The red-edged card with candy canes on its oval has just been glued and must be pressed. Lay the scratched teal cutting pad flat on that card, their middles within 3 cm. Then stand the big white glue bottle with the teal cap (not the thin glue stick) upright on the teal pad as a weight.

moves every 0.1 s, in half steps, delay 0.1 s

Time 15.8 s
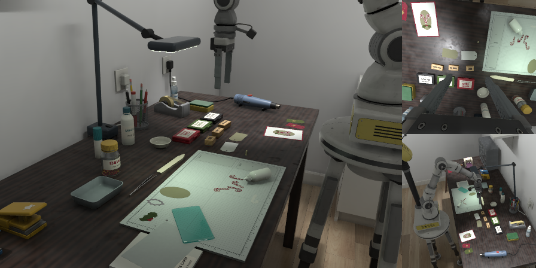C522 R514565519499600500461500408080e579451495

hold
R506504494500502500500
R518508484500504500500
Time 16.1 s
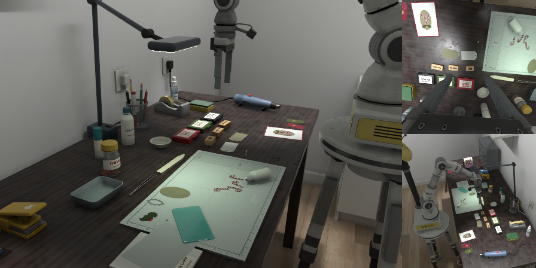C522 R515565518499600500461500408080e580451495

R530514470500506500500
R541520458500508500500
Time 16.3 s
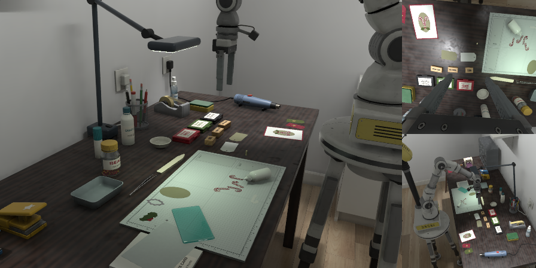C522 R518567515499600500459500409080e581450494

R549526447500512500500
R554530437500514500500
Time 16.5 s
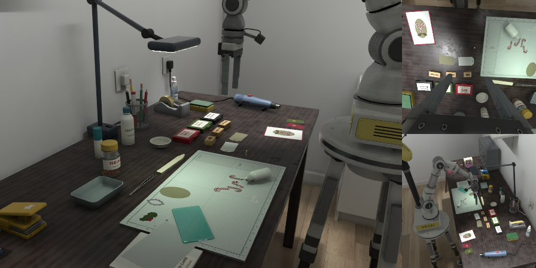C522 R523569510499600501455500411080e584448491

R548530433500514500500
R541528431500512500500
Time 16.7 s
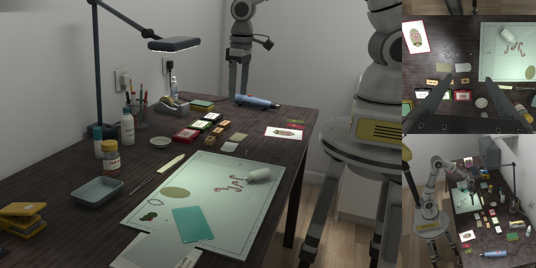C522 R528573503499600501451500413080e586447489

R530524434500512500500
R522524435499514498500
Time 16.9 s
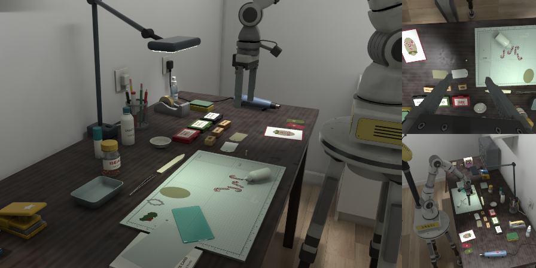C522 R532575496499600501447500415080e586447486

R511524434497516499500
R504524432498518501500
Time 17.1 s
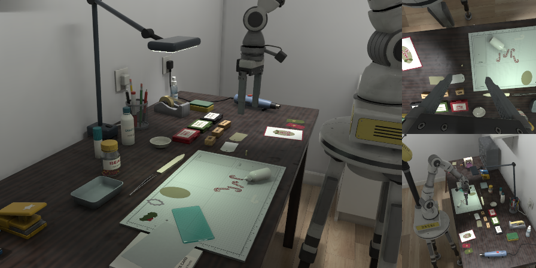C522 R533578488500600500441500419080e586447483

R498524427500518500500
R495522422500518500500
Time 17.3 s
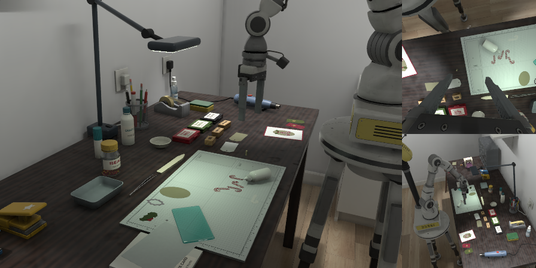C522 R533580482499600501437500422080e584448479

R491522417500518500500
R488522414500518500500
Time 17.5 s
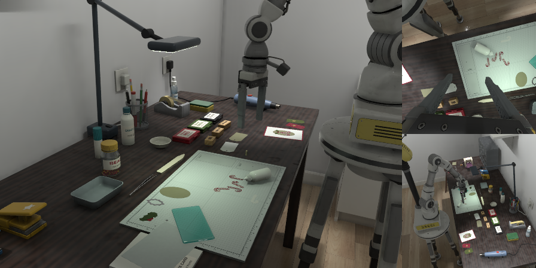C522 R532583473500600501432500427080e582450475

R484522413500518500500
R480520414498520501500
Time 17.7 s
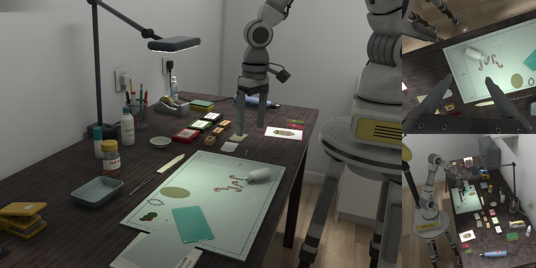C522 R531585464500600501427501431080e580452469

R477520417498520501500
R476520422500518500500
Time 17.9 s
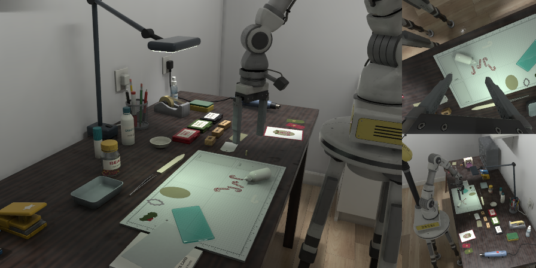C522 R528588454500600501421501438080e578455464

R472518423500518500500
R468518424498516501500
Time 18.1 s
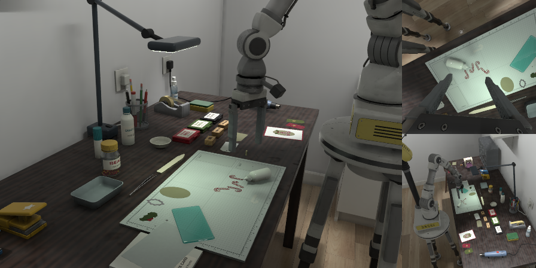C522 R525589447500600501418501443080e576458458

R467518428498514501500
R462516426499514503500
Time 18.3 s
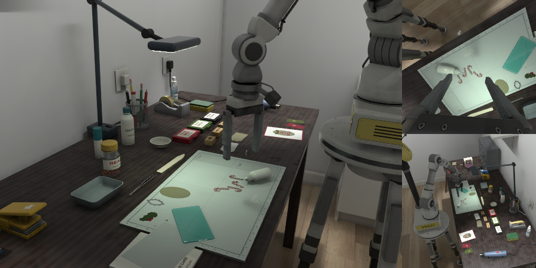C522 R521591438500600501415500448080e574462454

R460516426501516502500
R458518431500516500500
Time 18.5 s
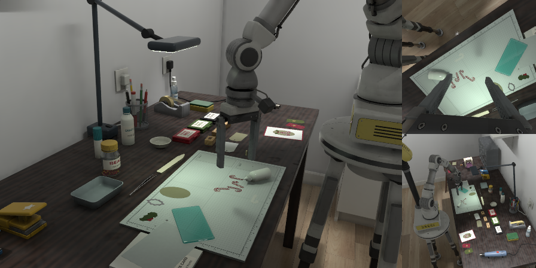C522 R518593432500600501412500452080e573466449

R456518432500516500500
R452518433498514501500
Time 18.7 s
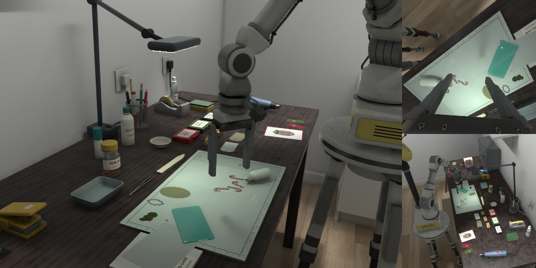C522 R513595425500600501410501457080e570471444

R450516434498514501500
R447516437500516500500
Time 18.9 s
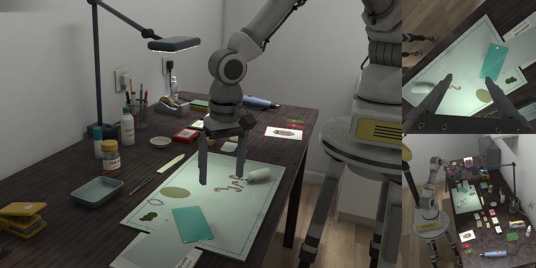C522 R507597416500600501407501463080e568477440

R448516439501514502500
R449516444499512503500
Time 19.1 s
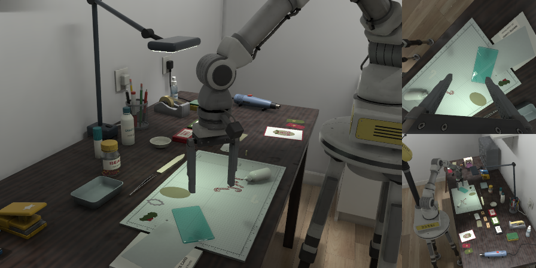C522 R503598411500600501406501467080e565483437

R455512457498510501500
R465508467500508500500
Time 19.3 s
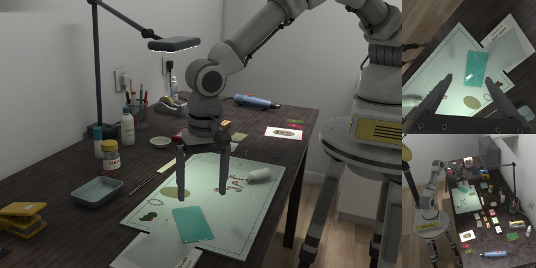C522 R497600406500600501404501471080e563489435

R479504479500506500500
R491502490
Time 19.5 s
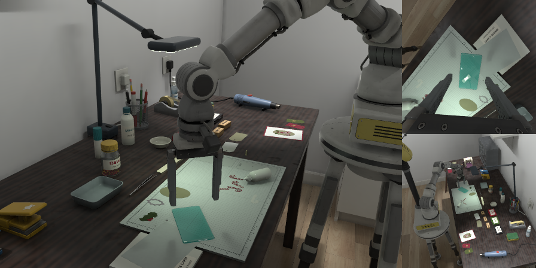C522 R495600404501600501404501473080e562493434

hold
hold
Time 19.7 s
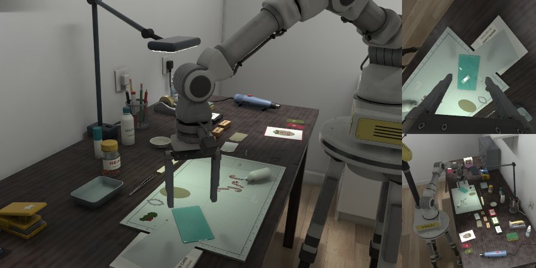C522 R495600404501600501404501473080e561493434

hold
R499506504
R500512508
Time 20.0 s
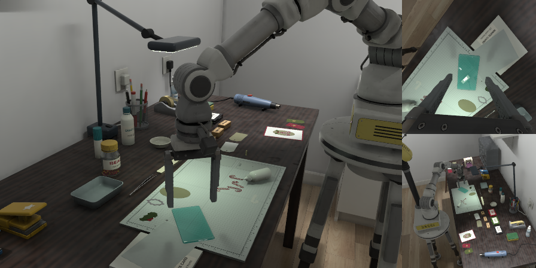C522 R495600404500600501404500473080e561493434

R502522512
R502528512
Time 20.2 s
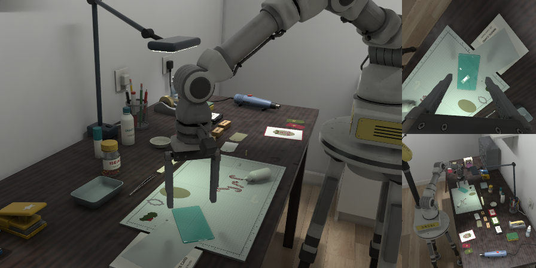C522 R495602405500600501404501473080e561494434

R500534513
R500536508
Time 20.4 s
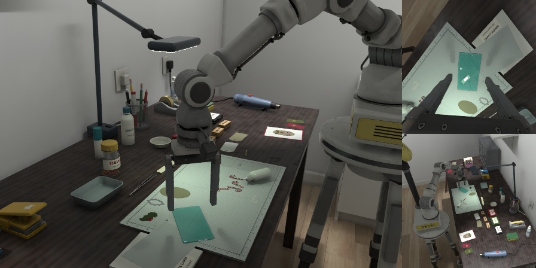C522 R495606407500600501404501473080e560495434

R501536504
R501534502
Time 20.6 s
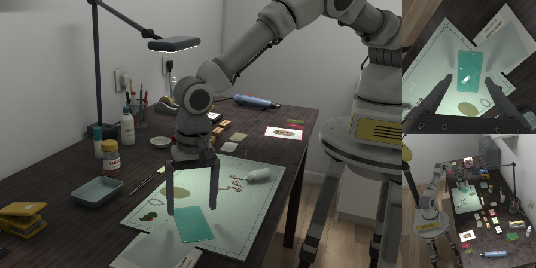C522 R495609407500600501404501473080e559497434

R498526501
R498518501
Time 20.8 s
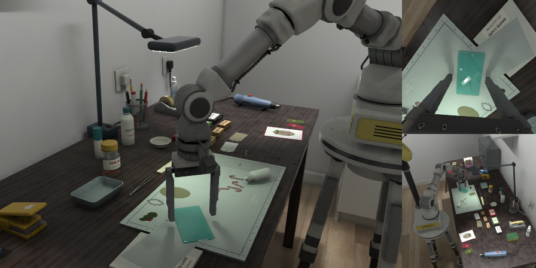C522 R495612407500600501404501473080e558499434

R498510501
hold
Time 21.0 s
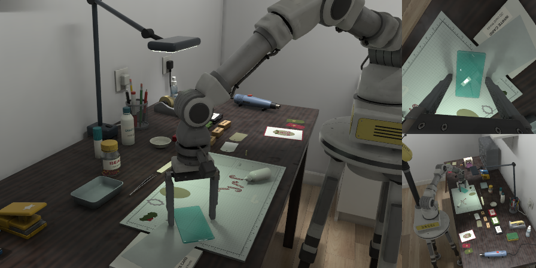C522 R495614407500600501404501473080e558500434

hold
hold
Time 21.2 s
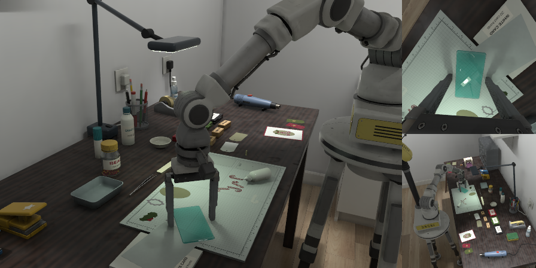C522 R495614407500600501404501473080e558500434

R500502500
R502506499499500503500
R502508499
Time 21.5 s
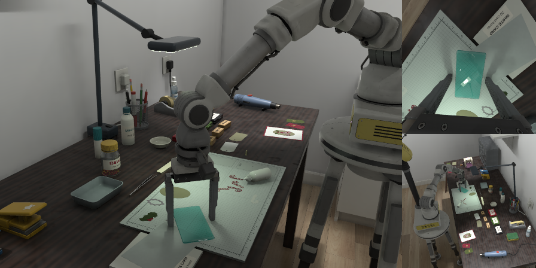C522 R495615407500600501404500473080e558500434

R500506500
hold
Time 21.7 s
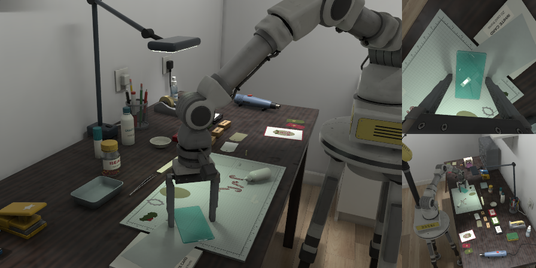C522 R495615407500600500404500473080e558500434

hold
hold
R499506498500500500496
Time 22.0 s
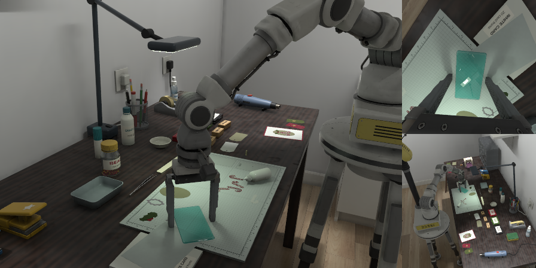C522 R495615407500600500404500473080e558500434

hold
R500506500500500500496
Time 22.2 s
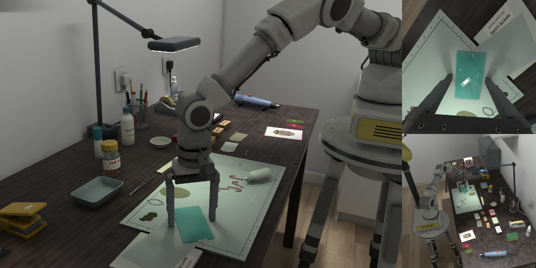C522 R495615407500600501404500473076e558501434

hold
R500506500500500500496
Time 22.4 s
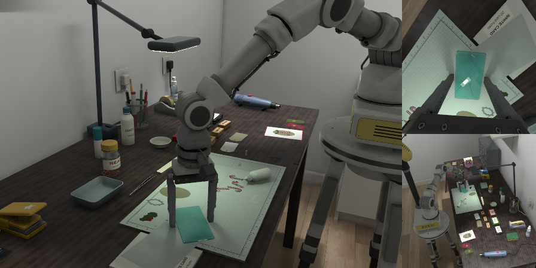C522 R495615407500600500404500473073e558501434

hold
R500506500500500500496
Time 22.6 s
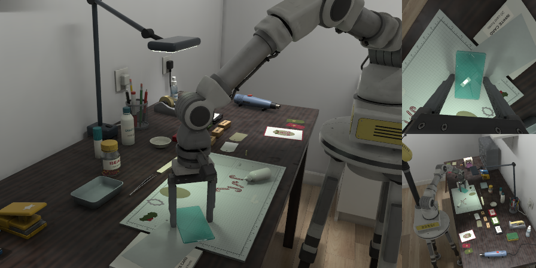C522 R495615407500600500404500473069e558501434

hold
R500506500500500500496
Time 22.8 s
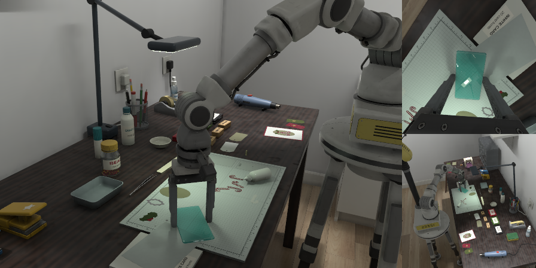C522 R495615407500600500404500473066e558501434

hold
R500504500500500500496
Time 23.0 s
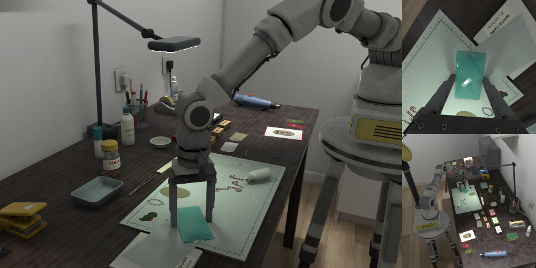C522 R495615407500600500404500473066e558501434

R500504500500500500505
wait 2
R500490500
R502476499
R503458503500498500500
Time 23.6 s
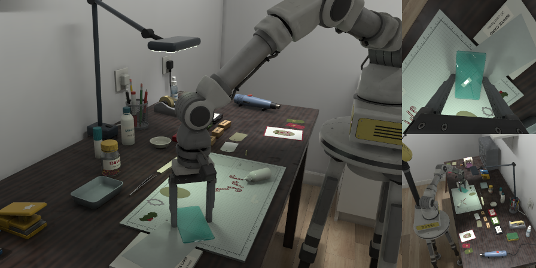C522 R495613407500600500404500473066e559499434

R507450510500496500500
R522450529502492499500
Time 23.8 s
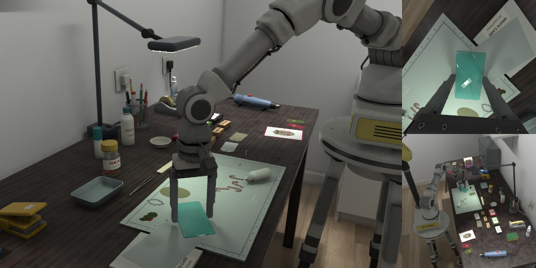C522 R495609407499600500404500472066e560495435

R533454546502490499500
R542462560499488498500
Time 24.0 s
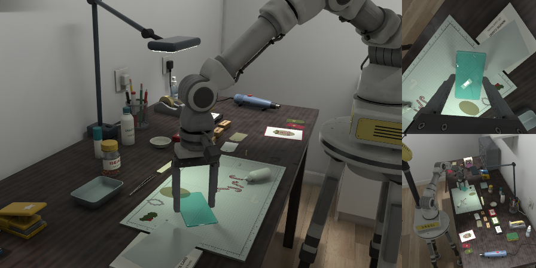C522 R499603412499600501405500468066e562487437

R544472568499488498500
R545482570500488500500
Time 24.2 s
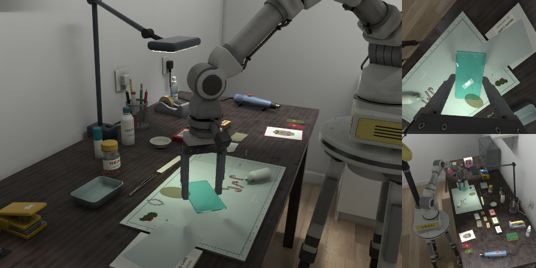C522 R502600418500600500406500465066e564480441

R543488566502486499500
R542492567502486499500
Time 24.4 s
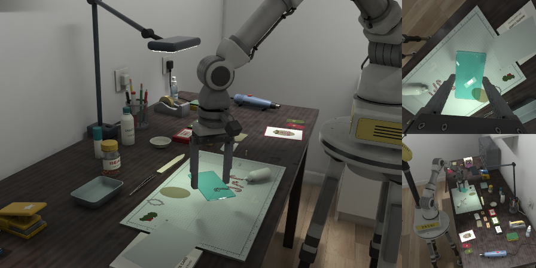C522 R508598427499600500409499459066e566475445

R541492565501486497500
R541492565499486498500
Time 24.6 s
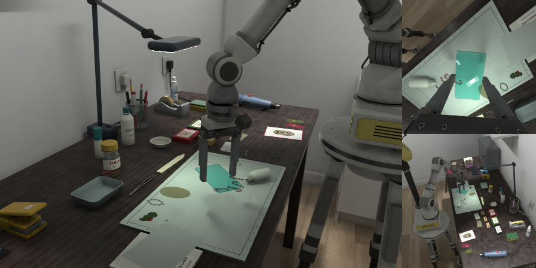C522 R512597433499600501411500455066e568470449

R542494567500486500500
R543496566500486500500
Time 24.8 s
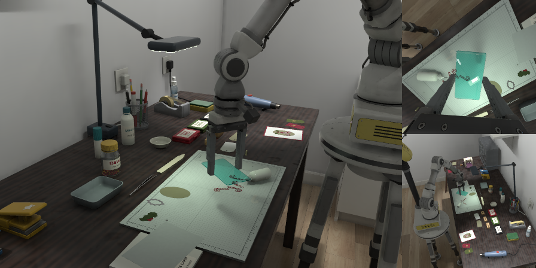C522 R517597441499600500413500450066e569466453

R543498566502484499500
R540498569502484499500
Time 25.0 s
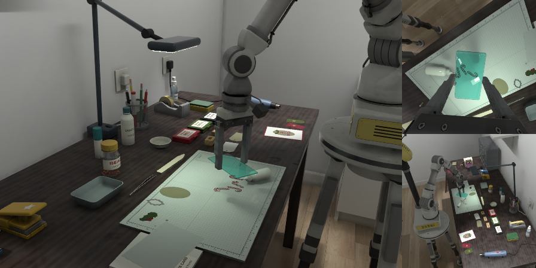C522 R521596448499600501416500445066e570463457

R538496570500486500500
R536498570499486498500
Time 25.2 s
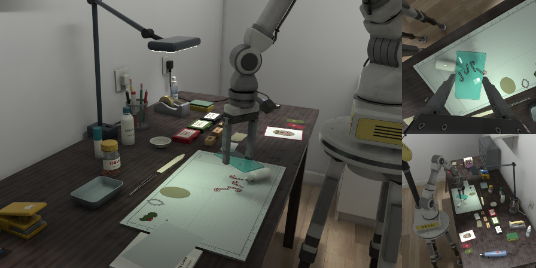C522 R524596453499600501419500442066e571461462

R537498572499486498500
R535500573500486500500
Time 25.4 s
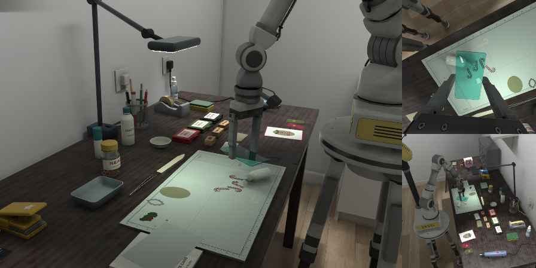C522 R529596462500600500423500437066e571458467

R535500573500486500500
R535500571502486499500
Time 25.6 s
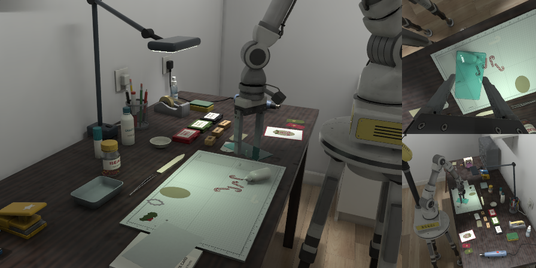C522 R533596470499600500426499433066e572457472

R535502571502484499500
R533502572500486500500
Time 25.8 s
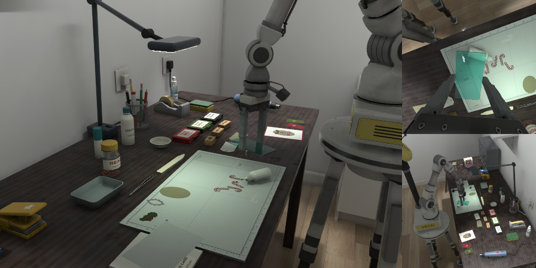C522 R535596475499600501429500430066e573455477

R533504573499486498500
R535502573500486500500
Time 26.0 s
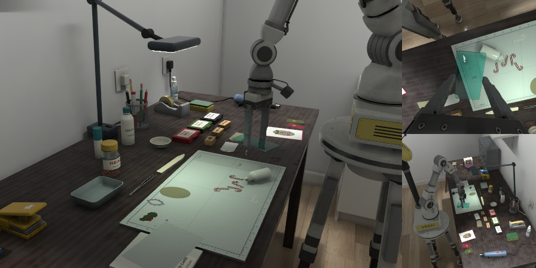C522 R540596485500600500434500425066e573454483

R535504571502486499500
R534504569502486499500
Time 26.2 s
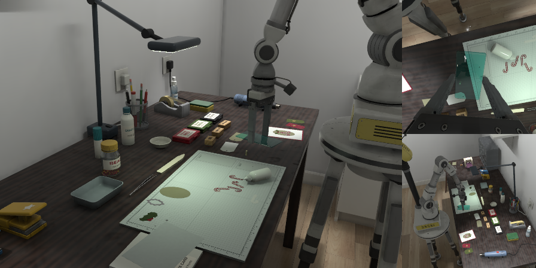C522 R543597491499600500437500423066e574454488

R534504569502484499500
R535502571500484500500
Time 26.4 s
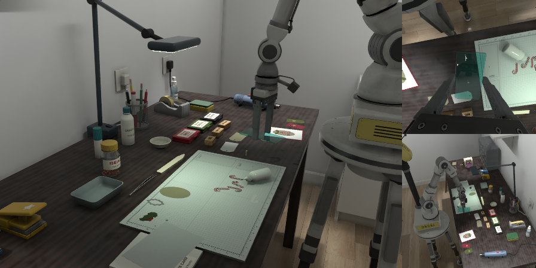C522 R547597500499600501442500418066e575453494

R535504571500486500500
R531504568500486500500
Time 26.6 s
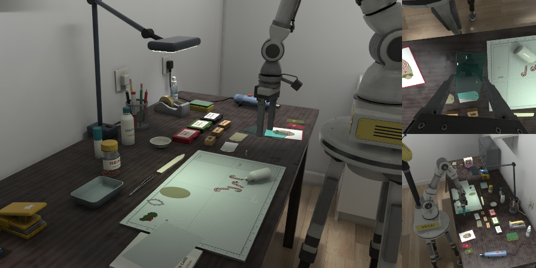C522 R550597505499600500446500416066e577453500

R535504567500486500500
R536504568500486500500
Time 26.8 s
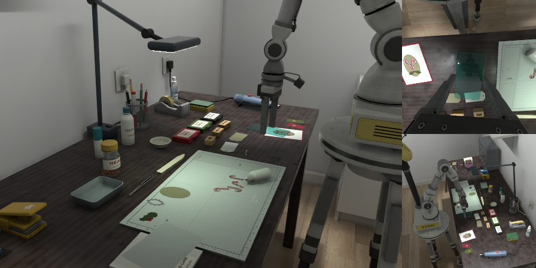C522 R554598514499600500451500413066e579453506

R536504570502486499500
R535506571502486499500
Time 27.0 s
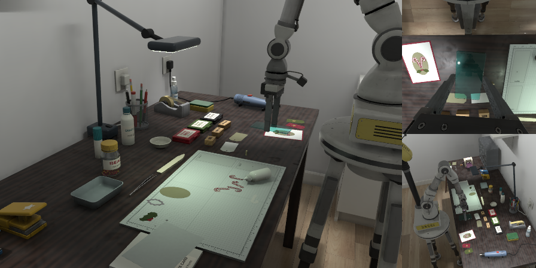C522 R557598520499600500455500411066e581453511

R536506570500488500500
R538510570500488500500
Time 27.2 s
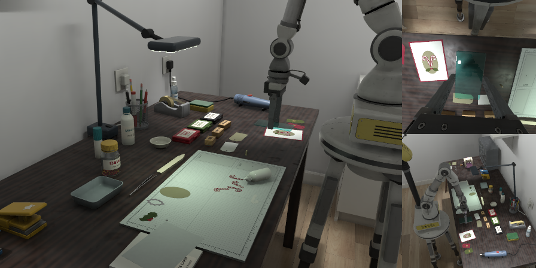C522 R561599527499600501459500409066e584454517

R540512567500490500500
R537518566502490499500
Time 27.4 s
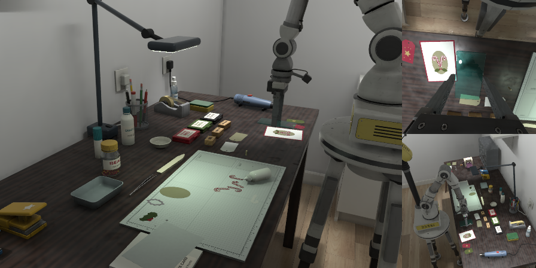C522 R565600534499600500463500407066e587455523

R537522566502490499500
R535526558500490500500
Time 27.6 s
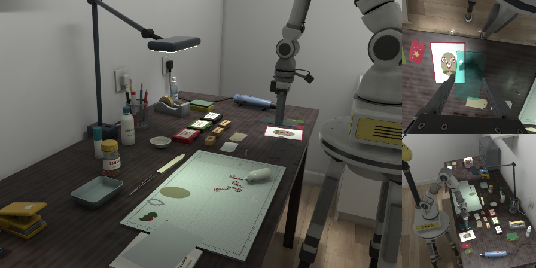C522 R570603543499600500467500405066e588457529

R531524553500492500500
R525520540
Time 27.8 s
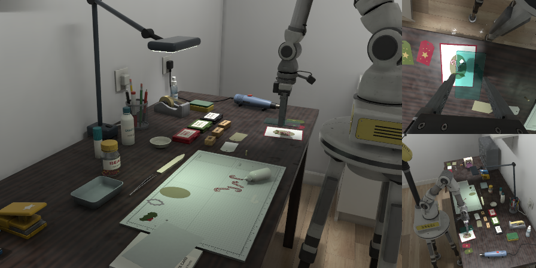C522 R573605548499600500470500404066e591460534

R517514528502496499500
R509508514
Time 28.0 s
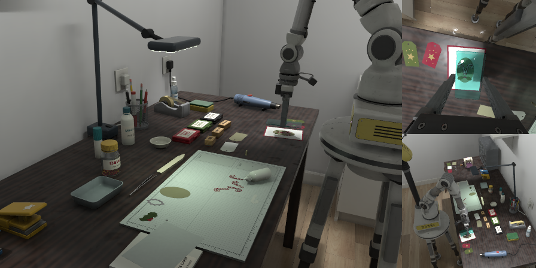C522 R575607552499600500472500404066e591461537

hold
R501500502
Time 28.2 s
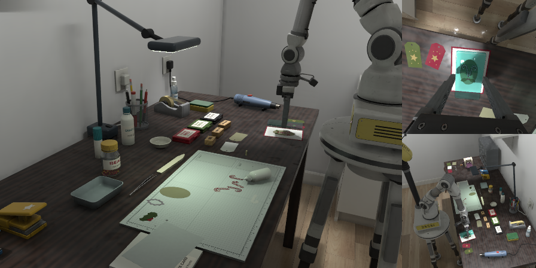C522 R575608552499600501472500404066e591461537

hold
R500500500
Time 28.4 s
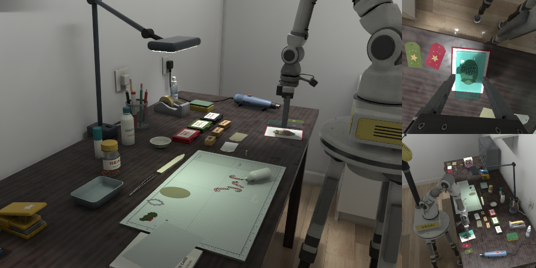C522 R575608552499600501472501404066e591461537

R499508498
R499516498
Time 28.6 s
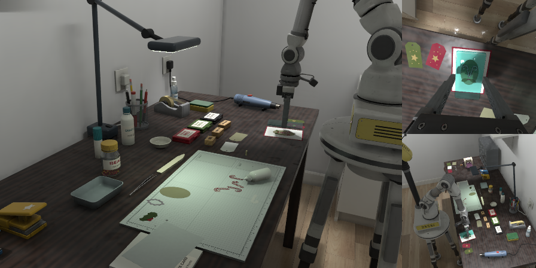C522 R575608552499600501472501404066e591462538

R500522500
R501524502
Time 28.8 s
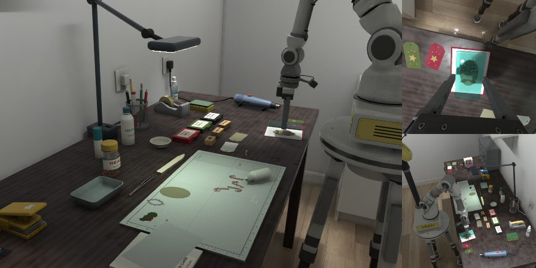C522 R575610552499600501472500404066e589464539

R502522499
R500518500
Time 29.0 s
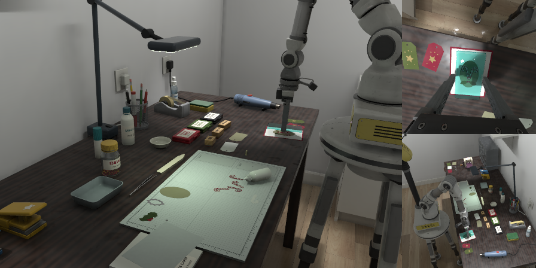C522 R575612552499600501472500404066e588466540

R500516500
R498512501
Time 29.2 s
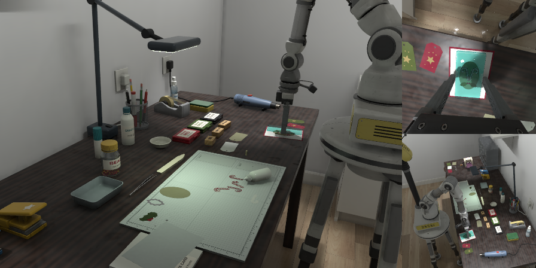C522 R575615552499600501472500404066e586467541

R499508498
R499504498
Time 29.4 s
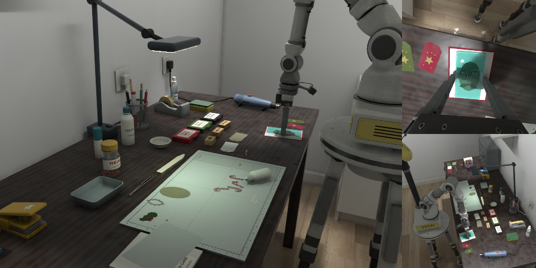C522 R575615552499600501472501404066e586468541

hold
hold
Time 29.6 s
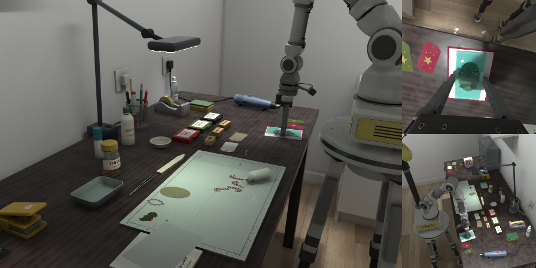C522 R575616552499600501472501404066e585468541

R500500500498500501514
hold
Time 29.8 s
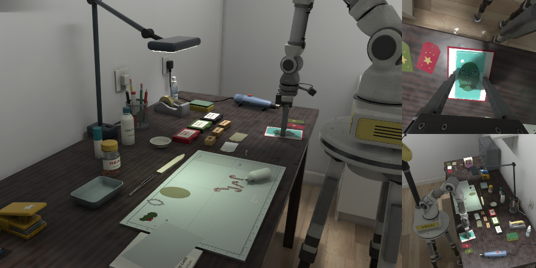C522 R575616552499600501472500404066e586468542

R501500502500500500500
hold
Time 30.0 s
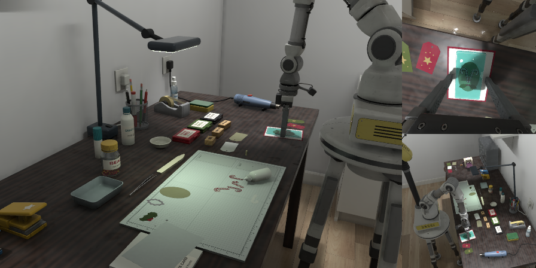C522 R575616552499600500472500404080e586468542

R500500500
hold
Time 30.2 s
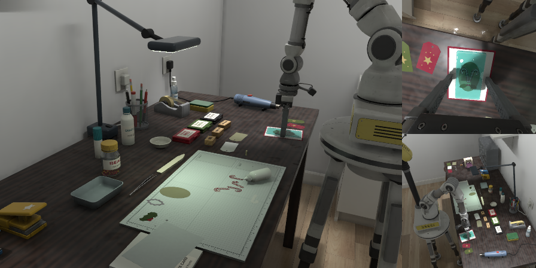C522 R575616552499600500472500404080e586468542

hold
R500486500
R499468498
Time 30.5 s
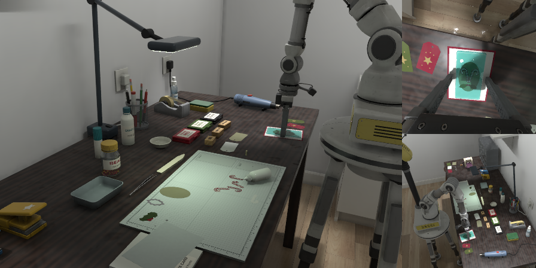C522 R575616552499600500472500404080e587467541

R495454497501500502500
R486448496501498504500
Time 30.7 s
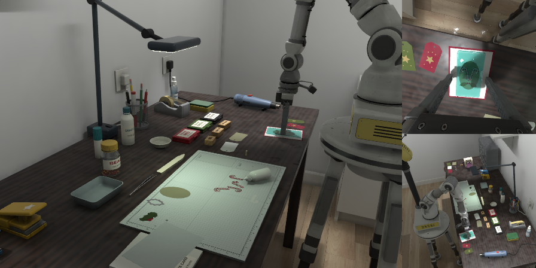C522 R575610552499600501472500404080e589463539

R463446497502498506500
R441448493502498508500
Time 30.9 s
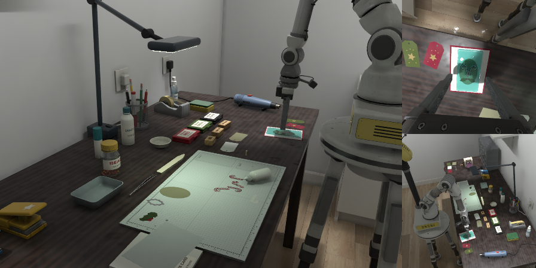C522 R573606552497600501473500404080e593459535

R423456488501498510500
R416466484502498512500
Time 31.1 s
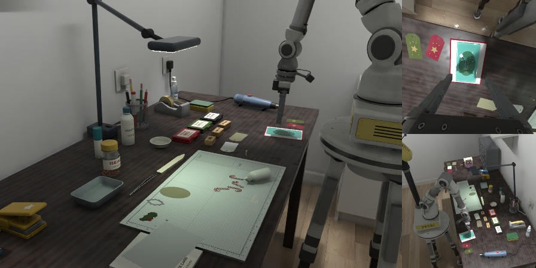C522 R566600551494600502473501404080e593456532

R417476482502496512500
R418484479503496510500
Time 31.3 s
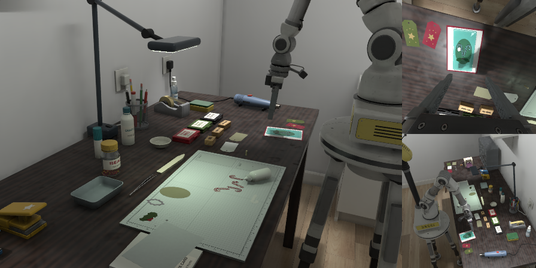C522 R557597549490599503474500403080e592456529

R420490477503498510500
R418492473502498512500
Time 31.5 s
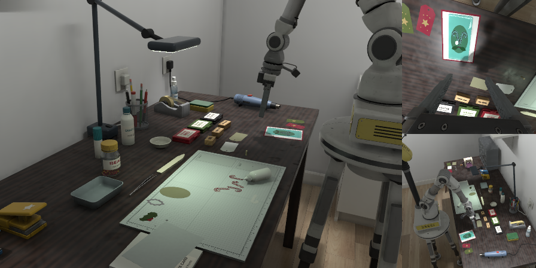C522 R549596547487599504476500403080e589456527

R419492469502496512500
R417492467502496512500
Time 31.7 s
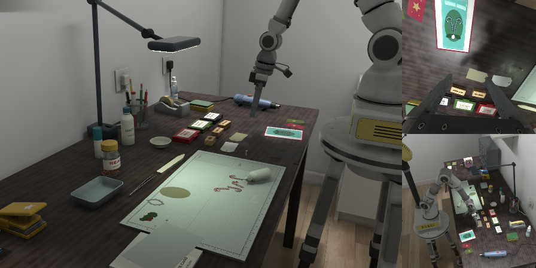C522 R540595544482598504476500403080e586456525

R416492465504498511500
R417492467504498511500
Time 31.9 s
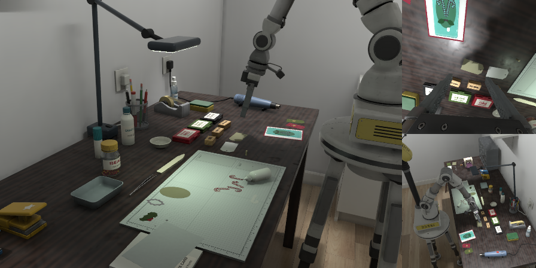C522 R531594540478598505478500403080e582457522

R416494465502498512500
R418496467502498512500
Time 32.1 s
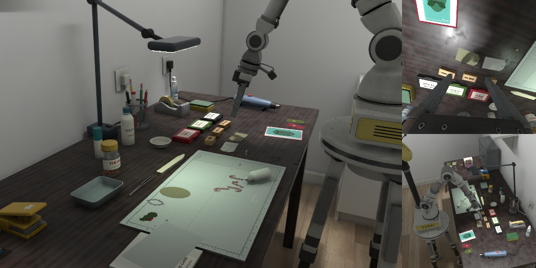C522 R523593536475597506478500402080e578458519

R419496469502496512500
R419498469504496511500
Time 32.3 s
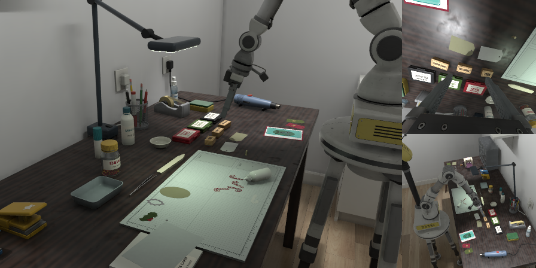C522 R514593533471595506479500402080e575460517

R418500471504498511500
R418500471503498510500
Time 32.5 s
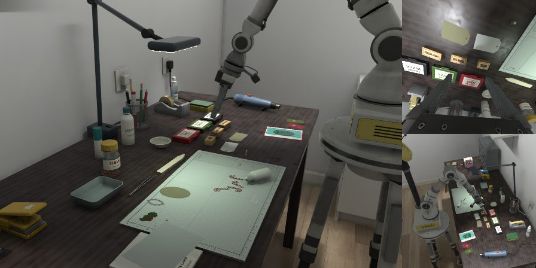C522 R503592529466594507481500402080e570462514

R419500475501498510500
R420500477501498510500
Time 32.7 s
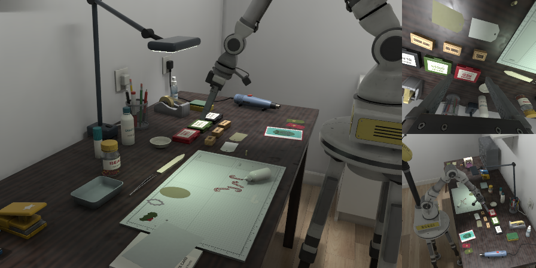C522 R495593526463593507481500402080e567464511

R419502475501498510500
R416504474502498508500
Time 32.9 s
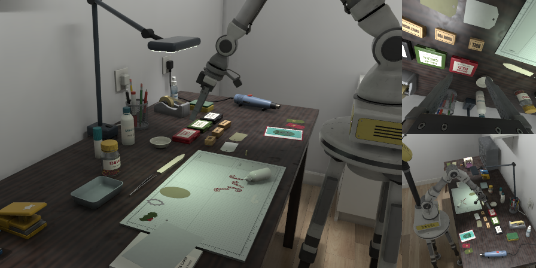C522 R488593524460592507482500402080e563467509

R418506477502498508500
R420508479500498508500
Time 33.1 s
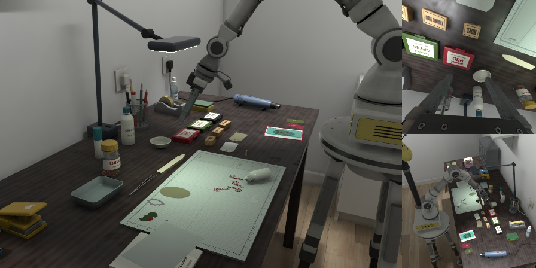C522 R480593522458591507483500402080e559471507

R418510479500498508500
R419510481502498508500
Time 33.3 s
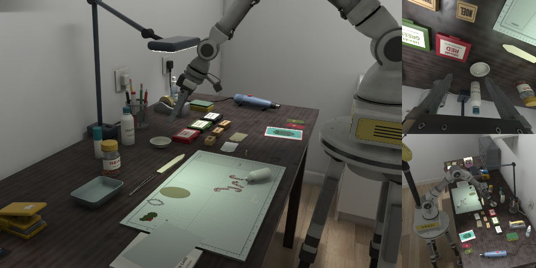C522 R471594520456589507483499401080e555475505

R423510480502498508500
R432508483500498508500
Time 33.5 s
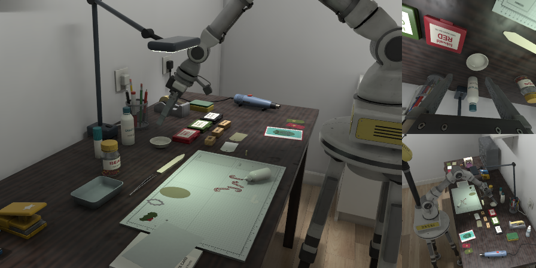C522 R463595517454588508484500401080e551480503

R446506487500498506500
R461504489501498504500
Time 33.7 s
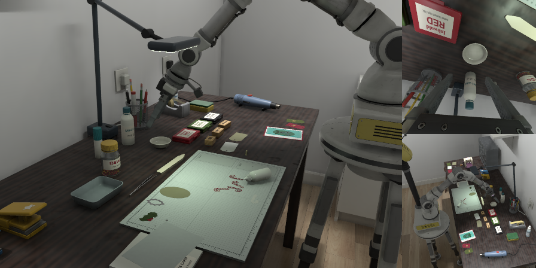C522 R456596516451587507485499401080e549484502

R479504494
R493500498501500502500
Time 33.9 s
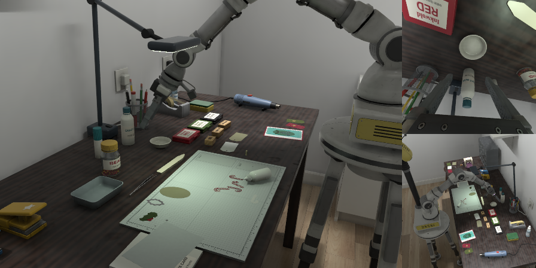C522 R452596514451587507485500401080e547486501

hold
hold
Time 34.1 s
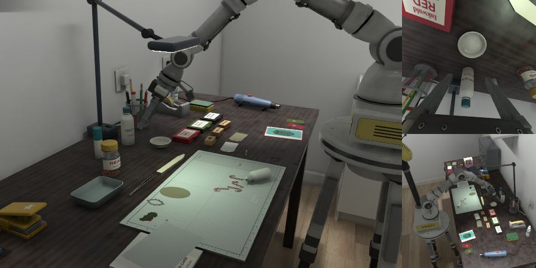C522 R452597515450586507485500401080e547486501

R492504502
R484508503
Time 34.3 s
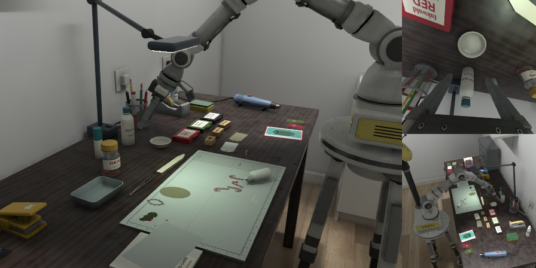C522 R452597515450586507485500401080e547486502

R476512503
R472514504500500500496
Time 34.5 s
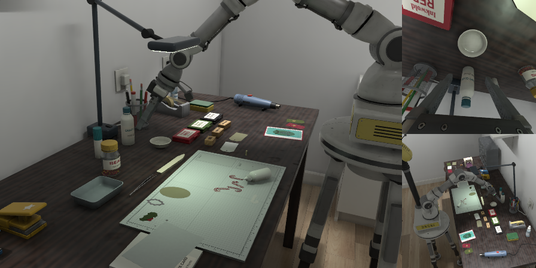C522 R450598515450586507485500401080e546489502

R466520504
R462522505
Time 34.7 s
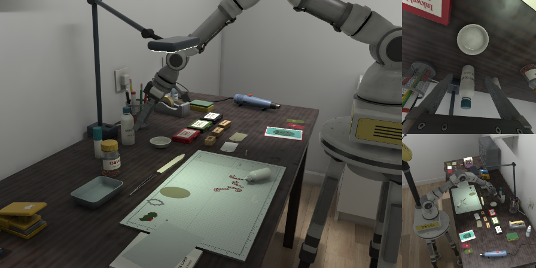C522 R446600516450586507485500401076e544493502

R460522506
R461522508501500502497
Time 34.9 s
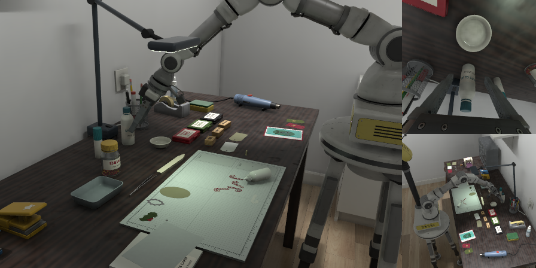C522 R443602516450587507485500401076e542498502

R464520507
R468520504
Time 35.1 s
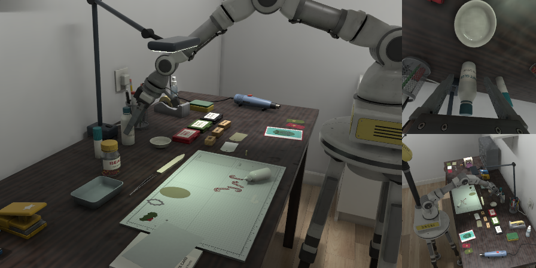C522 R438604517450586507485500401073e540503503

R476516503500500500500
R482512503
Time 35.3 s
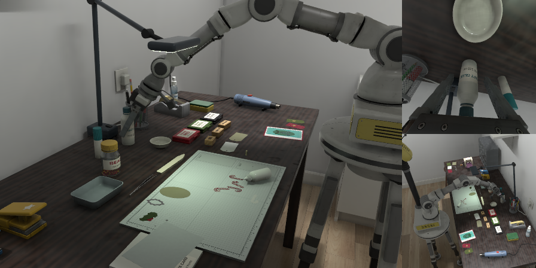C522 R435606517450586507485500401073e539508503

hold
hold
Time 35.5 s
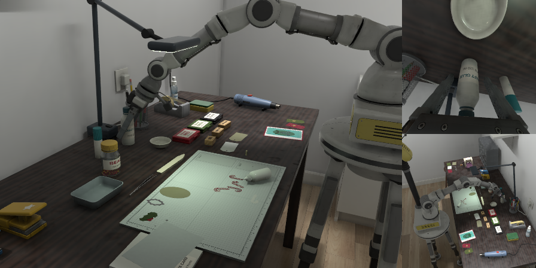C522 R434607517450586507485500401073e539510503

hold
R500500500500500500496
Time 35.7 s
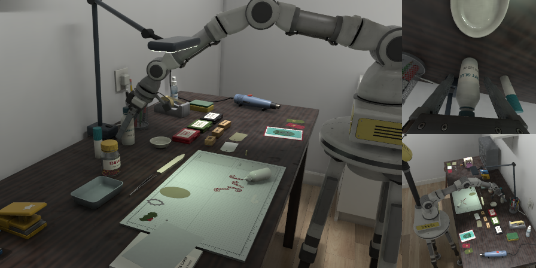C522 R434607517450586507485500401073e539510503

hold
R500500500500500500496
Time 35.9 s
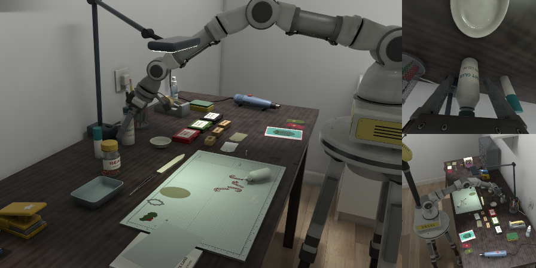C522 R434607517450586507485500401069e539510503

hold
R500500500500500500496
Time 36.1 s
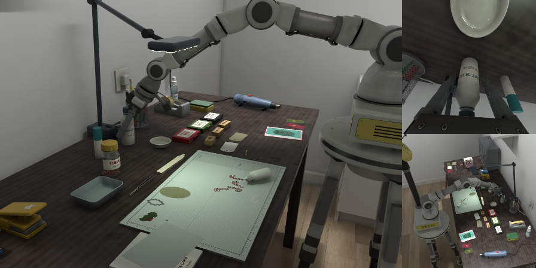C522 R434607517450586507485500401065e539510503

hold
R500500500500500500496
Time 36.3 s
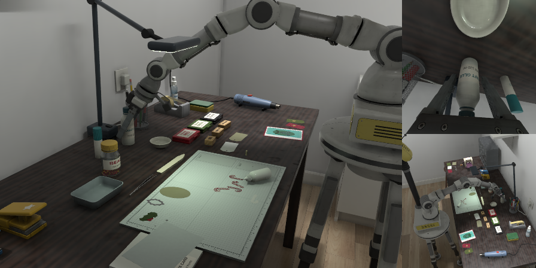C522 R434607517450586507485500401061e539510503

hold
R500500500500500500496
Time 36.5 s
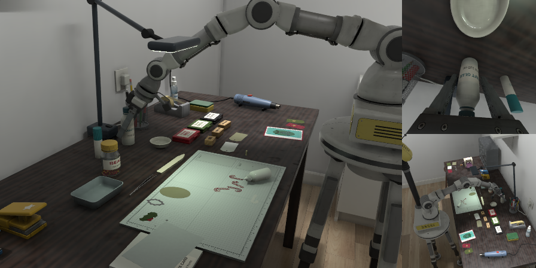C522 R434607517450586507485500401057e539510503

hold
R500500500500500500496
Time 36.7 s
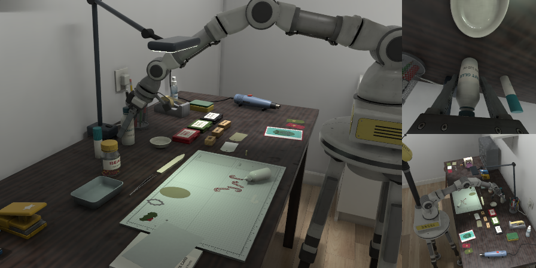C522 R434607517450586507485500401053e539510503

hold
R500500500500500500496
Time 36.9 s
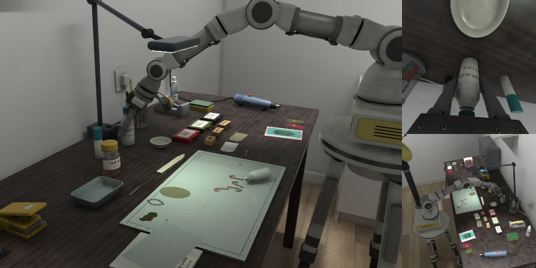C522 R434607517450586507485500401049e539510503

hold
R500500500500500500496
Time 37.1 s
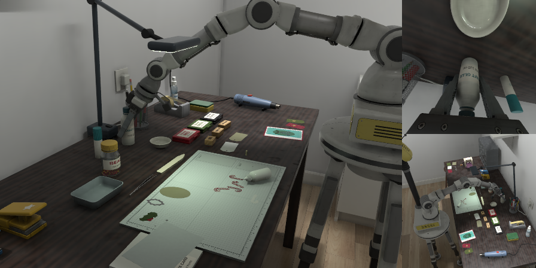C522 R434607517450586507485500401045e539510503

hold
R500500500500500500496
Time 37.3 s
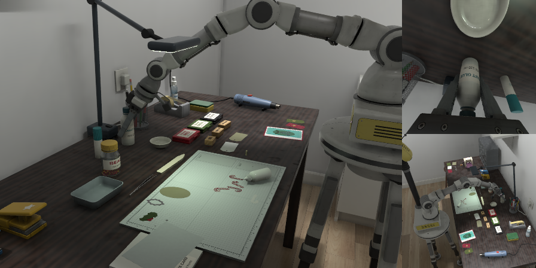C522 R434607517450586507485500401041e539510503

hold
hold
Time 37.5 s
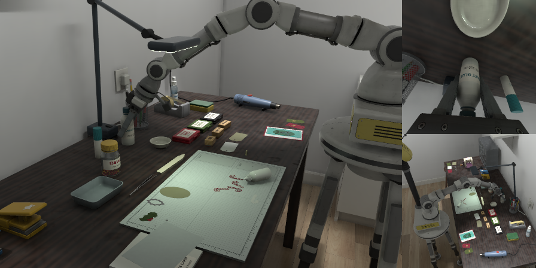C522 R434607517450586507485500401040e539510503

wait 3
R500488500
R502474499
R504458501
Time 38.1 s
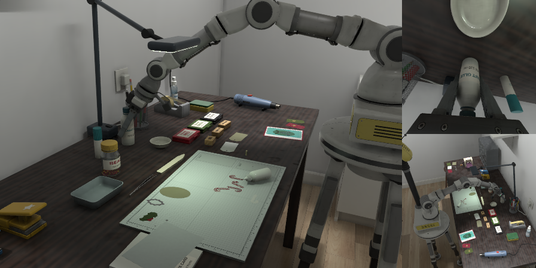C522 R434605517450586507485500401040e539508503

R511454503
R528456504500498500500
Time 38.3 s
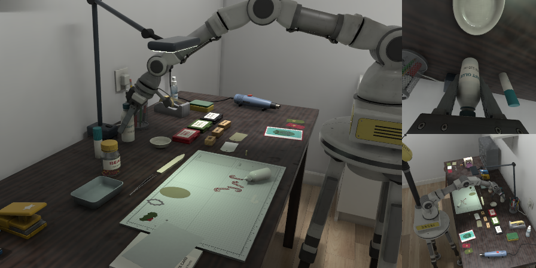C522 R434601517450586508485500401040e540503503

R547462504500494500500
R566470509500494500500
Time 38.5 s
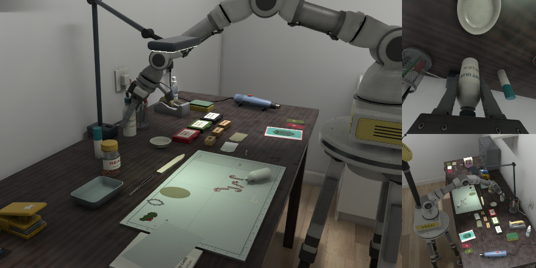C522 R440596518449586507487500401040e543496504

R574478510499494498500
R577484512499492498500
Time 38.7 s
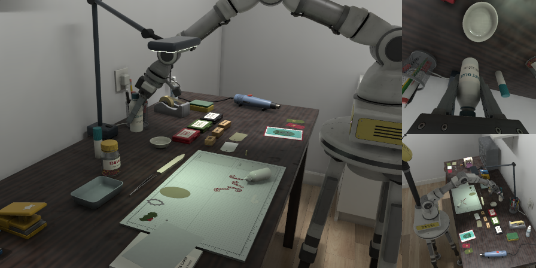C522 R445594519449586506488500401040e547488507

R571490512499492498500
R567494513500492500500
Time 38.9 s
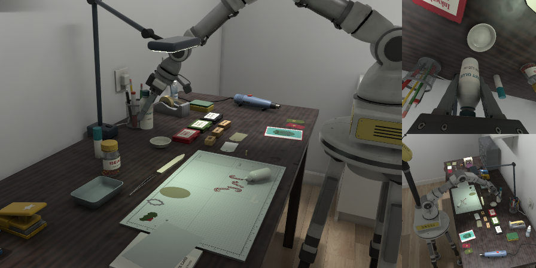C522 R455592521449586504492500400040e551482510

R564496512500492500500
R565496513499490498500
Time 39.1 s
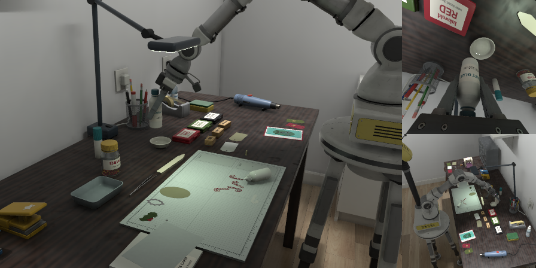C522 R460592522449586503494500400040e555478513

R566496517499490498500
R569496519500490500500
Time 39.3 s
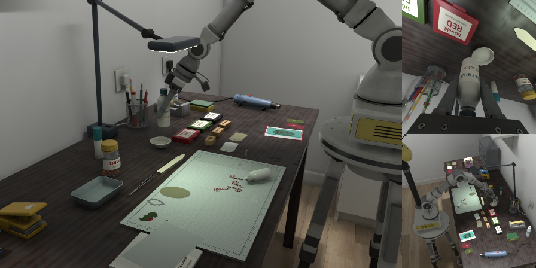C522 R467592523449586501498500400040e559475517

R570498516500492500500
R570498516500490500500
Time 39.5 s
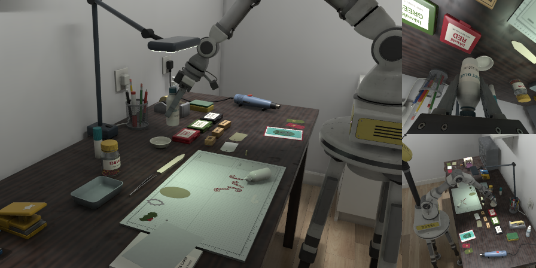C522 R474591525449586500501500400040e564472521

R568498517497490499500
R569500519497490499500
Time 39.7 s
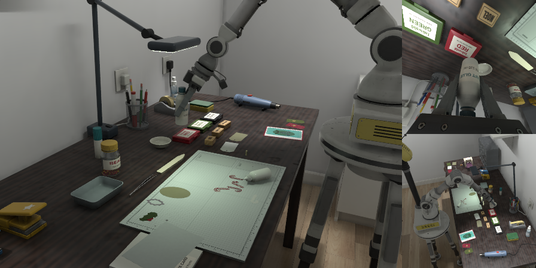C522 R483591527449586497505500400040e569470526

R570500518500492500500
R570500516500490500500
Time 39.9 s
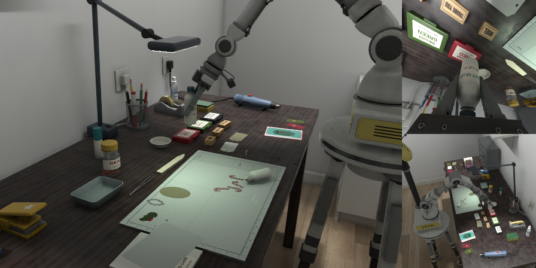C522 R489591529449586496508500400040e574468530

R569500514500490500500
R570502518500490500500
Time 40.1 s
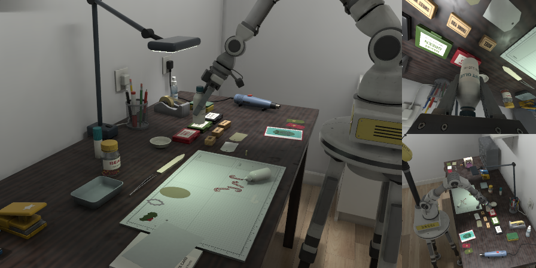C522 R498591531450586494512500401040e579467535

R568502517500492500500
R566504517499492498500
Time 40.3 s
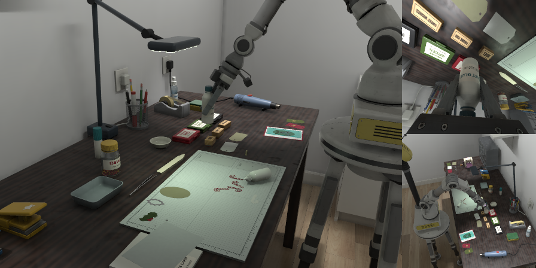C522 R503591532450586493514500401040e585466538

R566502517499492498500
R568502517500490500500
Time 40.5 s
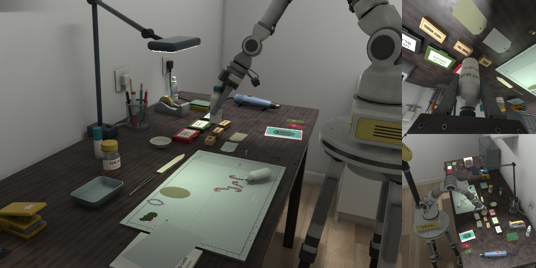C522 R510592534450586492517500401040e590466542

R568504517500490500500
R568506517498490501500
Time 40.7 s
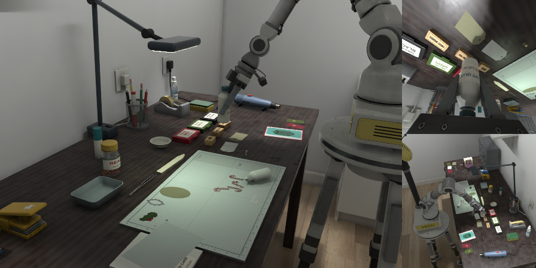C522 R519592536450586490521501402040e597466546

R569506519498492501500
R570504522500492500500
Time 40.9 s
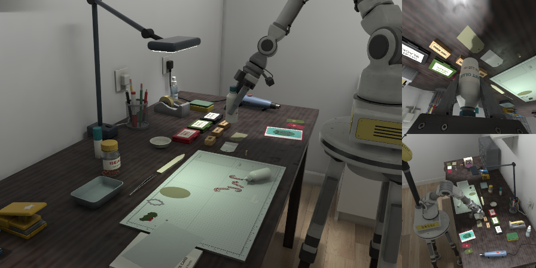C522 R524592537451586488524500403040e605467550

R567504521500490500500
R569506520499490498500
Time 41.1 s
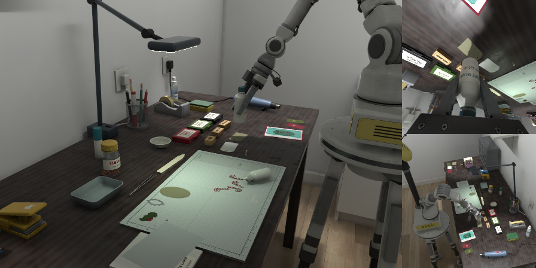C522 R532593540451586487527500404040e612468553

R570506518499492498500
R568506517500494500500
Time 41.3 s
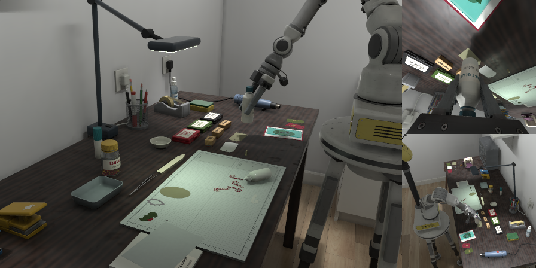C522 R541594542452586484531500405040e620469555

R566506517500494500500
R569510519
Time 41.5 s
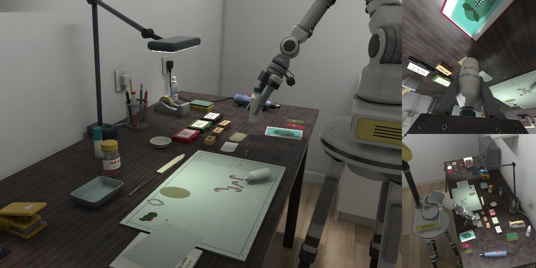C522 R546594544452586484532500405040e628471557

R569512520500496500500
R569516519500496500500
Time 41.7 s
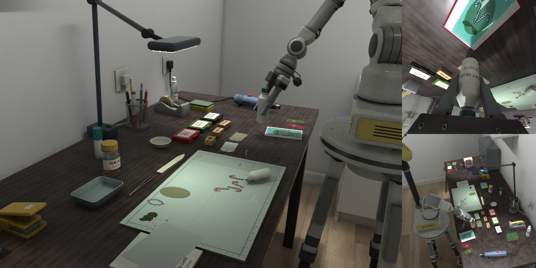C522 R555596546452586483534500406040e637473558

R566518517500494500500
R562518517
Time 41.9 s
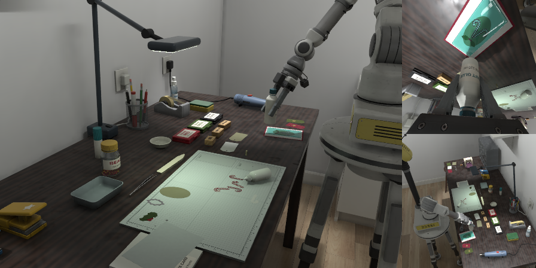C522 R560597547452586482535500406040e645476558

R555514516500496500500
R541510512
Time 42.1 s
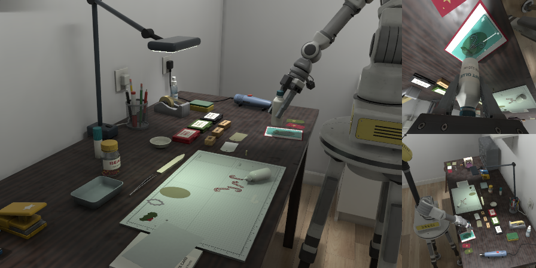C522 R567599549453586481537500407040e652478558

R531506507
R516504504
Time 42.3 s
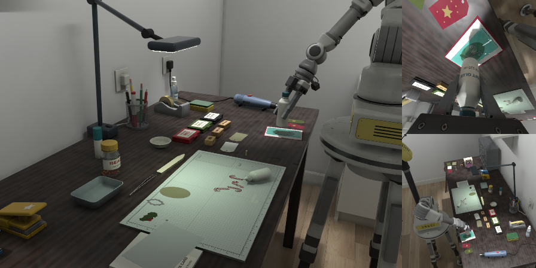C522 R571600550453586481537500407040e656480557

hold
hold
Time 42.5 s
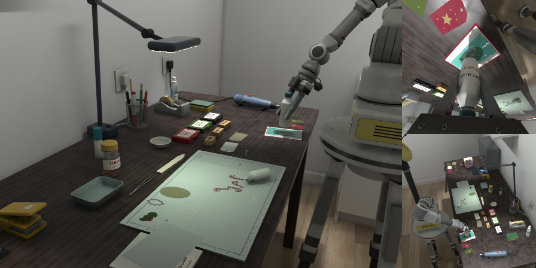C522 R572600551453586481538500407040e656480557

hold
R500506500
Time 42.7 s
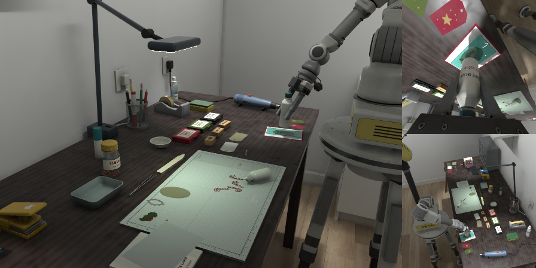C522 R572600551453586481538500407040e656480557

R500512500
R500516500
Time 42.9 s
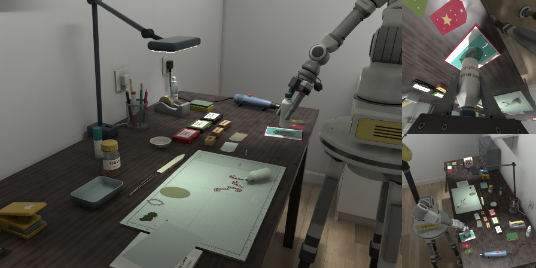C522 R572601551453586481538500407040e656481558

R500516500
R500516500
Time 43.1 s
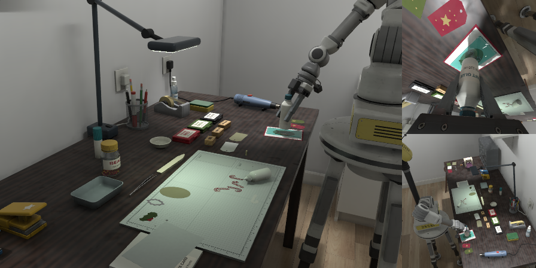C522 R572603551453586481538500407040e655482559

R499512498
R499508498500498500500
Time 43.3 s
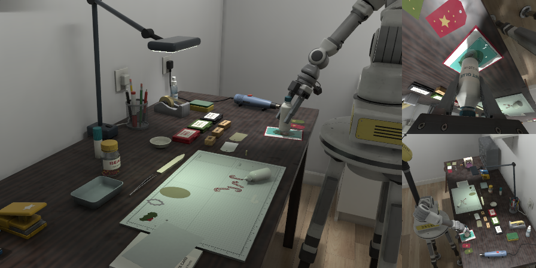C522 R572604551453586481537500407040e654482560

R500506500
R501506502
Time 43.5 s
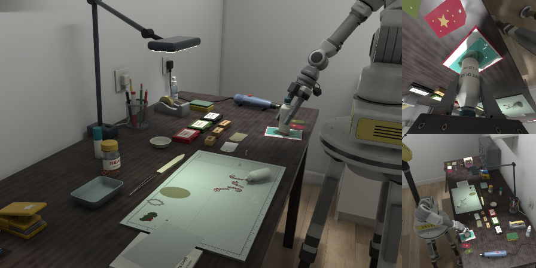C522 R572605550453586481538500408040e654483560

R500504500
hold
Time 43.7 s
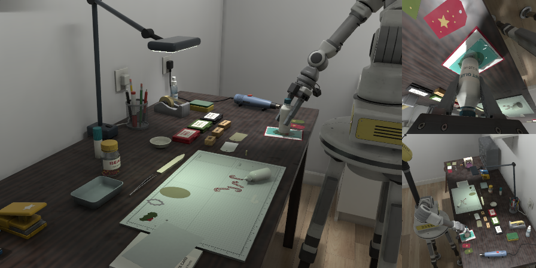C522 R572606550453586481538500408040e653483560

hold
R500502500500500500540
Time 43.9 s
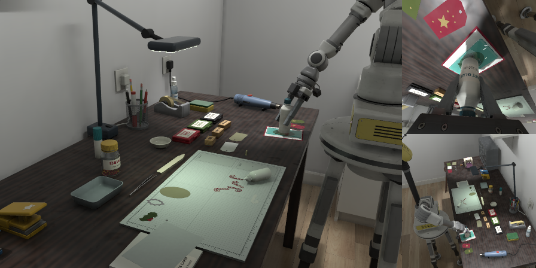C522 R572606550453586481538500408040e653483560

hold
R500502500
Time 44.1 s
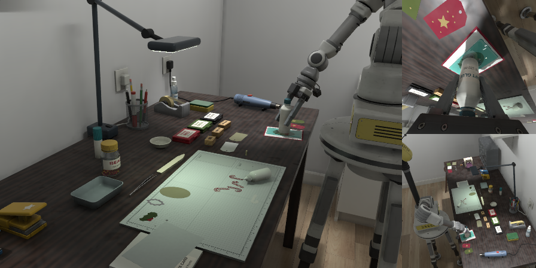C522 R572606551453586481538500408068e653483561

hold
hold
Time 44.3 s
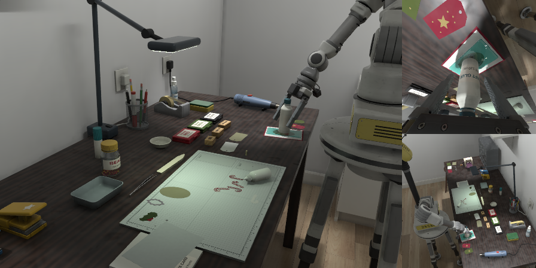C522 R572606551453586481538500408080e653483561

hold
R504496501
R509486501
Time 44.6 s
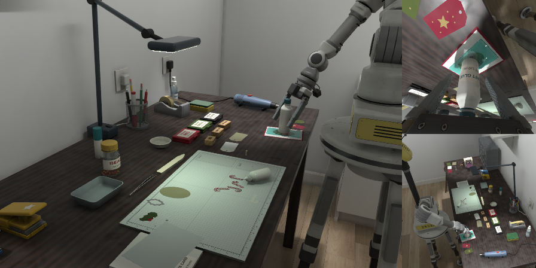C522 R572606551453586481538500408080e654483560

R518474505
R523462507
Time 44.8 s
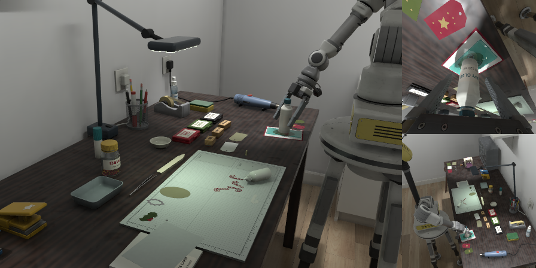C522 R574603551453586481538500408080e657482558

R526450511
R527442513
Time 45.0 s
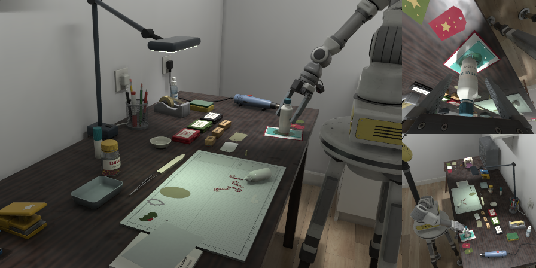C522 R576600552453586481538500408080e663480554

R527440513
R527438513
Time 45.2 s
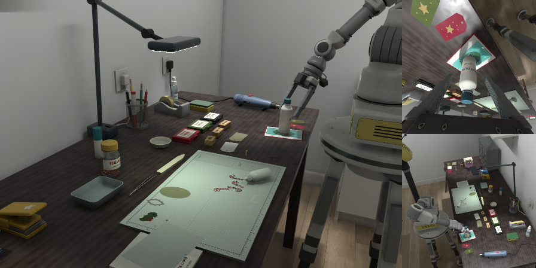C522 R579593553453586481538500408080e668478549

R524438511
R519438509
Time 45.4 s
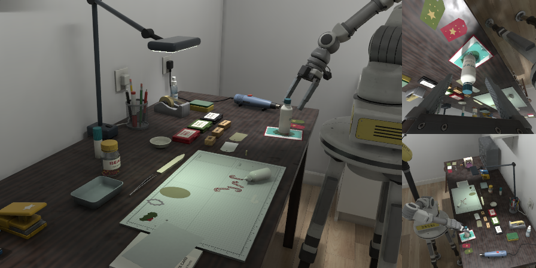C522 R582587554453586481538500408080e673476543

R514436506
R512434505
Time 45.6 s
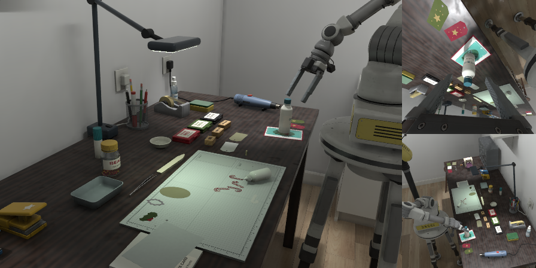C522 R584578555453586481538500408080e676473538

R509436503
R506442505
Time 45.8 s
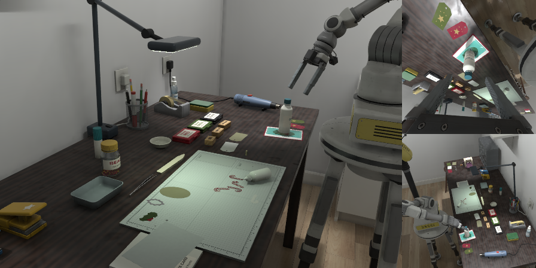C522 R585573556453586481538500408080e678471534

R505450503
R503462501
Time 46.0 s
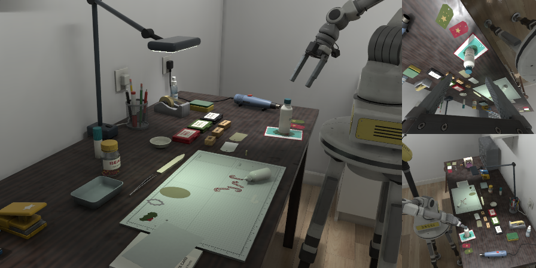C522 R585567556453586481538500408080e679469530

R500476500
R498488501
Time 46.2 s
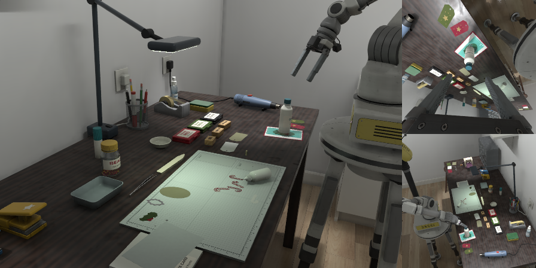C522 R586563556453586481538500408080e680468529

hold
hold
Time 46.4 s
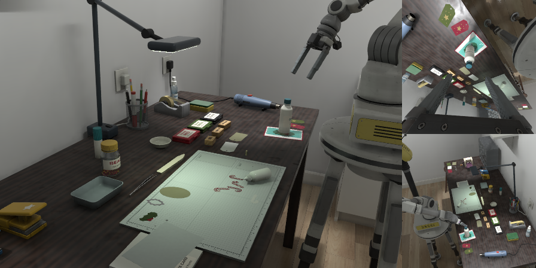C522 R586563556453586481538500408080e680468528

hold
hold
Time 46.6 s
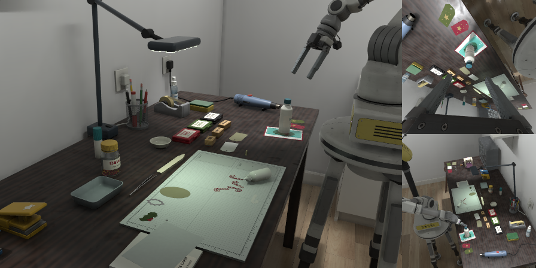C522 R586563556453586481538500408080e680468529

hold
hold
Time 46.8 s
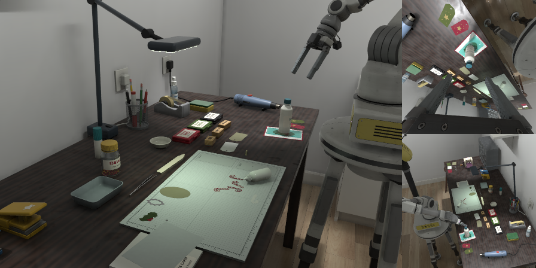C522 R585563556453586481538500408080e680468529

hold
hold
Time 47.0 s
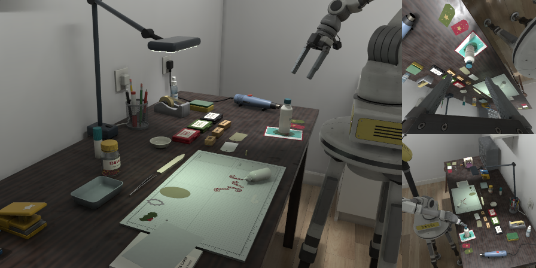C522 R585563556453586481538500408080e680468529

hold
hold
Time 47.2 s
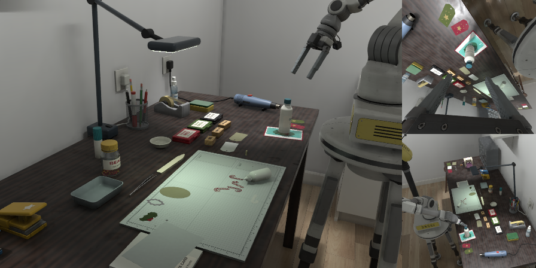C522 R585563556453586481538500408080e680468529

done
